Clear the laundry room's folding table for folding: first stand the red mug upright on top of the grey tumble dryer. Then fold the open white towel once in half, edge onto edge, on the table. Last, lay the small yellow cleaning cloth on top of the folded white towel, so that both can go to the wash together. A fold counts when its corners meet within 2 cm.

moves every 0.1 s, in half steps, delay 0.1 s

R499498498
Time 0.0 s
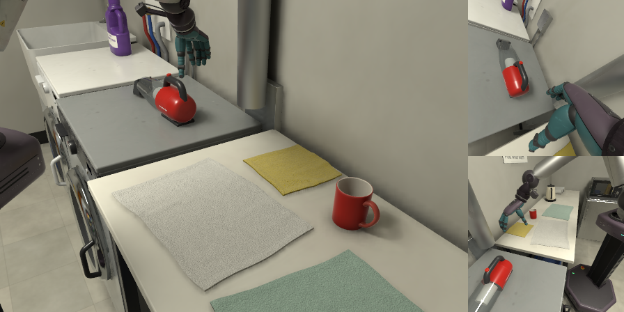C530 R468590532500600500524500597096t515488623i521606624m504606625r487607622l472604602e429494436

R511500487500502500500
R528504470500508500500
R552508445500514500500
R571512424500518500500
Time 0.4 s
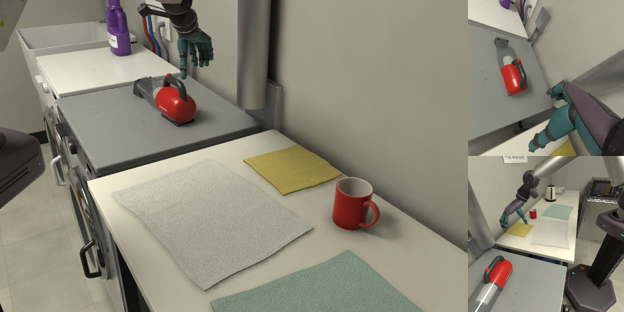C530 R472591528500600500527500596096t515488623i521606624m504606625r487607622l472604602e430494434

R588514410500522500500
R594516405500524500500
R598516403500524500500
R595518402500524500500
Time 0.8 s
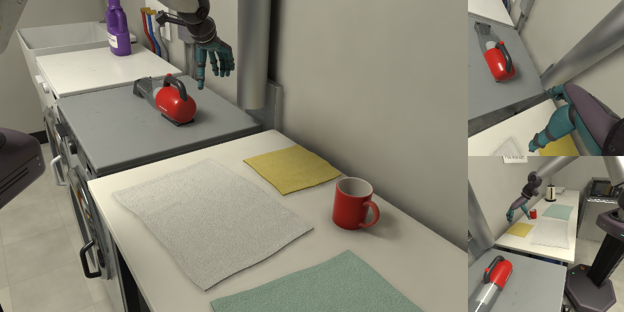C530 R488593512500600500540500592096t515488623i521606624m504606625r487607622l472604602e434494426

R596516401500524500500
R596516401500524500500
R596516401499526498500
R595516402499526498500
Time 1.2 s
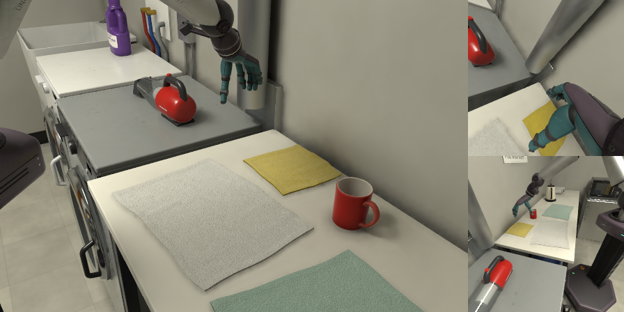C530 R506597495499600500553501585096t515488623i521606624m504606625r487607622l472604602e439497419

R595516402500524497500
R595516402502524499500
R596516401502524499500
R595516402500524500500
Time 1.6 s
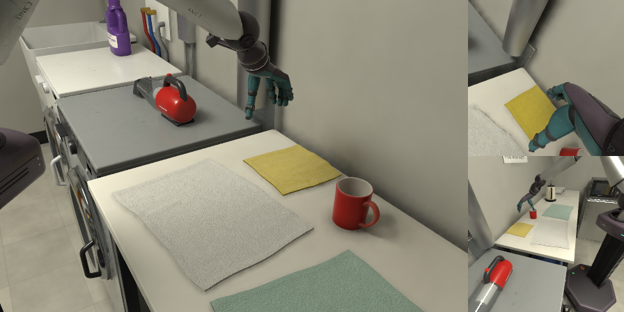C530 R523600478500600500565500576096t515488623i521606624m504606625r487607622l472604602e445501414

R595516402500524500500
R595518402500526500500
R593522403499526498500
R593524403499526498500
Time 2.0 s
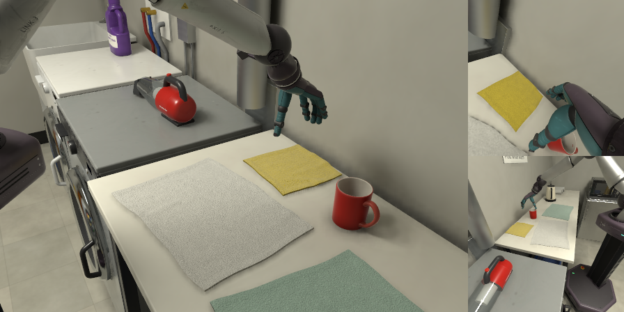C530 R540603461500600500576500565096t515488623i521606624m504606625r487607622l472604602e451508410

R593528406499524498500
R591532407502524499500
R583534413502522499500
R571532424499520498500
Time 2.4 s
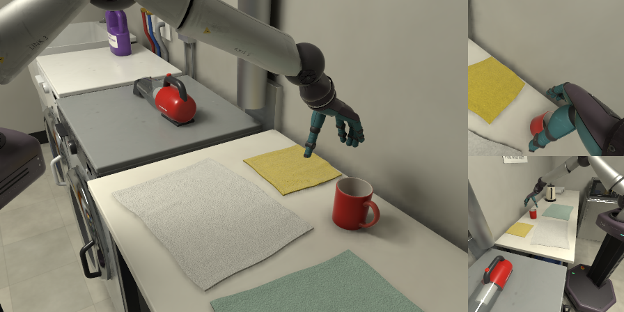C530 R556609445499600500585500553096t515488623i521606624m504606625r487607622l472604602e458519407

R556528440499516498500
R542524455499512498500
R526516471
hold
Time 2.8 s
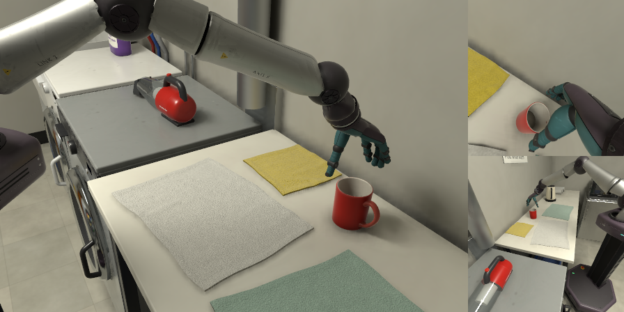C530 R565614436500600500589500546096t515488623i521606624m504606625r487607622l472604602e462528406

hold
hold
R497498500500502500500
hold
R498502501
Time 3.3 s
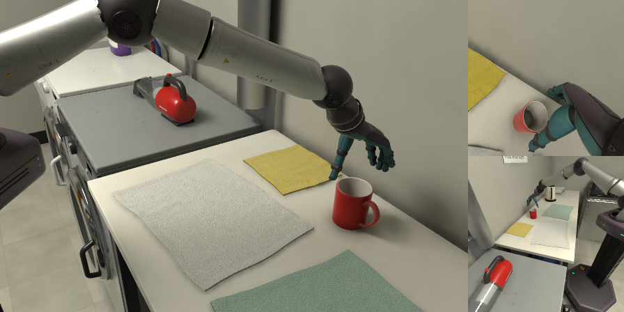C530 R566614436500600500589500545096t515488623i521606624m504606625r487607622l472604602e462529406

R498520501
R497540502
R498558501
R498560501
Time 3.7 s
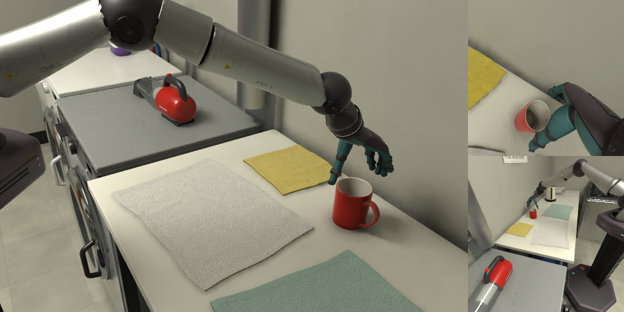C530 R566620436500600500589500545096t515488623i521606624m504606625r487607622l472604602e463532406

R498554501
R497542500
hold
hold
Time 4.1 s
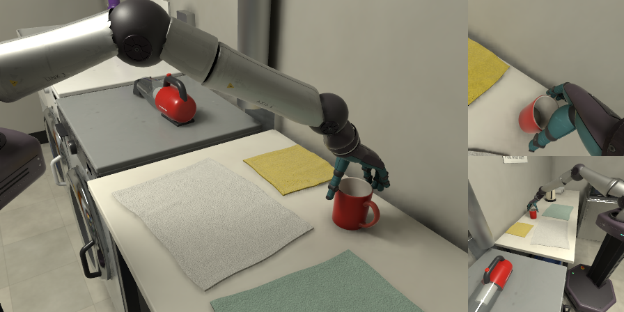C530 R566628436500600500589500545096t515488623i521606624m504606625r487607622l472604602e465537406

R497500500
R497500500
hold
hold
hold
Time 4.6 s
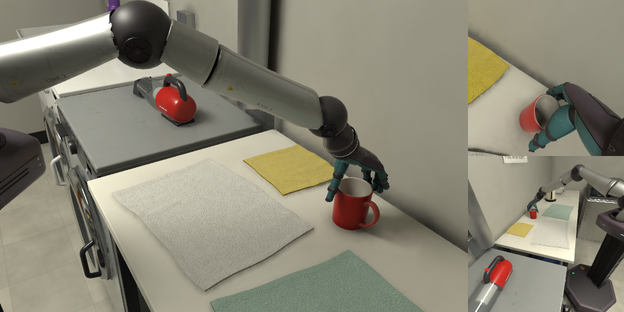C530 R566629436500600500589500545096t515488623i521606624m504606625r487607622l472604602e465537407

R496496498
hold
R496496498
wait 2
Rt500505501i500495501m500495500r500495500l500497502
hold
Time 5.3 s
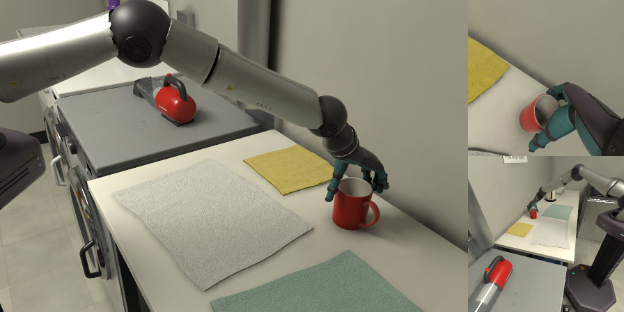C530 R566628436500600500589500545096t515488623i521605624m504606625r487606622l472604602e465537406

Rt500505501i500493501m500495500r500495500l500497502
Rt500506500i500495500m500495500r500495500l500496502
Rt500506500i500495500m500495500r500495500
Rt500505500i500501500m500495500r500495500l500497501
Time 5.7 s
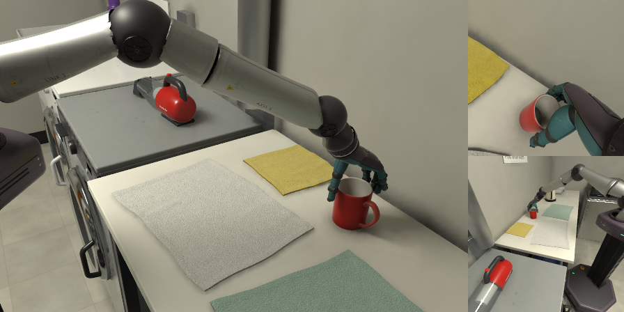C530 R566628436500600500589500545087t515496624i521597625m504599625r488599622l472599605e465537406

Rt500505500m500495500r500495500
Rt500506500m500499500r500495500l500499501
Rt500505500m500501500r500495500l501490503
Rt500505500m500501500r500495500l501486503
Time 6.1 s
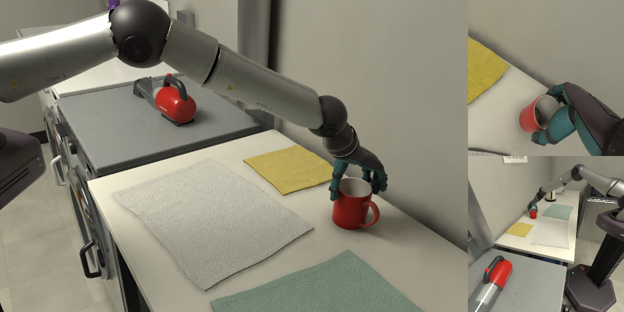C530 R566628436500600500589500545080t515503624i521599626m504597625r488592622l472597606e465537406

Rt500505500r500495500
Rt500505500r500501500l500493501
Rt500505500i500497500m500498500r500502500l500510499
Rt500513500i500493501m500496500r500502500
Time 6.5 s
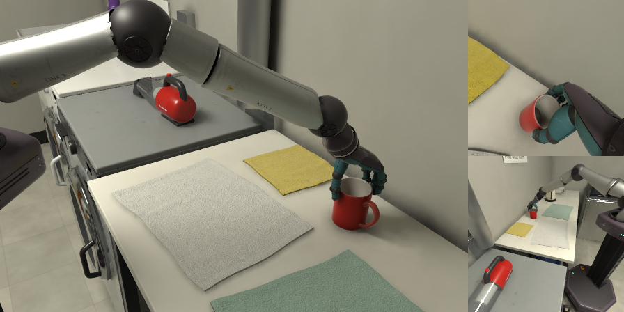C530 R566628436500600500589500545077t515506624i521599626m504598625r487591622l473583609e465537406

Rt501521498i500489501m500493500r500499500
Rt501522498m500493500
R497492500t501522498i499489501m500491500r500497500l499500500
R496472501t501522498r500497500
R489446505500498497500
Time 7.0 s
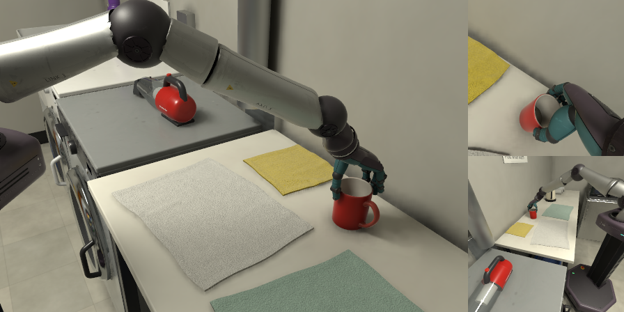C530 R565628436499600500589501545073t515509625i521596625m504597625r487592621l473592608e464536406

R470416517500496497500i500489501r500497500
R446404531
R419416548500496500500
R402440558
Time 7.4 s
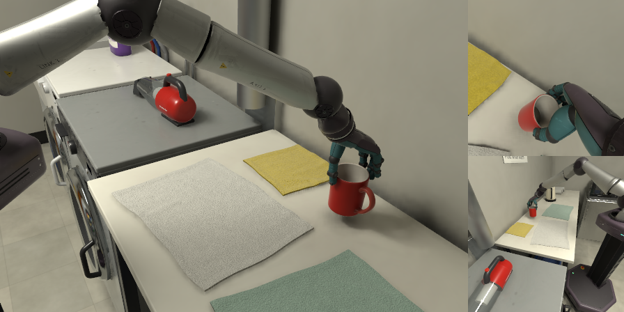C530 R560615440501600500588499547073t516509625i521596625m504597625r487590621l472591609e458521407

R389466565500496503500
R387482569501496502500t500522497r501500500
R384492571500496500500
R384496571500496500500
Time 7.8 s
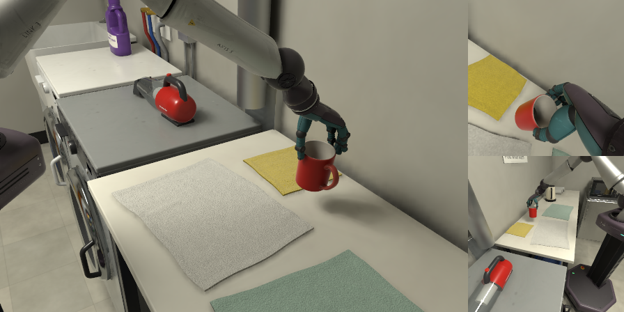C530 R541610451500600500587500549073t515509625i521596625m504597625r487591621l472591609e449506412

R383496570498496501500r500498500
R384496569498496501500
R384498569500496500500
R383498570501496502500
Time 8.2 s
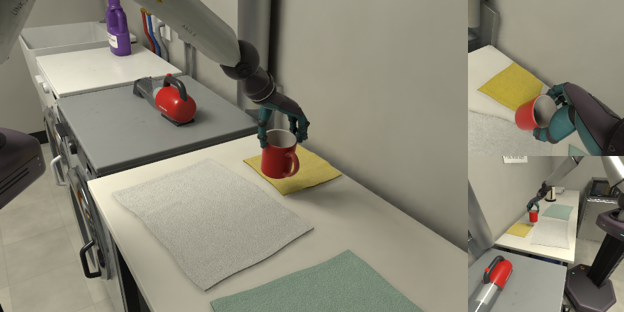C530 R521609464501600500586500551073t515509624i521596625m504597625r487591621l472591609e439497420

R383498570501496502500
R384496569500496500500
R384496571500496500500
R384496571500496500500
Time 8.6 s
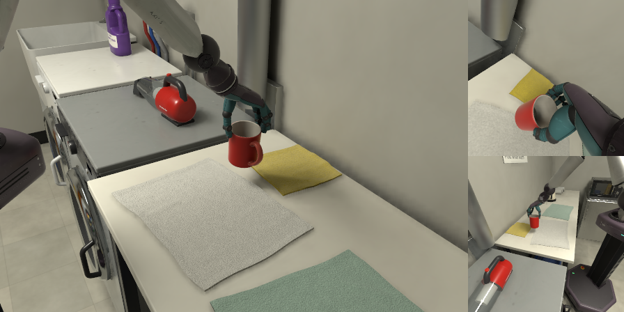C530 R501610476501600500585499553073t515509624i521596625m504597625r487590621l472591609e428491431

R383496570500496500500
R384496569500496500500
R384496569500496500500
R384498569498494501500
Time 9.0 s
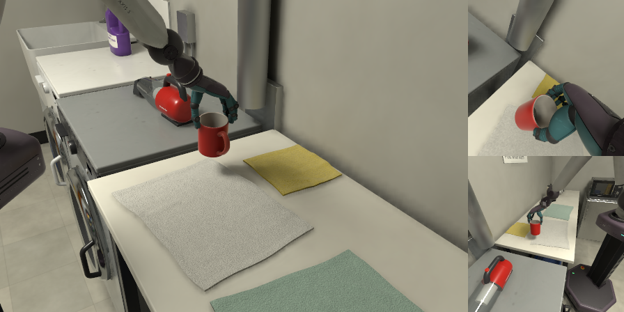C530 R481610489500600500584499555073t515509624i521596625m504597625r487590621l472591609e413487443

R384498569
R385498570500496500500
R385496570500496500500
R384498569500496500500
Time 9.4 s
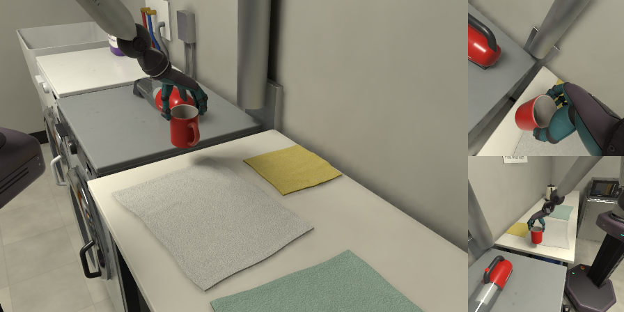C530 R461610501500600500583500556073t515509624i521596625m504597625r487590621l472591609e394488454

R384498569500496500500
R384498571500496500500
R384500571500494500500
R385506570
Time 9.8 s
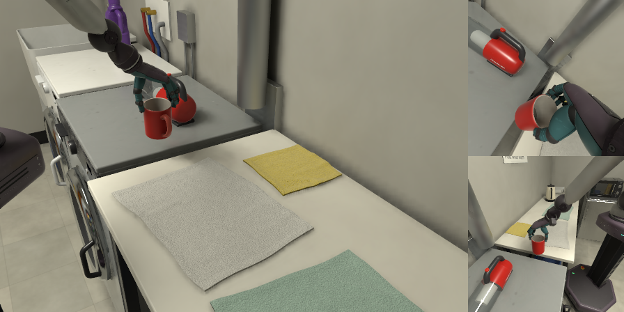C530 R441610514500600500581500558073t515509624i521596625m504597625r487590621l472591609e372492461

R392520565500496500500
R400536560500496500500
R423552548
R446560531500496500500
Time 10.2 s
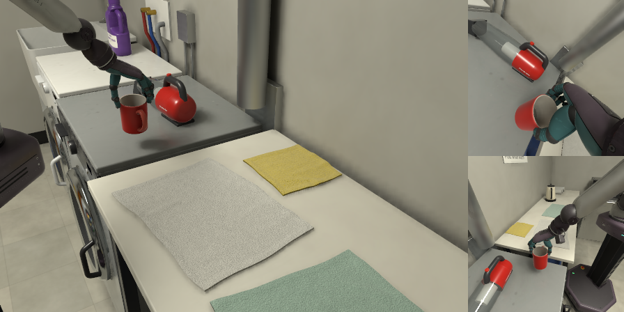C530 R422614526500600500580500560073t515509624i521596625m504597625r487590621l472591609e354501466

R470558517
R487546507
R496528501
hold
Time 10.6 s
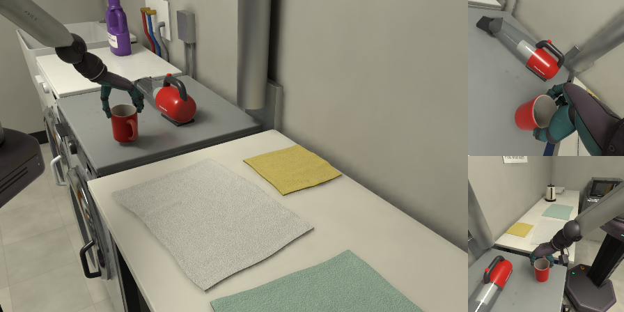C530 R416624529500600499579500561073t515509624i521596625m504597625r487590621l472591609e352507471

hold
hold
hold
hold
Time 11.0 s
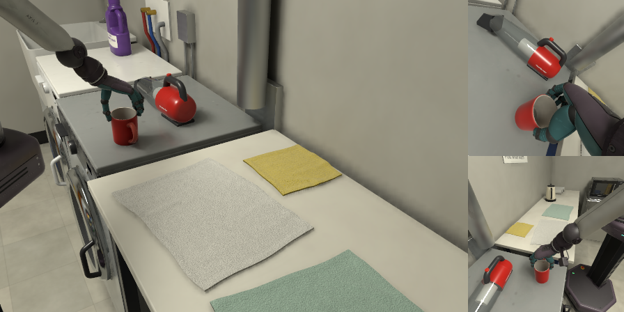C530 R416625529500600500579500562073t515509624i521596625m504597625r487590621l472591609e352508471

R505496496
hold
hold
R503498498
hold
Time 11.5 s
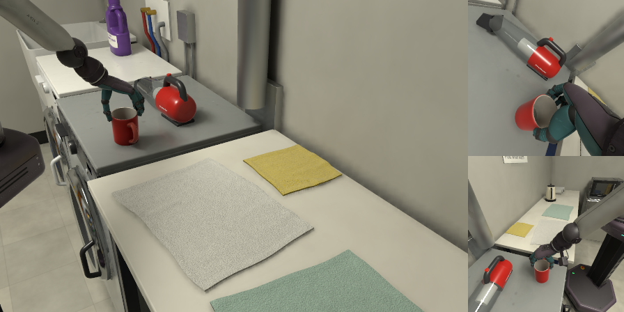C530 R417625529500600499579500562073t515509624i521596625m504597625r487590621l472591609e353507471

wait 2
R500498497
R500502497
R500506497
R503508498
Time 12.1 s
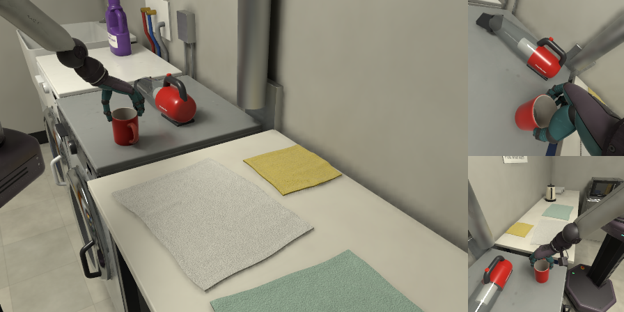C530 R417626529500600500579500562073t515509624i521596625m504597625r487590621l472591609e353508471

R502496496
R502496496
hold
Rt499522497i500488501r501499500
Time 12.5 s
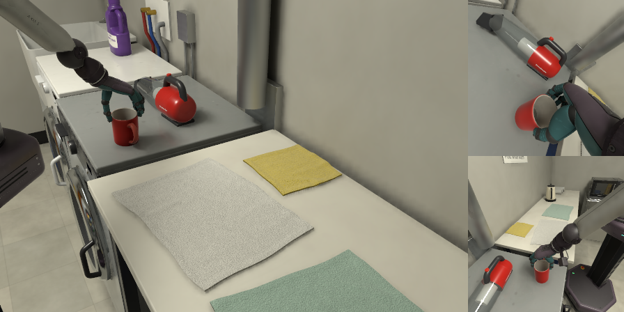C530 R417626529500600499579500562073t515509624i521596625m504597625r487590621l472591609e353508471

hold
hold
Rt500518498i500491501m500493500l500501500
Rt500507500i500497501m500497500r500499500
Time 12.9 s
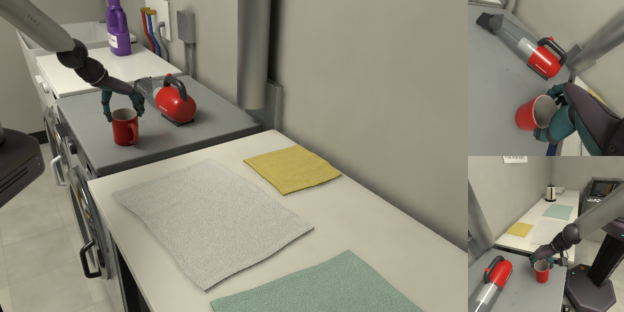C530 R417626529500600500579500562074t515508624i521596625m504597625r488591621l472592608e353508471

R503498498t500499500i500501500m500501500r500501500
Rt500497500i500503500m500503500r500503500l500502499
Rt500496500i500505500m500505500r500505500l500504498
R500500497t501482499i500509499m500509500r500514500l500511495
R500500497t501481498i500506499m500507500l500510495
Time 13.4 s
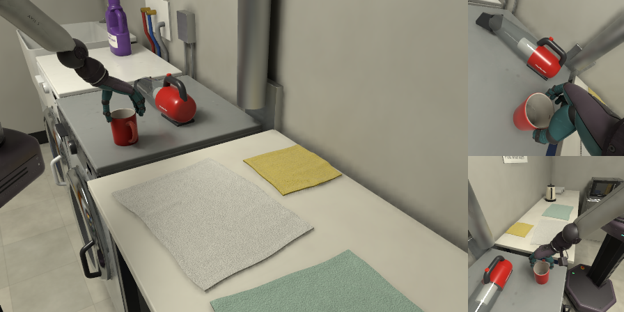C530 R417625529500600500579500562089t515500625i521604625m504603625r488598622l472597606e353508471

Rt500487498r500507500l500507496
Rt500496499r500503500
hold
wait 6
R503464493t500509502i500494501m500495500r500495500l500495503
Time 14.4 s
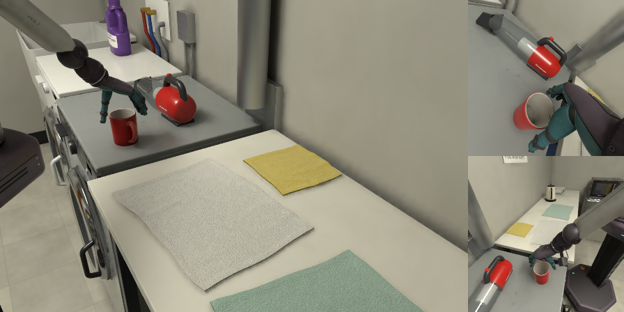C530 R417626529500600500579500562096t515487623i521606624m504607625r487607622l473601604e353508471

R504430485t500517502i500484501m500488500r500488500l500489505
R508406457t500516501i500485501m500488500r500488500l500490504
R515414428t500511500i500488500m500488500r500488500l500490503
R522444398t500510500i500488500m500488500r500488500l500487501
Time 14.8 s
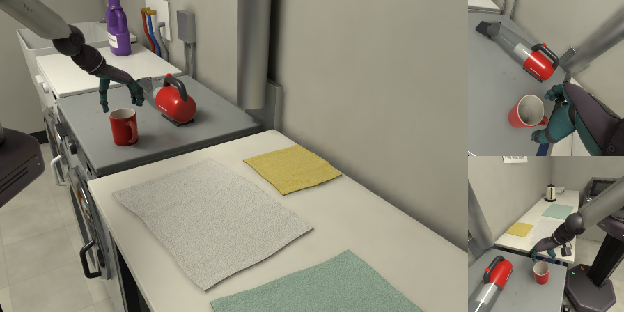C530 R418613523500600500579500562071t515505625i521589626m504593625r488593622l473589609e352498462

R527476380t500513500i500489500m500488500r500488500l500488500
R529502369500500500500t500511500i500488500m500488500r500488500l500490499
R527512367t500510500i500490500m500488500r500488500l500497500
R527516367t500507500i500495500m500489500r500493500l500497500
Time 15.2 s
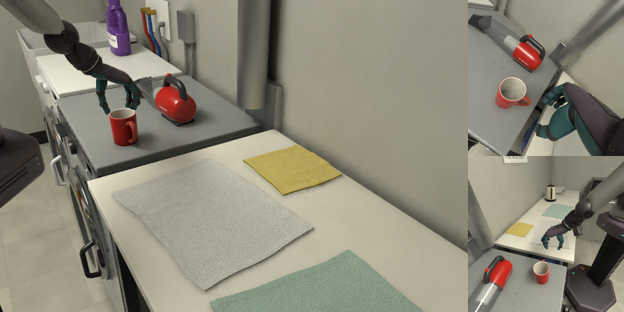C530 R422610502500600500579500562042t515518625i521574626m504577625r488577622l473575609e363487451

R529520369t500503500i500497500m500495500r500495500
R528528371i500498500m500499500r500497500
R526540375t500505499i500495500m500499500
R523558388t500501500i500499500m500499500
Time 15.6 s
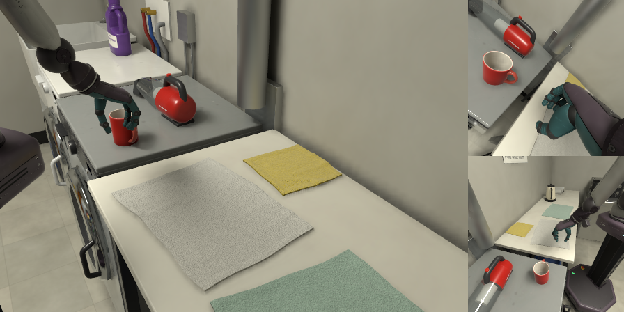C530 R427615479501600500579499562033t515523625i521569626m504572625r488572622l473573609e380482445

R520574402t500501500
R514582423
R510578441501500502500
R505564459
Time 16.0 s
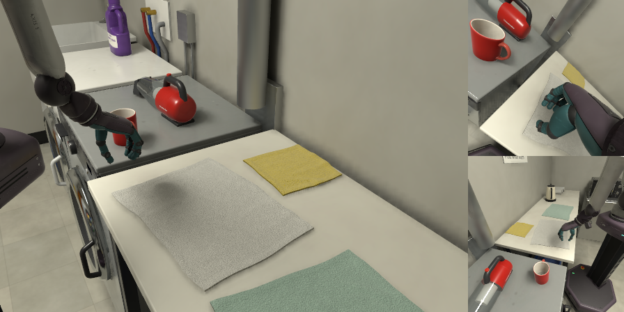C530 R430628465500600500579500562032t515523625i521570626m504571625r488571622l473573609e397492459

R503548470
R503528483
hold
R502502496
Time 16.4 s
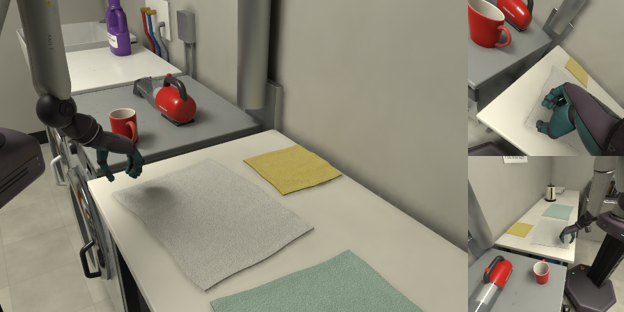C530 R431635461500600501579500562032t515523625i521570626m504571625r488571622l473573609e404500466

R500500497
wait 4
R499500498
hold
hold
hold
R498516501500506500500
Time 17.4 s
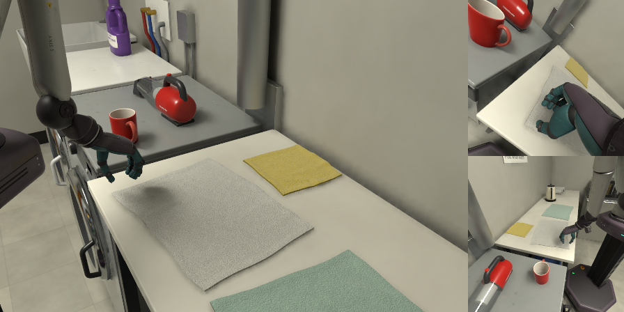C530 R431635461500600500579500562032t515523625i521570626m504571625r488571622l473573609e404500466

R497532502500512500500
R496546505500516500500
R498546504500516500500
R500540503
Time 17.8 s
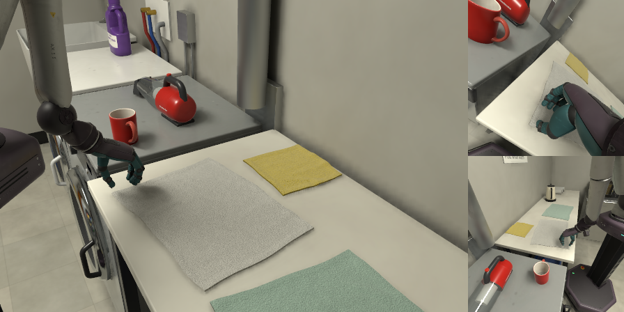C530 R430642462500600500583500555032t515523625i521570626m504571625r488571622l473573609e404508473

R500530500
R499518498
hold
hold
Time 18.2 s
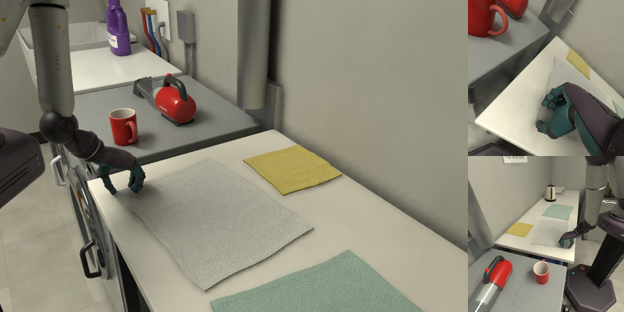C530 R430646463500600500584500554032t515524624i521570626m504571625r488571622l473573609e405513477

hold
R502502499t500505500i500494500m500495500r500495500l500495500
R503502500
R506504501t500505500i500494500m500495500r500495500l500495500
R506504501t500505500i500494500m500495500r500495500l500495500
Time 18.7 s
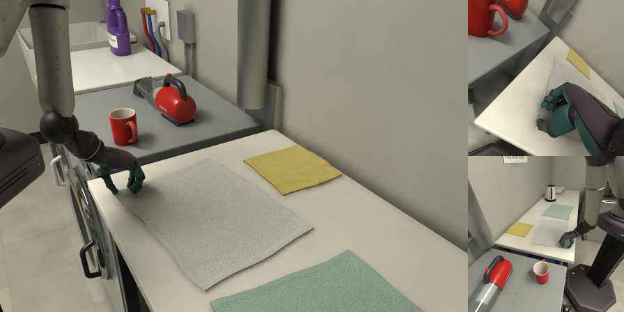C530 R431646463500600500584500553023t515528625i521565626m504566625r488566622l473568609e405513477

R507504503t500505500i500494500m500495500r500495500l500495500
R507504503t500505500i500493500m500495500r500495500l500495500
R507504503t500506499i500493499m500495500r500495500l500495500
R506504501t500506499i500493499m500495500r500495500l500495500
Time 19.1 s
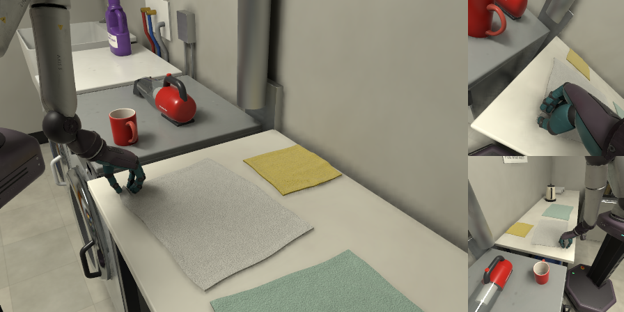C530 R432646464500600501585500553011t515532625i521557626m504560625r488560622l472562609e405513476

R506504501i500493499m500495500r500495500l500495500
R506504501t500504500m500496500r500494500l500495500
R506504501t500504500i500495499m500496500r500494500l500495500
R506504501t500503500i500495499m500496500r500494500l500495500
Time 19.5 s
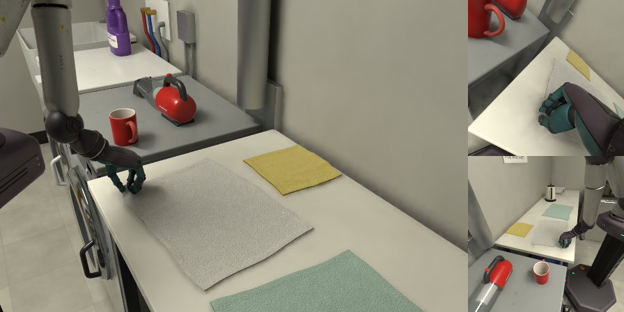C530 R433646464500600500584500554004t515535625i522552625m504554625r487553622l472555609e406512476

R506504501t500501499m500496500r500494500l500495500
Ri499495499m500495500l500495500
Rm500495500
Rt500504499i499500500m500499500
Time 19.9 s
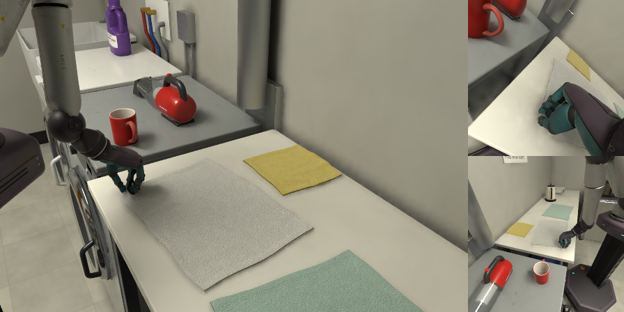C530 R433646465500600500584500554003t514532625i521549625m504550625r487547622l472549609e406512475

Rt501511498i500498499m500500499
Rt502516496i500495498m500499499
Rt502520494i499493497m500497498
Rm500496498
R502498496t502519494
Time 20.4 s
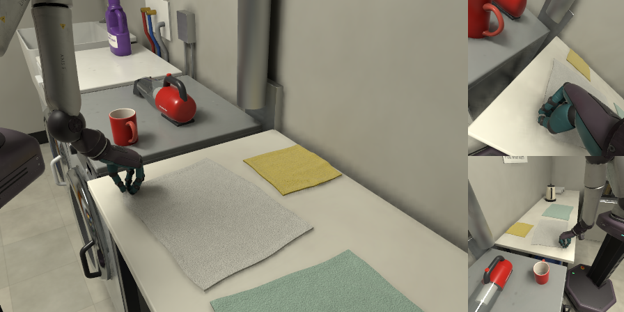C530 R433646465500600500584500554000t514533625i520548625m504550625r487547622l472549609e406512475

R509484486503500500500
R519466472504500502500
R533438454508498504500i500493497
R543416440509496506500
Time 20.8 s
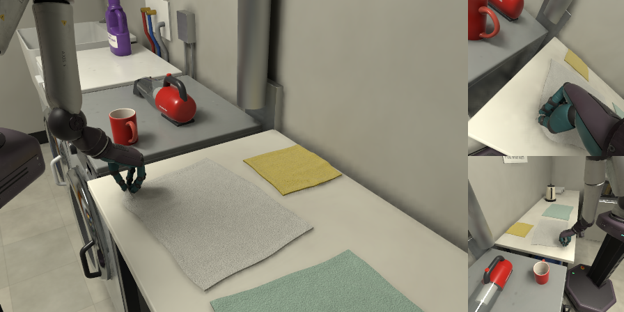C530 R436641461499600502584500554000t514534625i520548625m504550625r487547622l472549609e410507470

R549402431510496507500
R551398427511496509500
R554402421511496509500
R560410412510496507500
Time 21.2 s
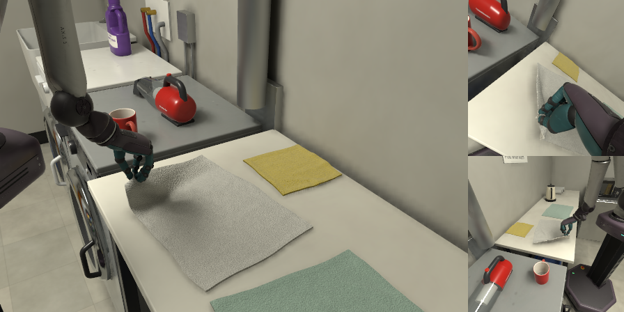C530 R445624449494599509583500556000t515534625i521547625m504549625r487547622l472549609e414488442

R568436402510496507500
R573464393510494507500
R574504390510494507500
R572534391509494509500
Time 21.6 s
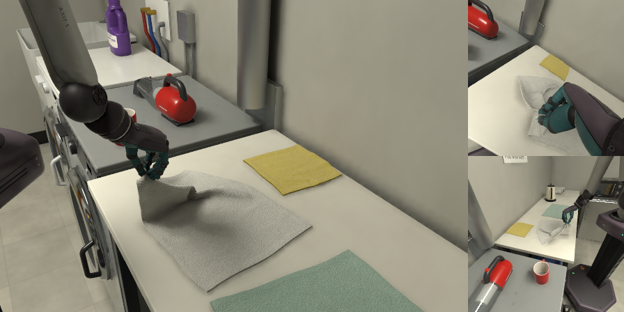C530 R457616432490598515582500558000t515534625i521547625m504549625r487547622l472549609e418483423

R568558397510496510500
R568568399511496509500
R568570402510496507500t502519494
R567570405510496507500
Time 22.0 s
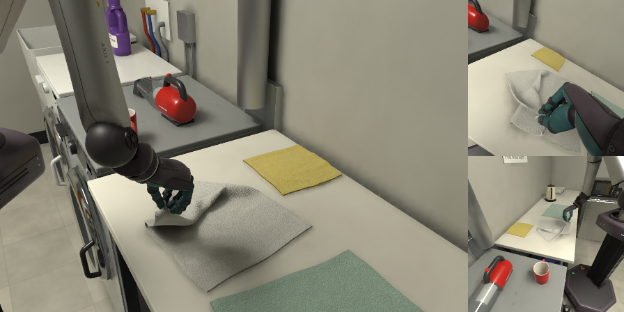C530 R469626414484596521580501560000t515534625i521547625m504549625r487547622l472549609e441498416

R560562412509496506500
R553556423509498506500
R540544439507498503500
R531534453504498502500m501496499
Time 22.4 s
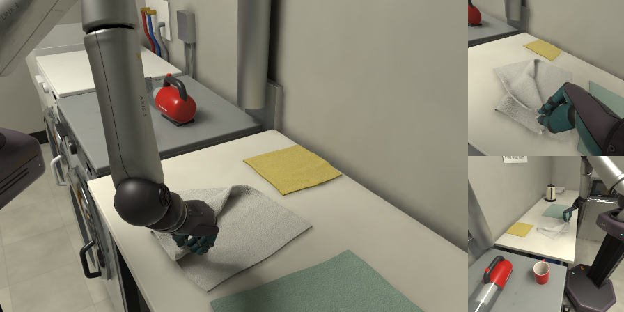C530 R479637400479594526579500562000t515534625i521548625m504549625r487547622l472549609e454513407

R517520473503500500500
hold
Rm500496498
hold
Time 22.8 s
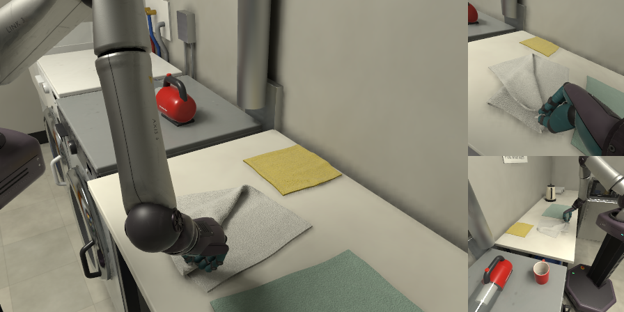C530 R482639397479594527579500562000t515534625i521547625m504549625r487547622l472549609e456517404

hold
Ri499492497
hold
hold
R497498502
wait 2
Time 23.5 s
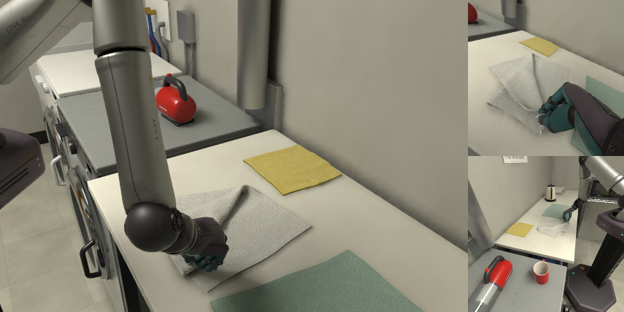C530 R482639397479594527579500562000t515534625i522548625m504549625r487547622l472549609e456516404

hold
Ri498492497
Rt501513496i499498499m500501499r499505500l499505501
Rt501500498i500511501m500512500r499513501l499512501
Rt501490499i500520500m500520501r500524502l500521500
Rt501487500i500519500m500514500r500516500
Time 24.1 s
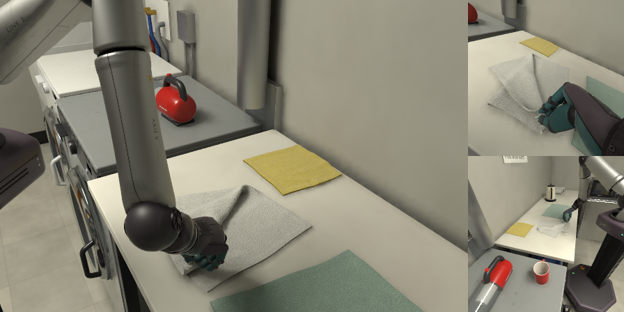C530 R482639397479594527579500562005t515535624i521554626m504556625r487556623l471557610e456516404

Ri500514499m500510500r501507498
Ri500505500r501503498l501505499
Rt500499500
hold
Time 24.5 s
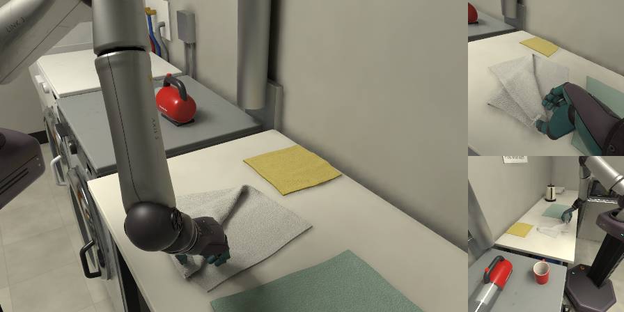C530 R482639397479594527579500562033t516523624i521571625m504570625r488569621l472572609e456516404

hold
hold
R498476504500498500500
R497454510499494498500
R496436525498482494500
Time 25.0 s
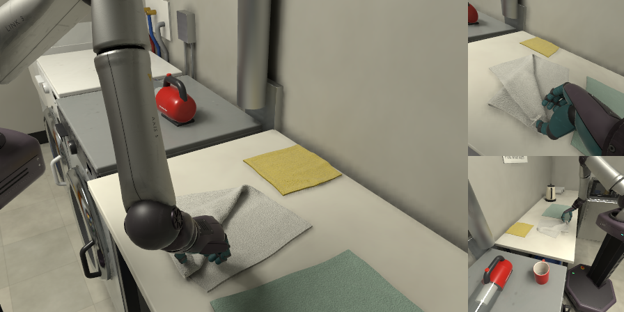C530 R482636398479594527578500563033t515523624i521571625m504570625r488571621l472573609e454514405

R493438542496470491500
R493450562496460488500
R492464577495458486500
R490480586495456486500
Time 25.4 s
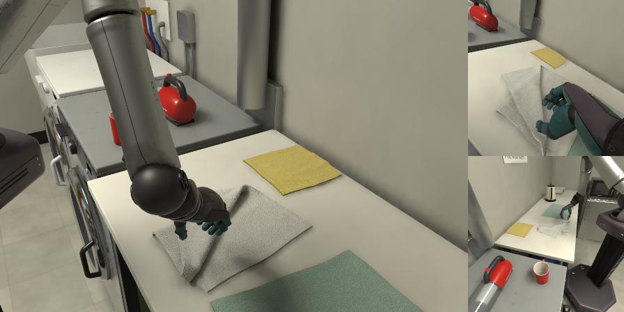C530 R481627407480596520564497577033t515523624i521570625m504570625r488571621l472573609e449506412

R490492589495456486500
R490500589495456486500
R489502587495456486500
R489500587495456486500
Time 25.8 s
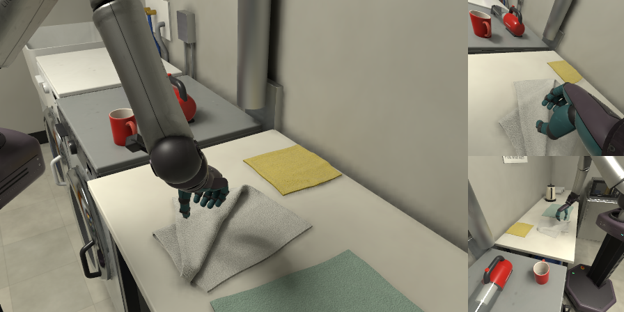C530 R479626422484598512540495591033t515523624i521570625m504570625r488571621l472573609e446504421

R487500588495456486500
R489502587495456486500
R488504590495456486500
R490508586495458486500
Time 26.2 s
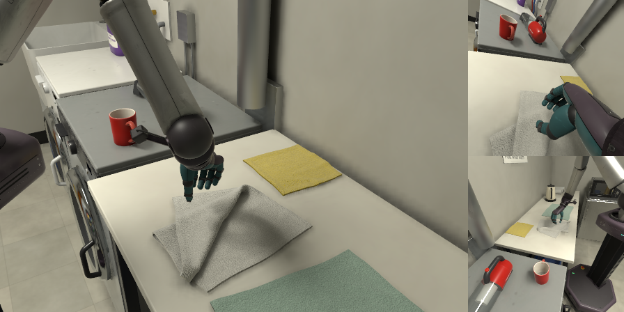C530 R478627437490599505514496599033t515523624i521570625m504570625r488571621l472573609e442503429

R490514581497458485500
R489522567498462487500
R492530550496468488500
R493532532497476492500
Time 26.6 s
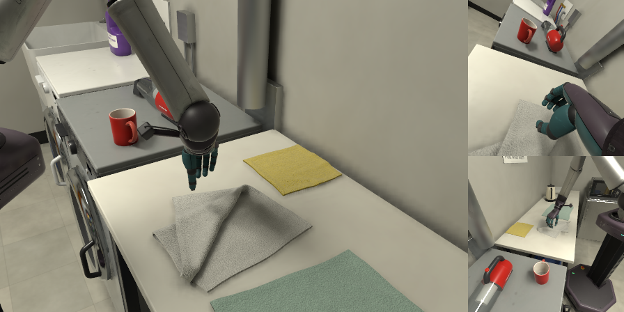C530 R477631450497600501490498600033t515523624i521570625m504570625r488571621l472573609e441505436

R496530518498482494500
hold
hold
R499500498
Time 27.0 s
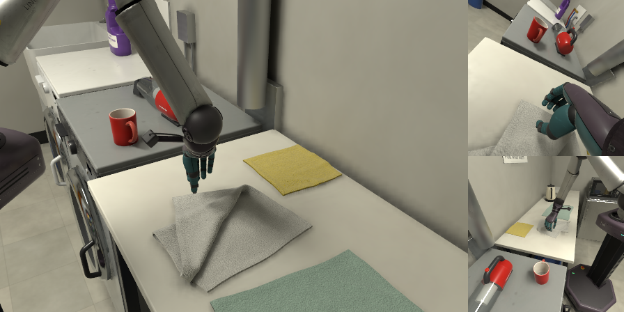C530 R477635452500600500482500598033t515523624i521570625m504570625r488571621l472573609e443508438

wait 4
R498498497
hold
hold
R479512491499492498500
R459526485499486498500
R446542480500482500500
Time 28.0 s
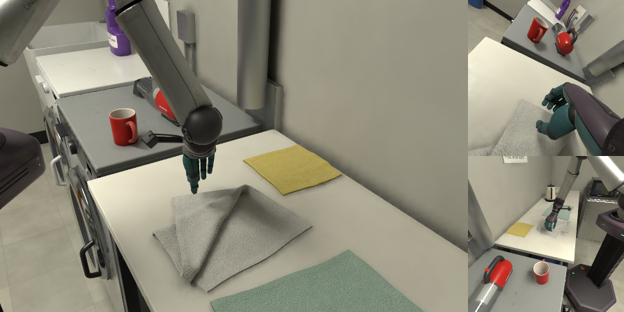C530 R475636451500600500480500598033t515523624i521570625m504570625r488571621l472573609e443508438

R446548480500482500500e523524491
R459548485e524528492
R473540490500494500500
R489524495
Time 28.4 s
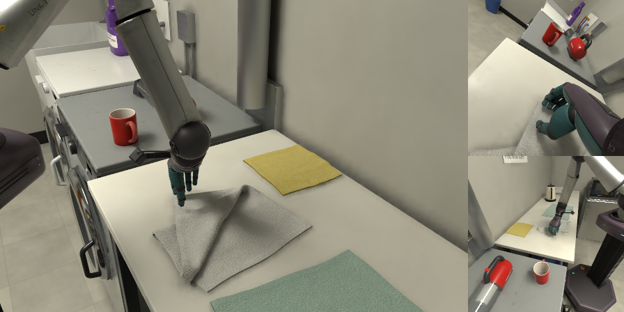C530 R467644448500600500471500596033t515523624i521570625m504570625r488571621l472573609e447513437

hold
R499502498
hold
Rt499500500
Rt500505500i500495500m500495500r500496500l500495500
R499502496
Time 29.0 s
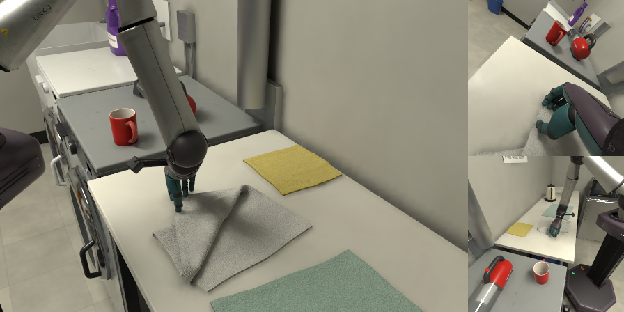C530 R466646448500600500471500596032t515523624i521570625m504570625r488570621l472573609e448513437

R500504493i500494500m500495500r500496500l500495500
R500504490t500504500i500494500m500495500r500496500l500495500
R500504490t500504500i500494500r500496500l500495500
R500502490t500504500i500494500m500495500r500496500l500495500
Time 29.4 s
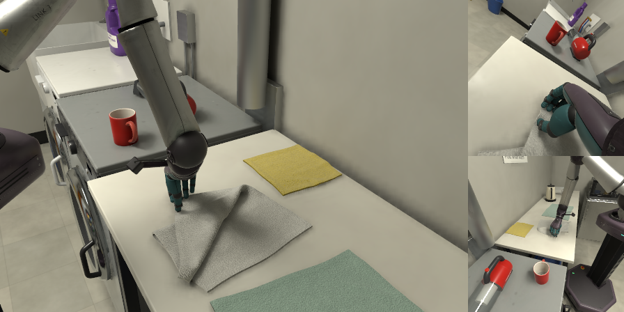C530 R466646447500600500471500596020t515528624i521563626m504563625r488565621l472566609e448514437

R500504490t500504500i500494500m500496500r500496500l500495500
R502504489t500504500i500494499m500496500r500496500l500495500
R502504489t500504500i500493499m500495500r500496500l501495500
R502504489t500504500i500494500r500495500l501495500
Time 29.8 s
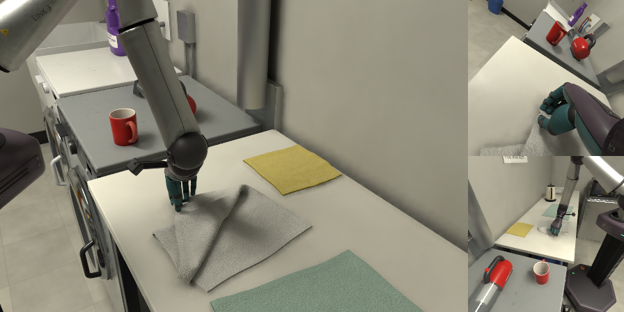C530 R467646446500600500471500596010t515533624i521557625m504558625r488560621l472559609e448514436

R502504489t500504500i500495500m500496500r500495500l500495500
R502504489t500504500i500493499m500495500r500495500l500495500
R502504489t500505500i500498499m500495500r500495500l500495500
Rt500506500m500494500r500495500l500495500
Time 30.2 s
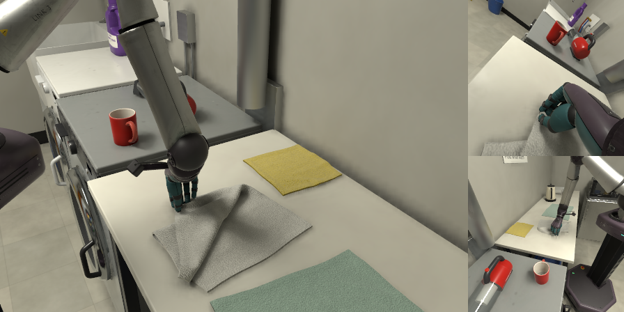C530 R467646445500600500471500596003t515536625i521553627m504554626r488554622l472553609e449514436

Rt500503500i500499499m500493499r500495500
Rt500506498i500493498m500497498r500496500
Rt501513496i499490496m500495497
Rt502519494i499488496m501494497
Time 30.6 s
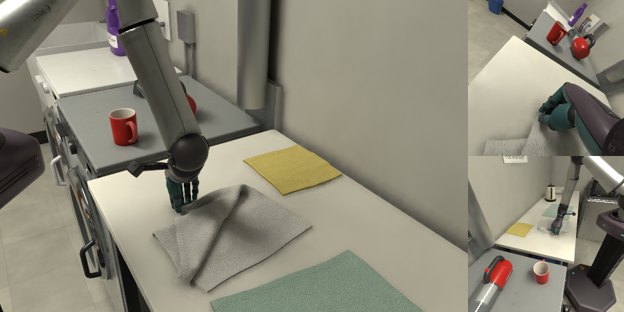C530 R467646444500600500471500596000t515536625i522551626m504552626r488548622l472549609e449514436

Ri498487495
Rt502518494
R502498499
R510490497501508502500
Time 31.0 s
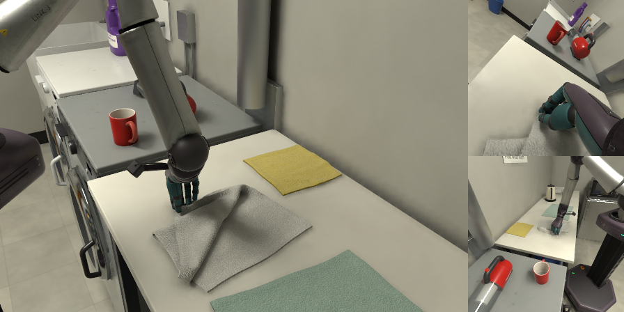C530 R467646444500600500471500596000t515538625i521551626m504552626r488547622l472549609e449514436

R521480495501516504500
R537462490503526508500
R547444491503532510500
R556434489504538512500
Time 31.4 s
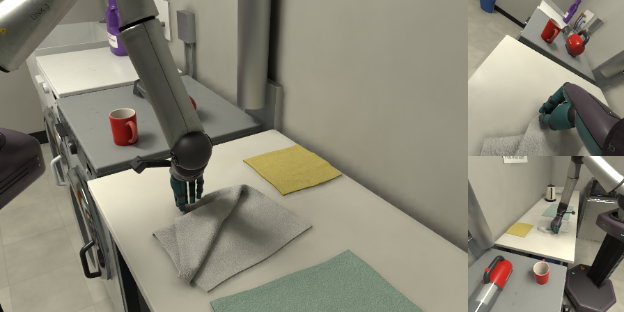C530 R472642443497600501481498598000t514538625i520551626m504552626r488547622l472549609e448511434

R559430490504540512500
R565434488504540512500
R569438487504540512500
R575448488504540512500
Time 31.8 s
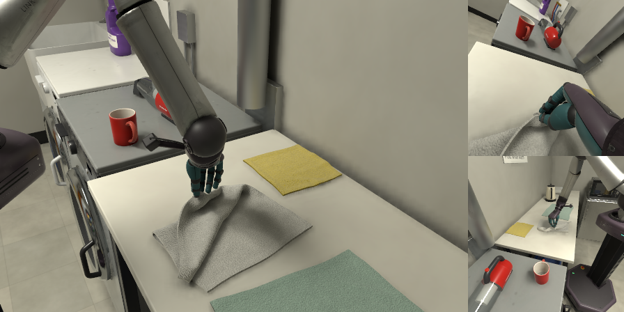C530 R482630442490599505505496600000t514538625i520551626m504552626r488547622l472549609e445507431

R579458487504542512500
R586472485504542512500
R587486484504542512500
R589502483504540512500
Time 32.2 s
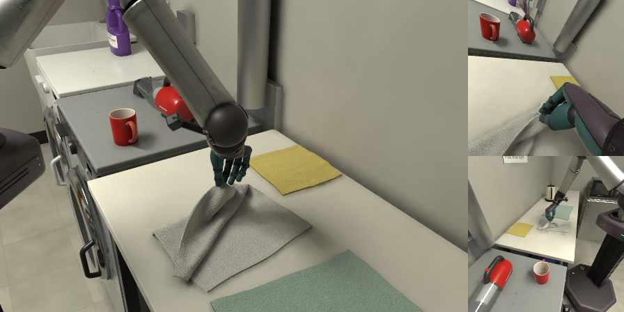C530 R497623440484598510530495595000t513538625i520551626m504552627r488547622l472549609e448509430

R587514484503540510500e534542483
R586528485504542509500
R581536486504542509500
R578540486505542511500
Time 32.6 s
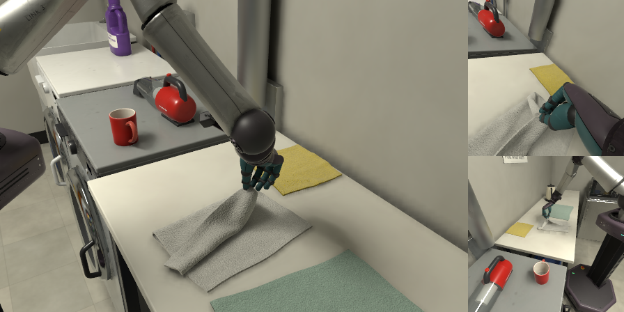C530 R512626437480597517553496585000t513538625i520550626m504552627r488547622l472549609e454517427

R574542486503540510500
R567540487503536510500
R556534489503530508500
R544526493502524506500
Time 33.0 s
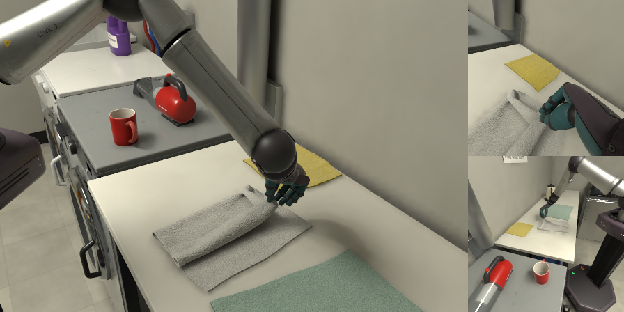C530 R525633435478595524571499570000t513538625i520550626m504552627r488547622l472549609e459528425

R533520494502518503500
R519510496501512502500t504518494
hold
hold
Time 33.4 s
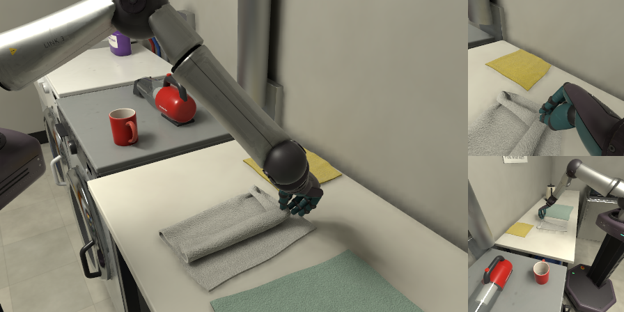C530 R531637435478594527578500563000t512538625i520550625m504553627r488547622l472549609e461531425

hold
hold
Rt504516494i500491496m500495497r500501500l500502500
Rt503505497i501504500m500503498r499508501l498509501
Rt503491499i501514501m500513499r499518501l499519501
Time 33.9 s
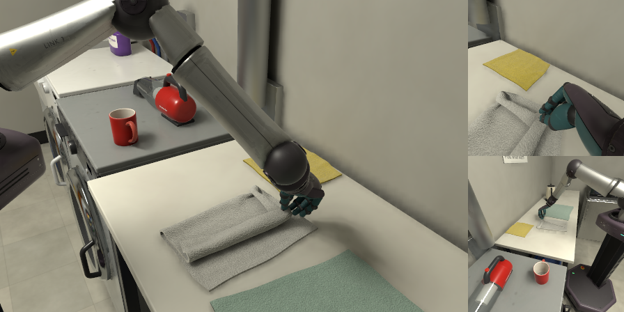C530 R531637435478594527578500562000t513537625i521549625m504553626r487550622l472552609e461531425

Rt502487499i500521500r500521500l500520500
Rt502485500i500518498m500513500l501511499
Rt500492500i500510499l501507499
Ri500503500l501504500
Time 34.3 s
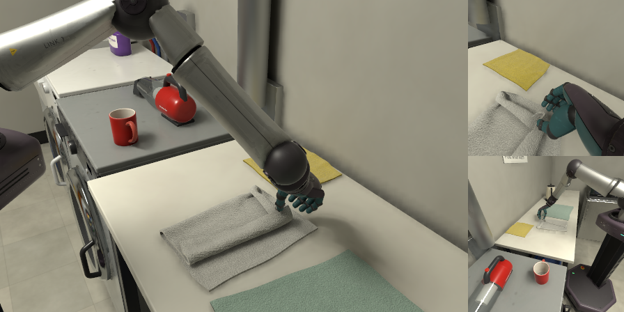C530 R531637435478594527578500562032t515523624i521570625m504569625r487570622l472570609e461531425

hold
hold
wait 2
R498476504
R498454511499500498500
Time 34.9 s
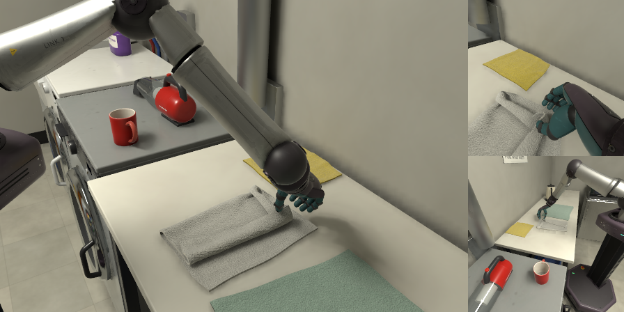C530 R531636435478594527578500562033t515523624i521571625m504570625r487570622l472573609e461531425

R495432538494504495500
R490430569487506492500
R488448603482508488500
R486474621481510487500e445458584
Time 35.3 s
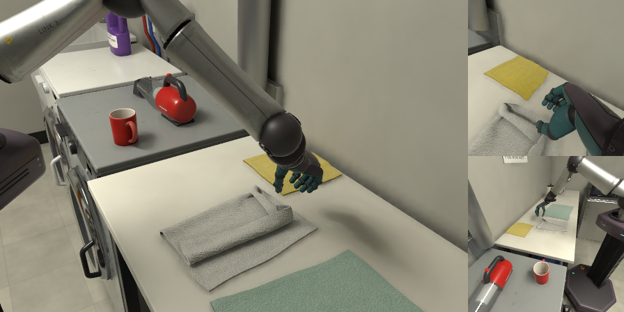C530 R530625445483596522580501560033t515523624i521571625m504570625r487571622l472573609e454521434

R487496630481510487500
R487504633481510487500
R486506631481510487500
R486512624481510487500
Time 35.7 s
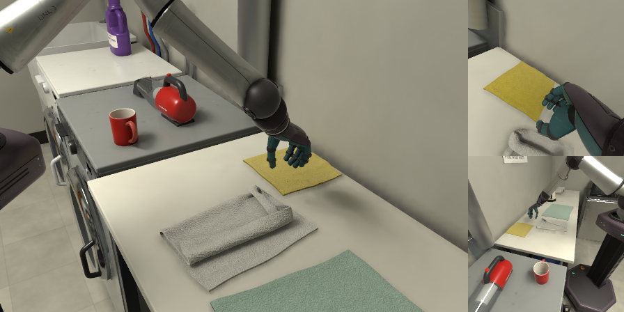C530 R529625467492599511584501555033t515523624i521571625m504570625r487571622l472573609e444518449

R488522607483508487500
R490532586485506489500
R494536556489506491500
R495536531493504493500
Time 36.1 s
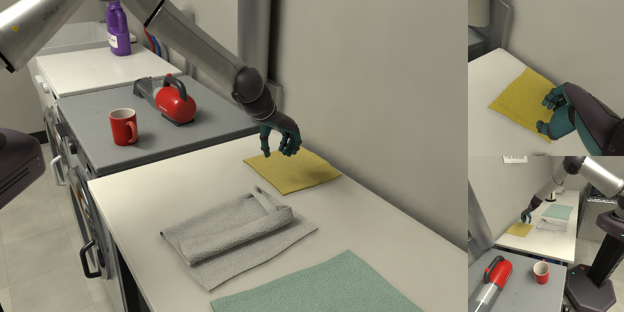C530 R528630484498600502586501551033t515523624i521571625m504570625r487571622l472573609e438524462

R497524512
R497512502
hold
hold
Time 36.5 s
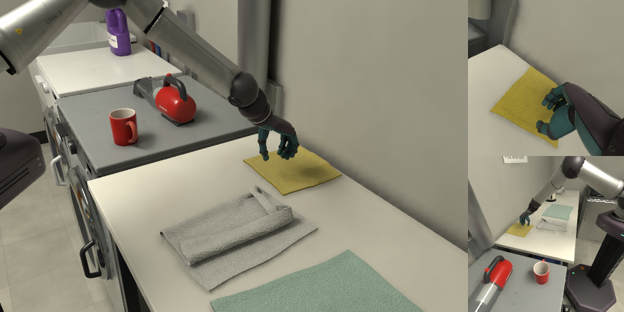C530 R527634485500600500587500550033t515523624i521571625m504570625r487571622l472573609e437526464

hold
R486492478500502500500t500488500i500512500m500513500r500512500l500512500
R470488455t500476500i500524500m500522500r500519501l500519499e499458474
R452480423t500470500i500532499m500530501r500532500l499524495e497434455
R437476402500502500500t501478499m500524500l501516494
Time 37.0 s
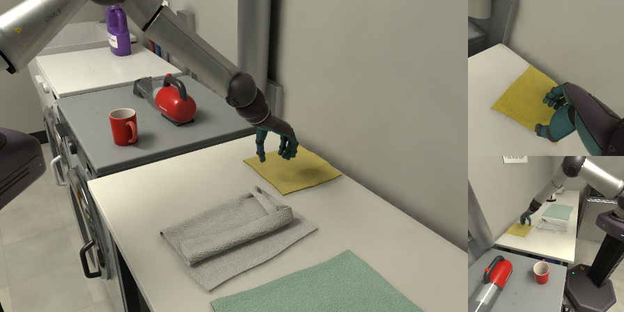C530 R525633481500600500587500549068t515506625i521589626m504587626r487586623l472590609e437520460

R428478389t500487498r500515498l500511494
R421484387500502500500t500495499
R420494385498502501500
R418500386498504501500e482472488
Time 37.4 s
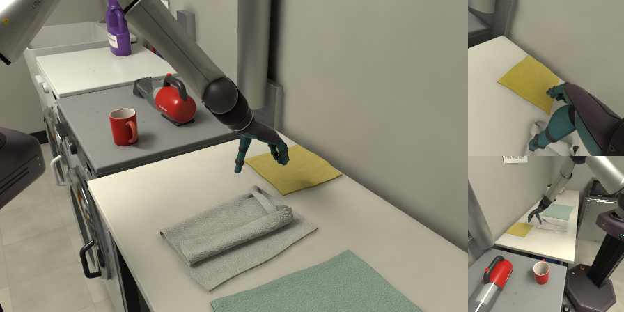C530 R513629462500600500588499548096t515488623i521606624m504606626r487607622l472601604e434509453

R418504386e487482492
R420508392
R429510401500502500500
R439514416
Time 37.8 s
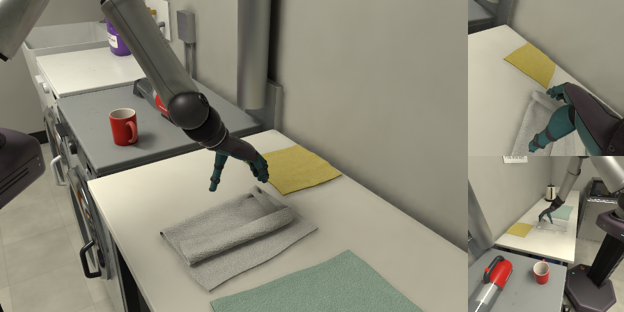C530 R499630443500600500588500547096t515488623i521606624m504606626r487607621l472601604e433506451

R457522437500502500500
R471526457
R486520478
hold
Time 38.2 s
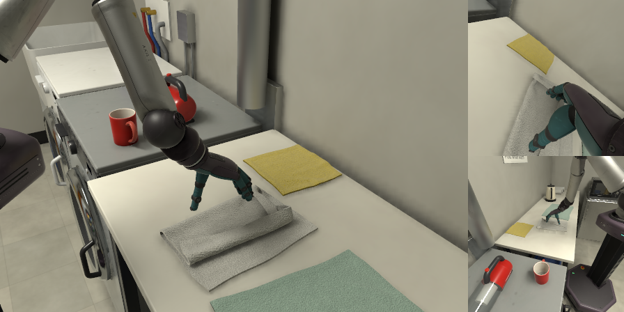C530 R492634432500600500589500546096t515488623i521605624m504606626r487607621l472601604e436509451

hold
hold
R506500501t500505501i500495501m500494499r500494500l500494503
R514504505t500512502i500488501m500488500r500488500l500489505
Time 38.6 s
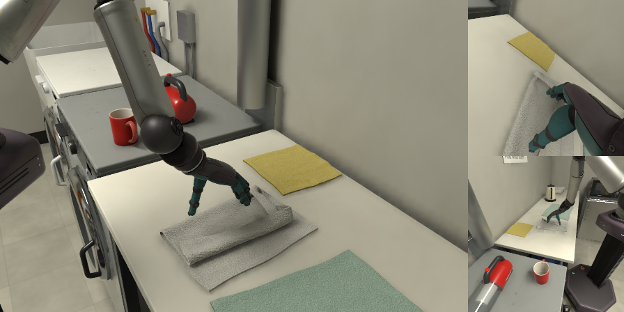C530 R492635432500600500589500546096t515489623i521604625m504604625r487605622l472599605e436509451

R519506509t500515501i500486501m500488500r500488500l500489504
R520506510t500513500i500489500m500488500r500488500l500489502
R523506511t500510500i500489500m500488500r500488500l500487501
R521506509t500511500i500490500m500488500r500488500l500488500
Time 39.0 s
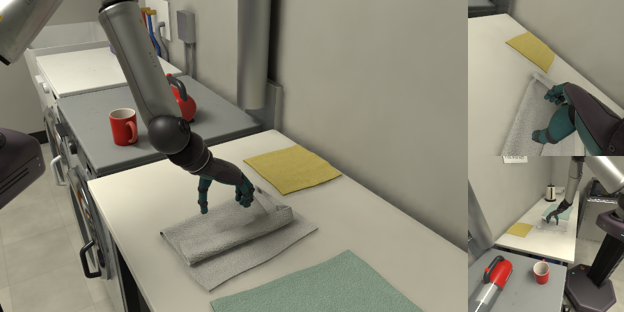C530 R495636434500600500589500546067t515506625i521587626m504588625r487588621l473583609e438511451

R521506509t500512500i500489500m500488500r500488500l500490500
R519504509t500510500i500489500m500488500r500488500l500497500
R513502508t500509500i500495500m500495500r500495500l500498500
Rt500503500i500494500m500495500r500495500
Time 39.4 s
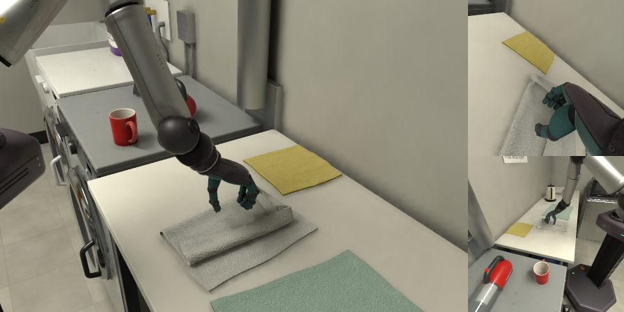C530 R499637436500600500589500546040t515519625i521574626m504574625r487574622l472574609e439512451

R500500500t500504500m500497500
Rt500502499i500497499m500498499r500497500
Rt500508499i500495499m500498500
R500502497t500501500i500499500m500499500
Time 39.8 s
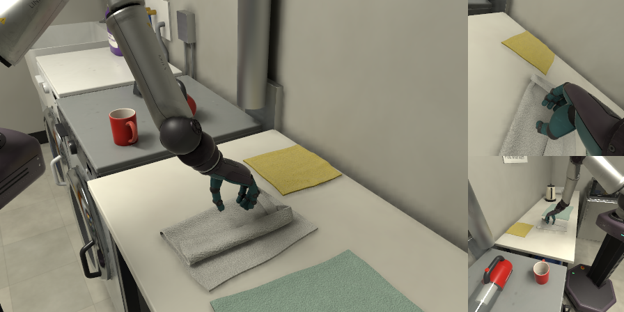C530 R499637436500600500589500546032t515524624i521569625m504571625r487571622l472573609e439513451

R506516491i500501500
R513532481e527536503
R524534465i500501500e536542492
R532524452e539536479
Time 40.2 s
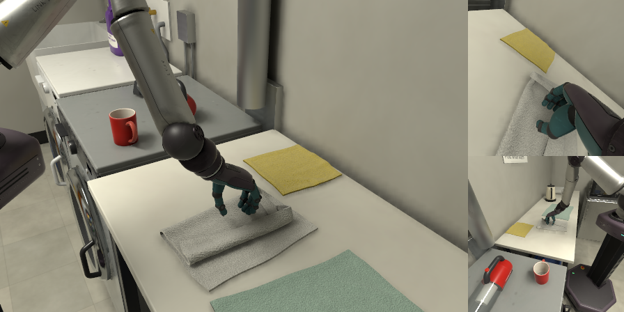C530 R501642433500600500589500546032t515523624i521570625m504570625r487571622l472573609e443517451

R535510443e535524467
R532500435
R524496431
R516492429
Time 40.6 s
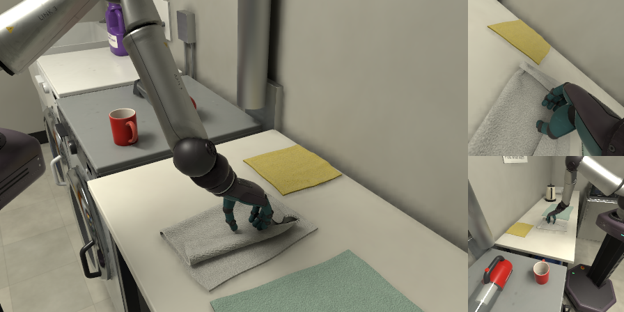C530 R508643423500600500589500546032t515523624i521570625m504570625r487571622l472573609e449521445

R499492430
R484494430
R473496431
R467496433
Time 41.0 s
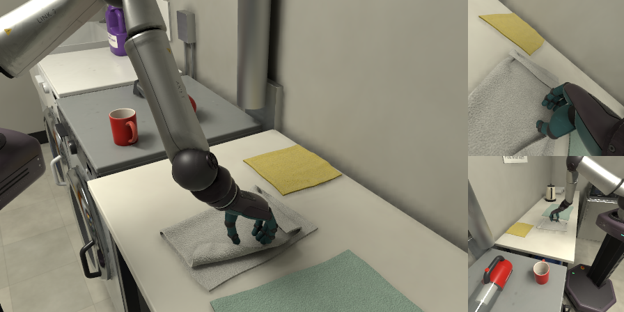C530 R506642411500600500589500546032t515523624i521570625m504570625r487571622l472573609e452521438

R463496435
R463494435
R463494435
R463490438
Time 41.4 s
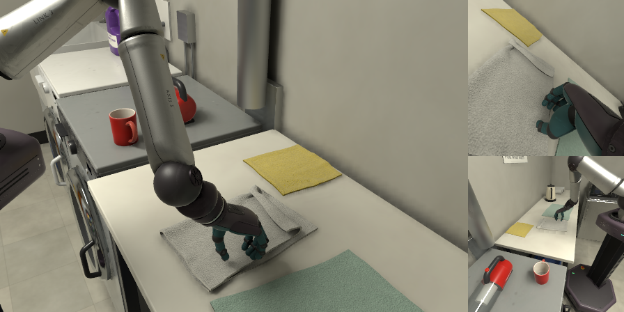C530 R500641399500600500589500546032t515523624i521570625m504570625r487571622l472573609e454521432

R466478443
R472464451e496480481
R483448466
R492438481
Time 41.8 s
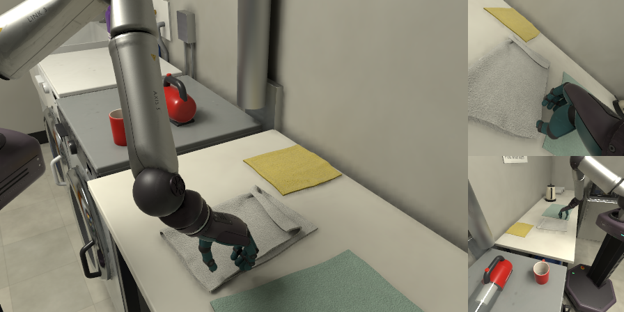C530 R496636390500600500589500546032t515523624i521570625m504570625r487571622l472573609e454518428

R500438507
R505444531
R509454550
R510464559
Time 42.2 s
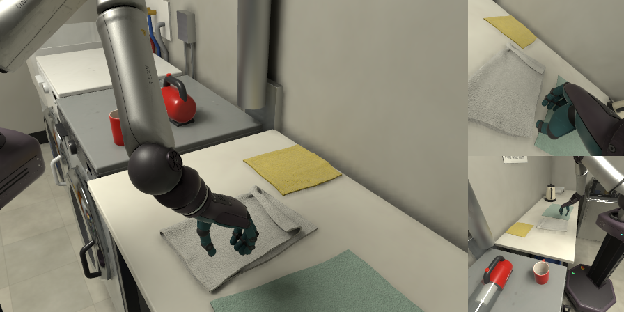C530 R497626394500600500589500546032t515523624i521570625m504570625r487571622l472573609e448510431

R509472557
R508478549
R504486529
R501494514
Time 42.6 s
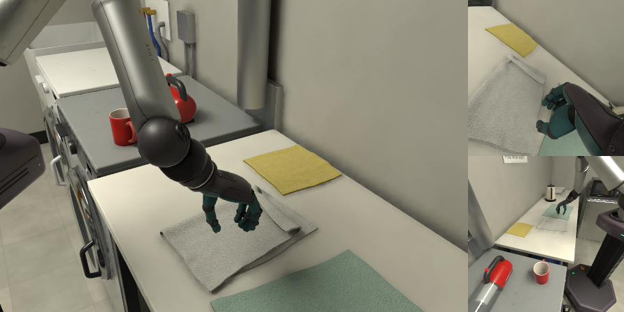C530 R498622403500600500589500546032t515523624i521570625m504570625r487571622l472573609e442506435

hold
hold
hold
R514500509504498495500t500488500i500512500m500512500r500512500l500512500
R532502521507494490500t500476500i500524500m500518501r500519501l500522497
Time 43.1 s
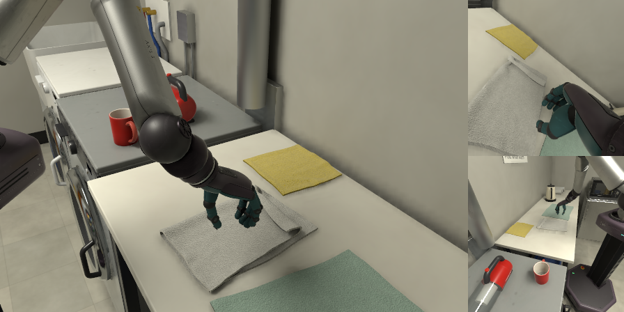C530 R498622403500600500589500546033t515523624i521571625m504571625r487572622l472574610e442506436

R551506533511490485500t501471500i500529500m500527501r500531500l499528493
R556508536512488482500t500478499i500521499m500524500r500524499l500519493
R561508540512486482500t500487498m500517499
R560506538512486479500i500505499r500505499
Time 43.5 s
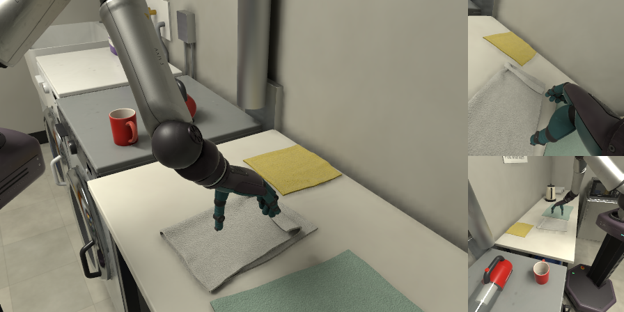C530 R507624409509599506586489551096t515491624i521602625m504602626r487604622l472604603e446510434

R561506540512488479500
R561508540513488481500
R560512538513488481500
R558516540513488481500
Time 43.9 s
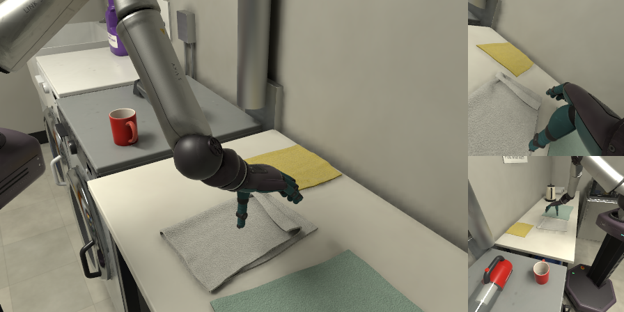C530 R519625416519597514579476556096t515488623i521605625m504606625r487607621l472605602e451516432

R553526536510490483500
R547534535
R537538528
R526534519
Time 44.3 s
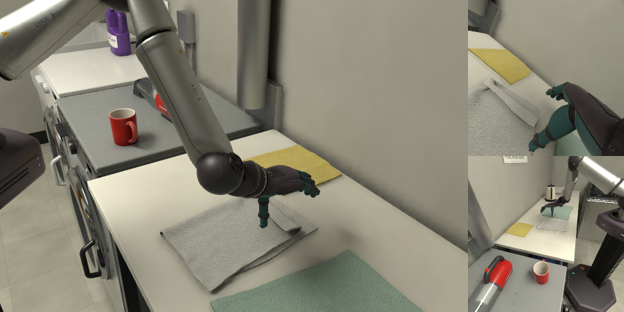C530 R529630423526594521574467559096t515488623i521604625m504606625r487607621l472605602e456524432

R511522509502500499500
hold
hold
hold
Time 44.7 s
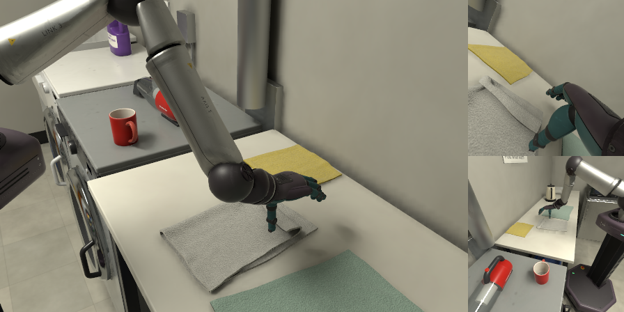C530 R531634425526594521574466559096t515488623i521604625m504606625r487607621l472605602e458527432

R502516503e504518509
R511530509
R525532521
R538518529
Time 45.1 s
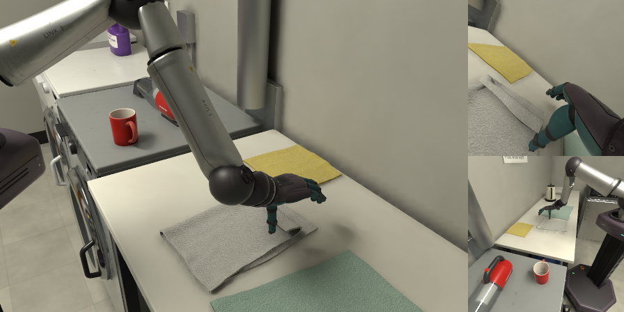C530 R533637426526594521574466559096t515488623i521604625m504606625r487607621l472605602e459531433

R544506537
R545500539
R542494544
R537490548
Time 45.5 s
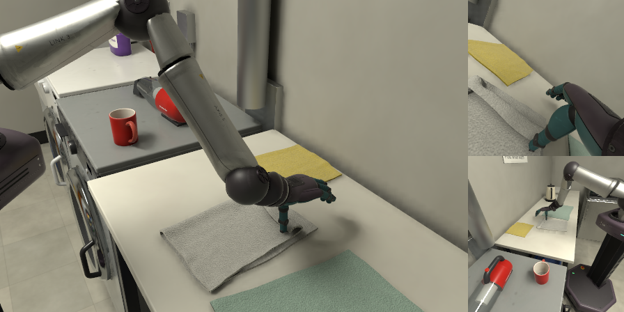C530 R541639432526594521574466559096t515488623i521604625m504606625r487607621l472605602e459535434

R523490552
R508490556
R489492557
R476492556
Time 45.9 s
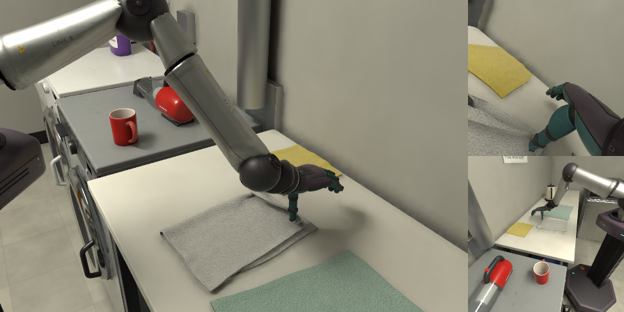C530 R545637442526594522574466559096t515488623i521604625m504606625r487607621l472605602e458534438

R468492555
R467490553
R465490555
R467488553
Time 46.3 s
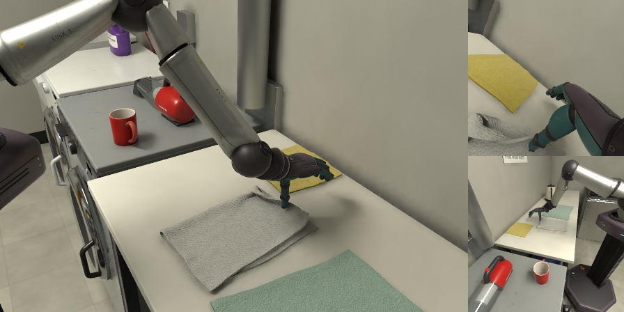C530 R540636452527594521574466558096t515488623i521604625m504606625r487607621l472605602e454531444

R469480552
R473472549
R482460543
R488454538
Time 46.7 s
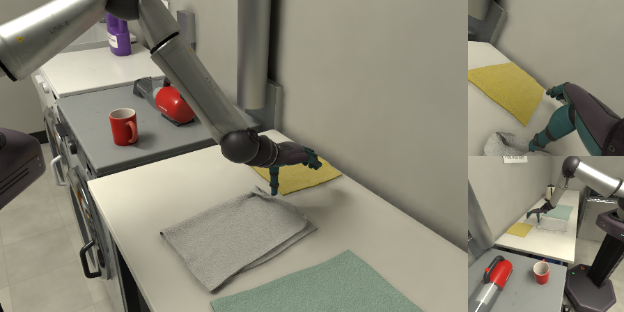C530 R535633461527594521574466558096t515488623i521604625m504606625r487607621l472605602e449526449

R493454532
R494462526
R496474518
hold
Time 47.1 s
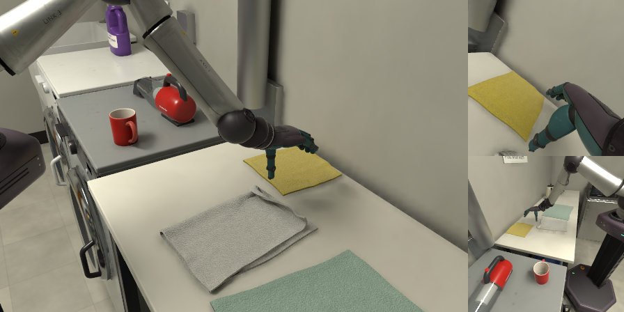C530 R534626467527594521574466558096t515488623i521604625m504606625r487607621l472605602e445520450

hold
hold
hold
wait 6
R481500487
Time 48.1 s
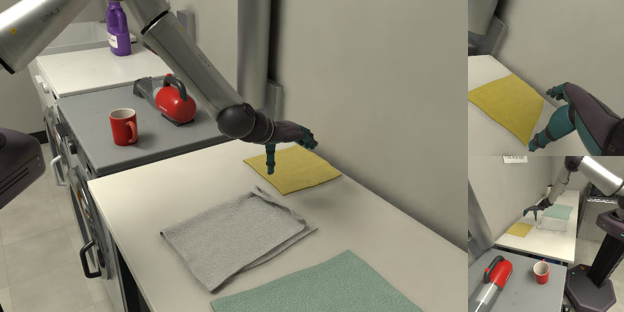C530 R534625467526594521574466558096t515488623i521604625m504606625r487607621l472605602e445520450

R464500477
R449500467
R445500465
R444502464e486486505
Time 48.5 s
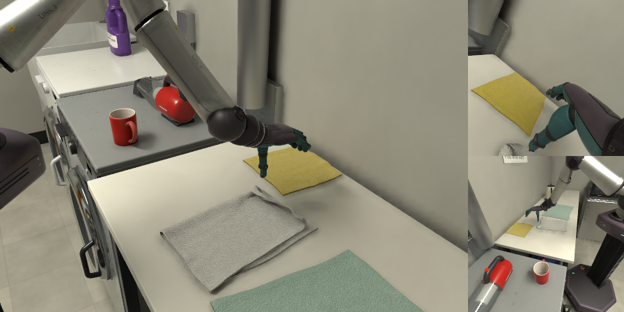C530 R527625463527594521574466558096t515488623i521604625m504606625r487607621l472605602e443517450

R444506464
R449514470
R458524476
R473540487
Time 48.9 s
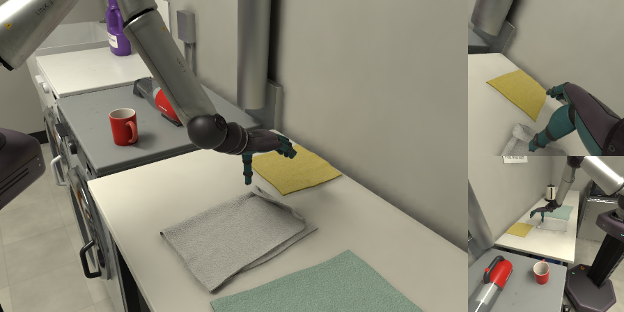C530 R518628458527594521574466558096t515488623i521604625m504606625r487607621l472605602e442517451

R490552500
R512548516
R527536530
R537518538
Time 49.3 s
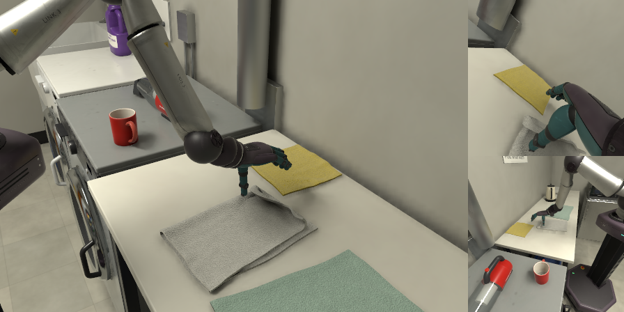C530 R519636460526594521574466559096t515488623i521604625m504606625r487607621l472605602e445523452

R541508540
R545500539
R546498536
R547498518
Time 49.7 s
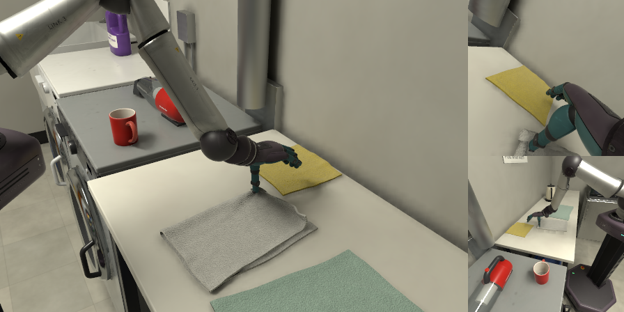C530 R527637467526594521574466559096t515488623i521604625m504606625r487607621l472605602e447527453

R544500496
R538502468
R531500451
R530498442
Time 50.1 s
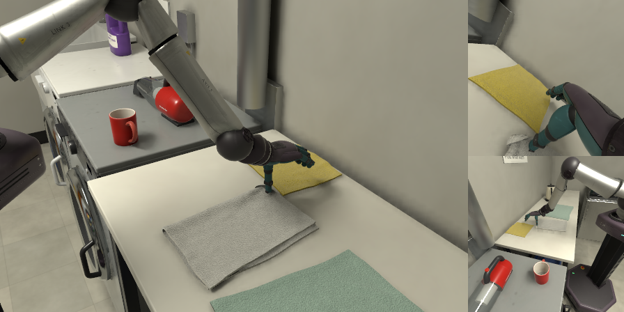C530 R534638464526594521574466559096t515488623i521604625m504606625r487607621l472605602e450530449

R530498442
R534498444
R535498445
R536498447
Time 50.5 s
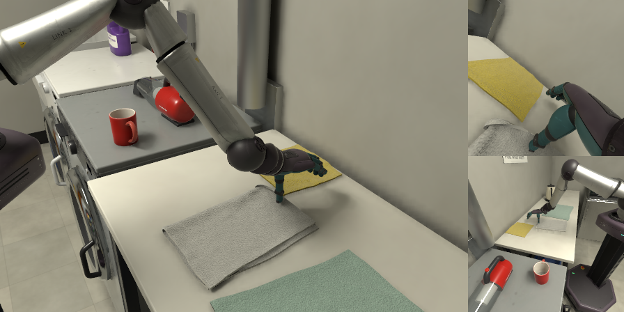C530 R540638454526594521574466559096t515488623i521604625m504606625r487607621l472605602e455532443

R536498447
R536498447
R537496446
R536494444
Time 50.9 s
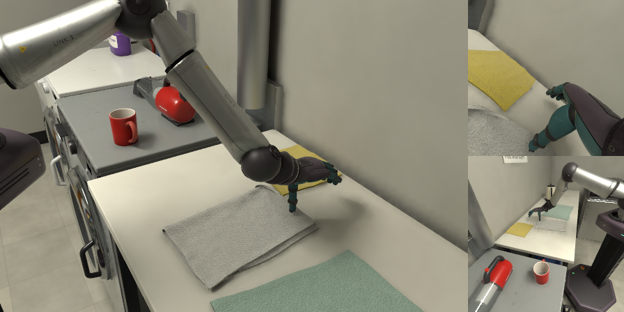C530 R547638445526594521574466559096t515488623i521604625m504606625r487607621l472605602e459535437

R534490448
R528472463
R518454477e498486494
R503444498
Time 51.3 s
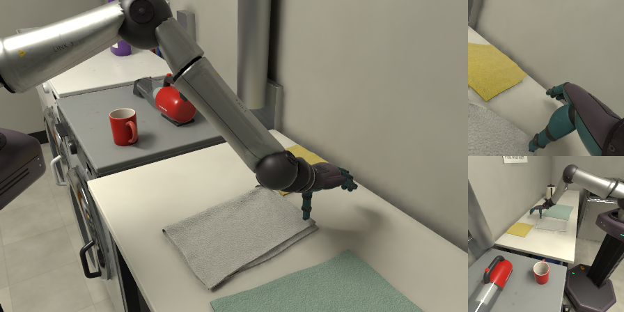C530 R553634438526594522574466559096t515488623i521604625m504606625r487607621l472605602e460536433

R492444513
R483454524
R479466525
R483480517
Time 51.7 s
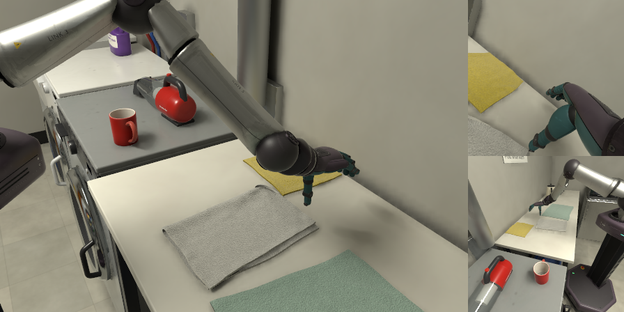C530 R551626441527594521574466558096t515488623i521604625m504606625r487607621l472605602e457530436

hold
hold
hold
R487498519498502504500t500505501i500494501m500494500r500493500l500496502
R476498542493504507500t500511502i500488501m500488500r500487500l500491505
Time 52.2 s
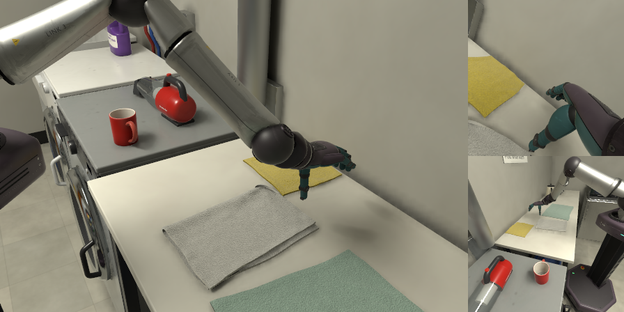C530 R550625442526594521574466558096t515488623i521604625m504606625r487607621l472604602e456528437

R463496568491506511500t500515501m500488500r500487500
R458496579489508513500t500512500i500493499m500488500r500487500l500494503
R456496583491508514500t500509500i500493499m500488500r500487500l501490503
R456498583489508515500t500511500i500490500m500488500r500488500l501489502
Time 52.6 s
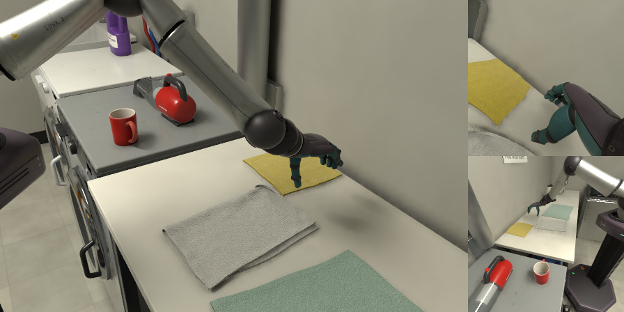C530 R544625453521597516578474557071t515504625i521591626m504590625r487589621l472595607e450523446

R456498583489508515500t500512500i500490500m500488500r500488500l500489501
R455500584489508515500t500510500i500489500m500488500r500488500l500488500
R455506584489508515500t500509500i500489500m500493500r500495500l500489500
R456514583489508515500t500503500i500494500m500494500r500496500l500495500
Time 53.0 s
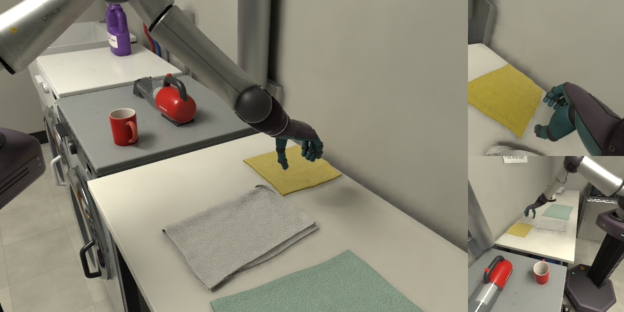C530 R536625468512599508583485554044t515517625i521577626m504575626r487573621l473578609e442520454

R460524578491508514500t500503500i500495500l500497500
R464534570491506514500t500501499m500499499
R471534555492506513500t500507499i500495499m500498499
R478532538494504509500t500502500i500498500m500499500
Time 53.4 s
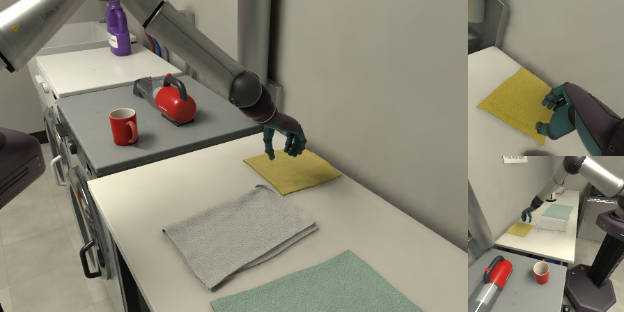C530 R529630481503600502586496551035t515521624i521570626m504571625r487571621l473573609e437524463

R487518519496504505500t500505499i500497499m500498500
R493510507t500499500i500502500m500500501
Rm500501500
hold
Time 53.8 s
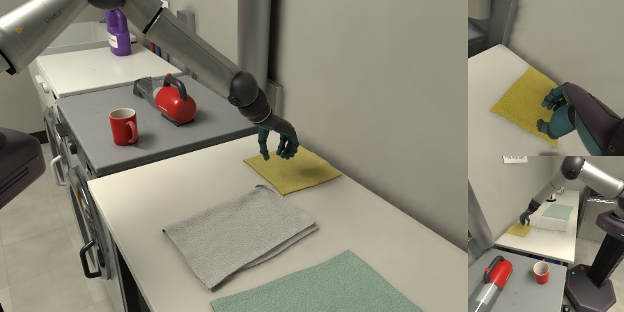C530 R527634485500600500587500549030t515525624i521569625m504570625r487571621l473573609e436527466

hold
R499516498
R502534499
R503552500
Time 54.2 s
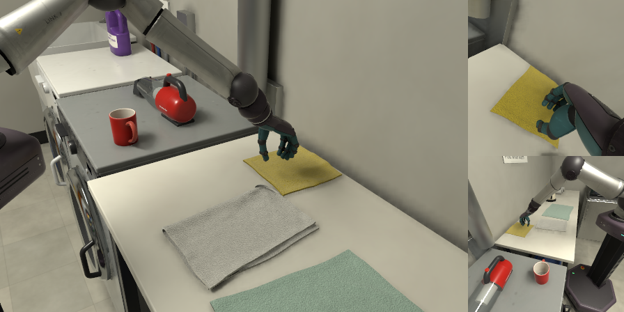C530 R528636485500600500587501549032t515524624i521570625m504571625r487571621l473573609e437529466

R504554502
R500548503
R499534498
R499518498
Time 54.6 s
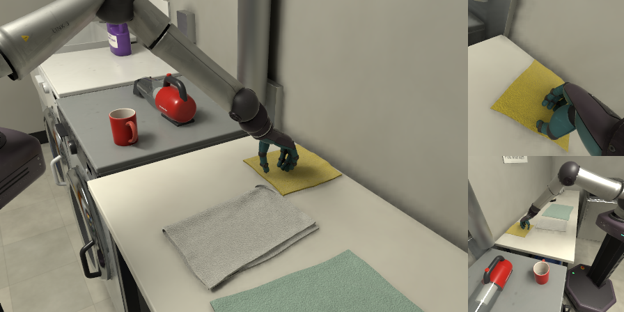C530 R528645486500600499587501550032t515524624i521570625m504571625r487571621l473573609e440534466

hold
hold
Rt500504500i500496500m500496500r500495500l500495500
R500504500
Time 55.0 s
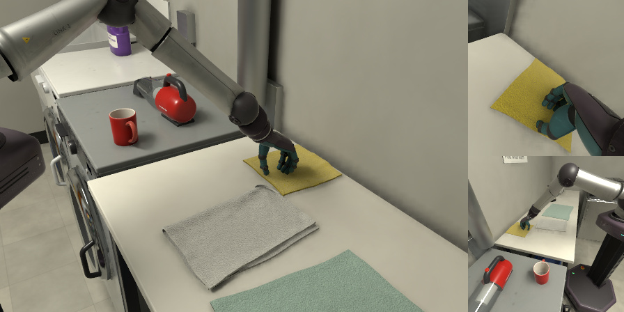C530 R528646486500600500587500549031t515524624i521569625m504570625r487570621l473572609e441535465

R501504502t500504500i500496500m500496500r500495500l500495500
R503506500t500504500i500495500m500496500r500495500l500495500
R503506500m500496500r500495500l500495500
R504506502t500504500i500495500m500496500r500495500l500495500
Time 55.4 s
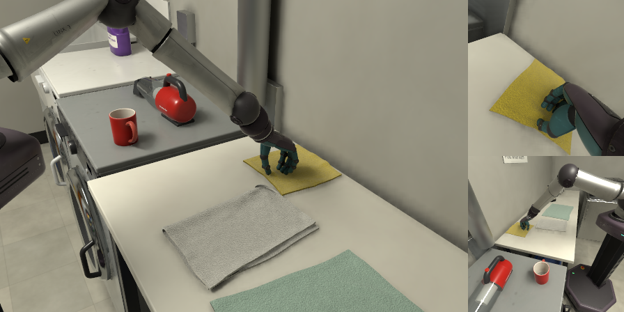C530 R529646486500600500587500549022t515528624i521563625m504564625r487563621l472565609e441536466

R504504502t500504500i500495500m500496500r500495500l500495500
R504506502t500505500i500495500m500496500r500495500l500495500
R504506502t500505500i500495500m500496501r500495500l500495500
R504506502t500505500i500495500m500496501r500495500l500495500
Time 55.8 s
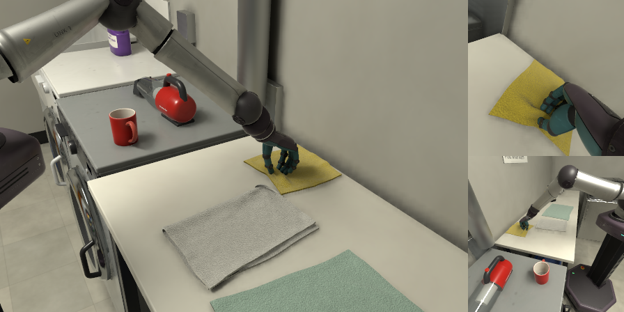C530 R531646487500600500587500549012t515531625i521558625m504559625r487556622l472558609e441537466

Rt500506500i500495500m500496500r500495500l500495500
R503506500t500506500i500494500m500495500r500495500l500495500
R503506500i500494499m500495500r500495500l500495500
Rt500503499i500493499m500495500r500495500l500495500
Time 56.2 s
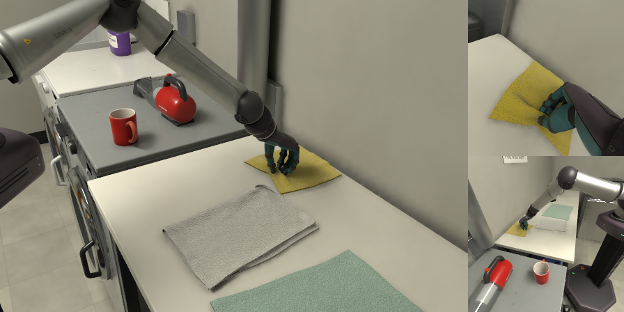C530 R532646487500600500587500549006t514532626i521552626m504553626r487550622l472552609e441538466

R500508500m500495500
Rm500495500
Rt501510498i500499500m500500499
Rt502517496i499497499m500499498
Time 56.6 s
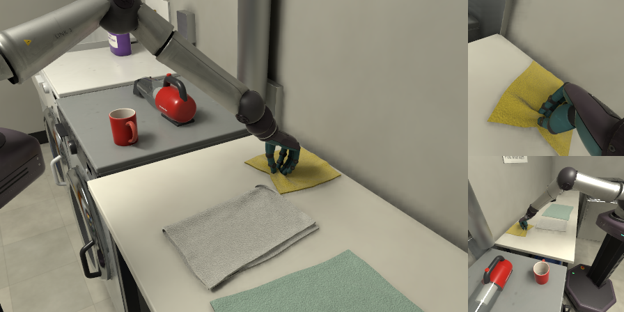C530 R532646488500600500587500549003t514531625i521549625m504549625r487547622l472549609e441539466

Rt502521494i499494497m500498498
Rt502520494i499493497
Ri499492497
R500488500
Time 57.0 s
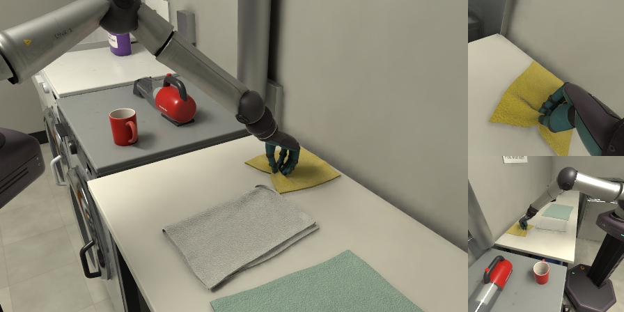C530 R532646487500600500587500549000t514535625i521551626m504550625r487547622l472549609e441539466

R501468502
R504436502m500496499
R507404503t503518494
R508380504i500490496m500496498
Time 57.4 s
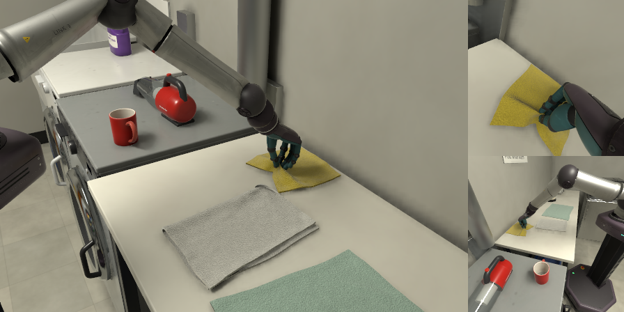C530 R533637488500600500587500550000t514536625i521551626m504550625r487547622l472549609e439534467

R508368504
R508366497500498500500
R504366485500496500500t502518494
R497378458500494500500e480430472
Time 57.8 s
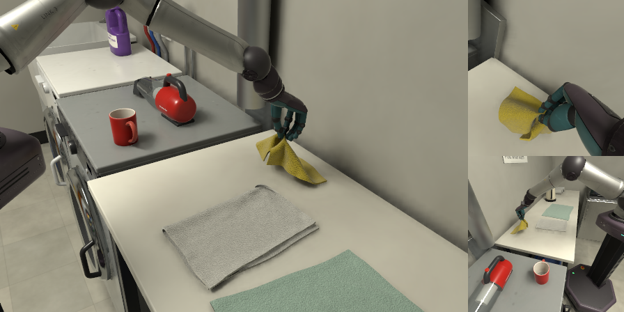C530 R534614488500600500586500550000t515537625i523551626m504550625r487547622l472549609e433524467

R489394429500492500500e484422457
R479422402500492500500
R470448383500492500500
R466470374500492500500
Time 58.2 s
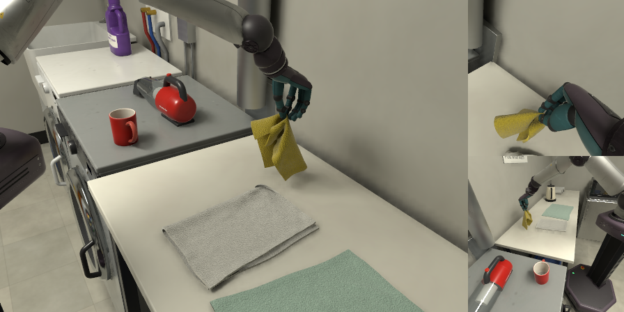C530 R532599473500600500584500554000t515537625i523551626m504550625r487547622l472549609e430510459

R464480371501490502500
R464490371501490502500
R461500370500492500500
R456522381500492500500e514472441
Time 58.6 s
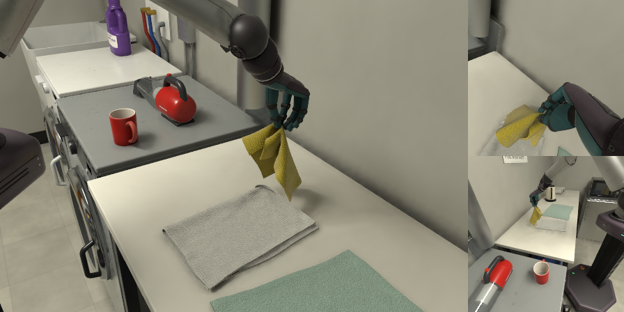C530 R526597451500600500581500559000t515537625i523551626m504550625r487547622l472549609e431502448

R452552399500492500500e523486449
R447578420500492500500e531502458
R442596433e534512468
R435600441
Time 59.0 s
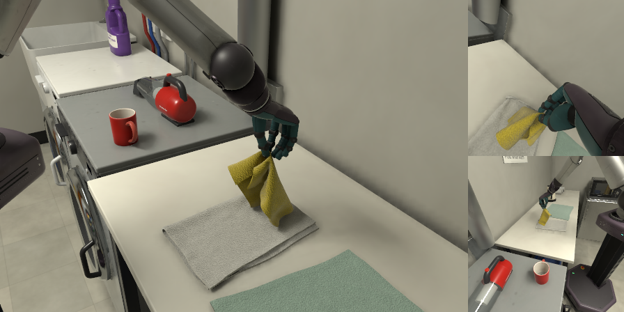C530 R517609435501600500578499562000t515537625i523551626m504550625r487547622l472549609e435501440

R426598442
R422592440
R421590438
R426582442
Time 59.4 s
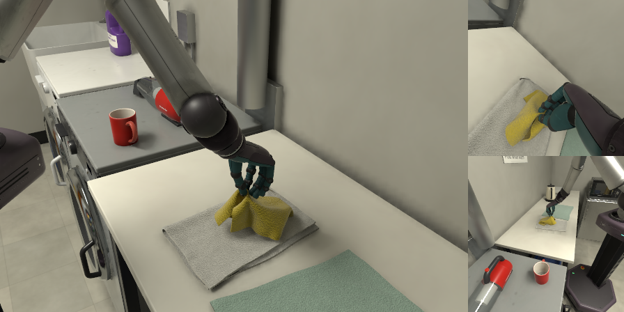C530 R504626425500600500578499562000t515537625i523551626m504550625r487547622l472549609e441505436

R434574446
R444562456
R455548466
R471532477
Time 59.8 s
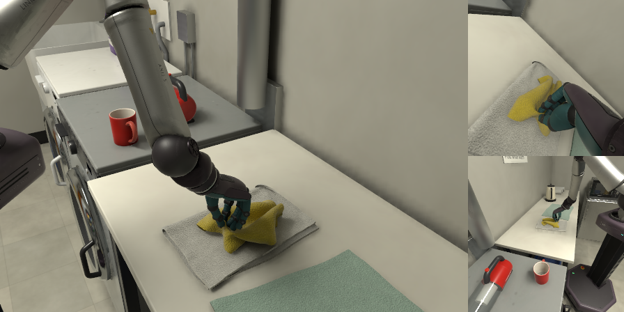C530 R494637417500600500578499562000t515537625i523551626m504550625r487547622l472549609e448511433

R483516487
hold
hold
hold
hold
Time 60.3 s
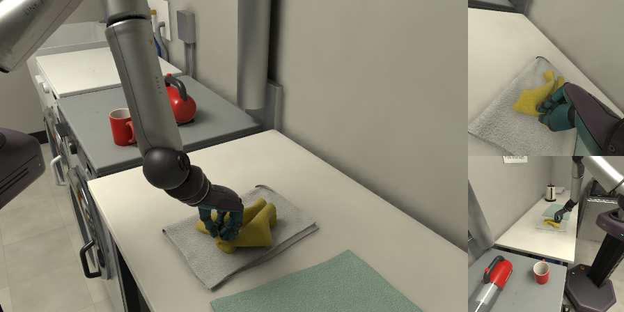C530 R493640416500600500578500562000t515537625i523551626m504550625r487547622l472549609e449513433

hold
Rt501515495i498492497m501497499r500502500l500502500
Rt501505498i498502500m500506500r500508500l499508501
Rt500492499i499514501m500512500r500517501l499518501
Rt500486500i499518500m500515501r500520500l500519500
Rt500485500i500517500m500513500
Rt500492500i500508499m500509500r500508499l501507499
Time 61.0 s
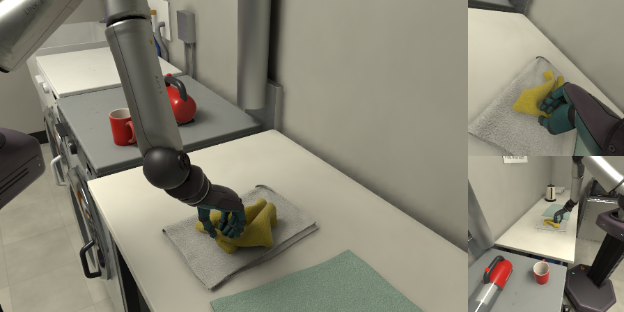C530 R493640416500600500578500562023t515528625i521566626m504564626r487565622l471567610e449513433

Rl501504499
Rr500502500
hold
Rt500501500
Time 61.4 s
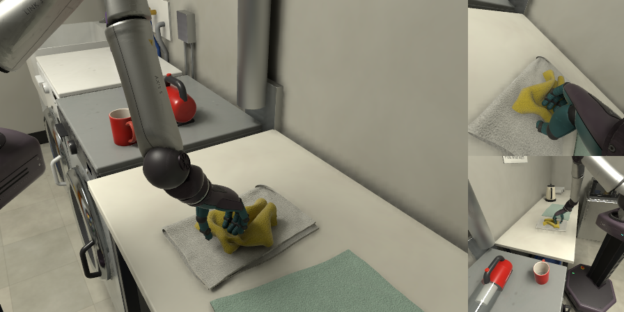C530 R493640416500600500578500562033t515523624i521571625m504570625r487571621l472573609e449513433

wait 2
R499476498t500489500i500510500m500511500r500511500l500509500
R503448498t500477500i500522500m500521500r500523500l500519500
R519416496t500469499i500531499m500530500r501526502l499525495
R535398494t500476499i500524499m500524500r500521500l500518494
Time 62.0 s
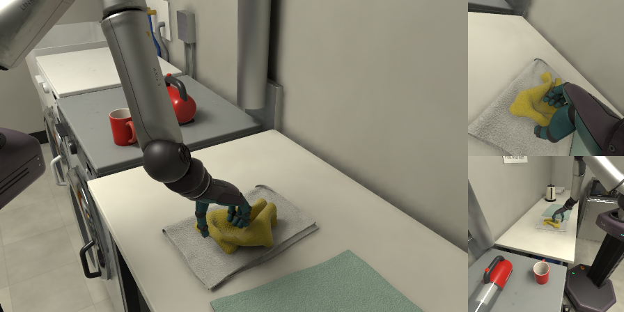C530 R494633415500600500578499562076t515502625i521593626m504592626r487592623l472593608e445507432

R562398490t500486498m500515499l500511494
R584408486i500503499r500508499l500507497
R604428484l500505497
R618444482
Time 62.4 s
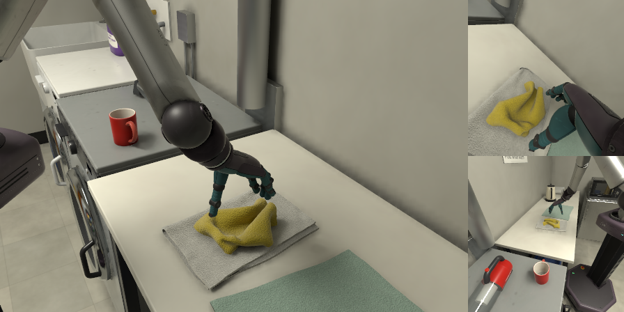C530 R507616413500600500578500562096t515488623i521603625m504606625r488606622l472603603e440501430

R622454481
R624460480500500500500
R622462481
R618464482l500499501
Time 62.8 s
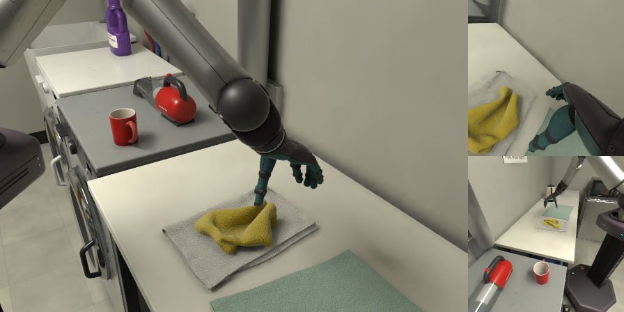C530 R529609410500600500578500562096t515488623i521603625m504607625r488607622l472604602e448509429

R607466485
R589470487l499500500
R569476490l500501500
R551482493
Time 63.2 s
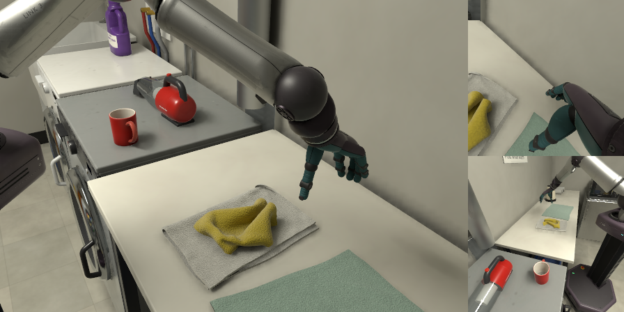C530 R546604408499600500578500562096t515488623i521603625m504607625r488607622l472603603e455518425

R528490495
hold
hold
hold
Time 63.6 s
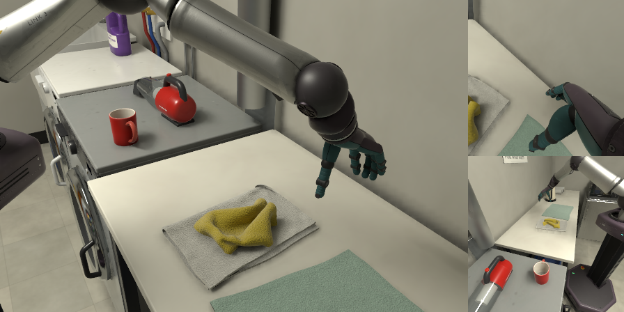C530 R550603407500600500578500562096t515488623i521603625m504607625r488607622l472604602e457521423

hold
hold
hold
hold
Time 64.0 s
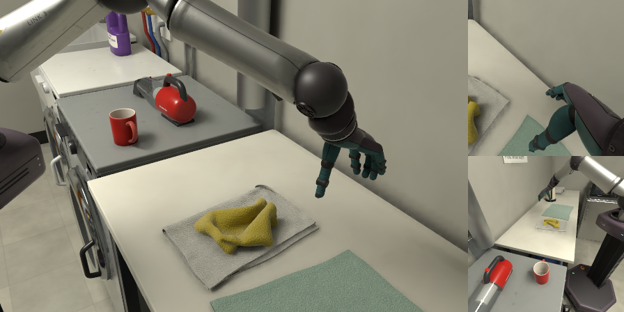C530 R550603407500600500578500562096t515488623i521603625m504607625r488607622l472604602e456520424

hold
hold
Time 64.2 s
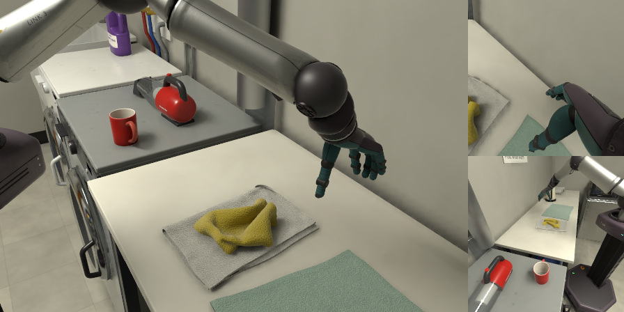C530 R550603407500600500578500562096t515488623i521604625m504607625r488607622l472604602e456520424

hold
hold
hold
hold
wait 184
done
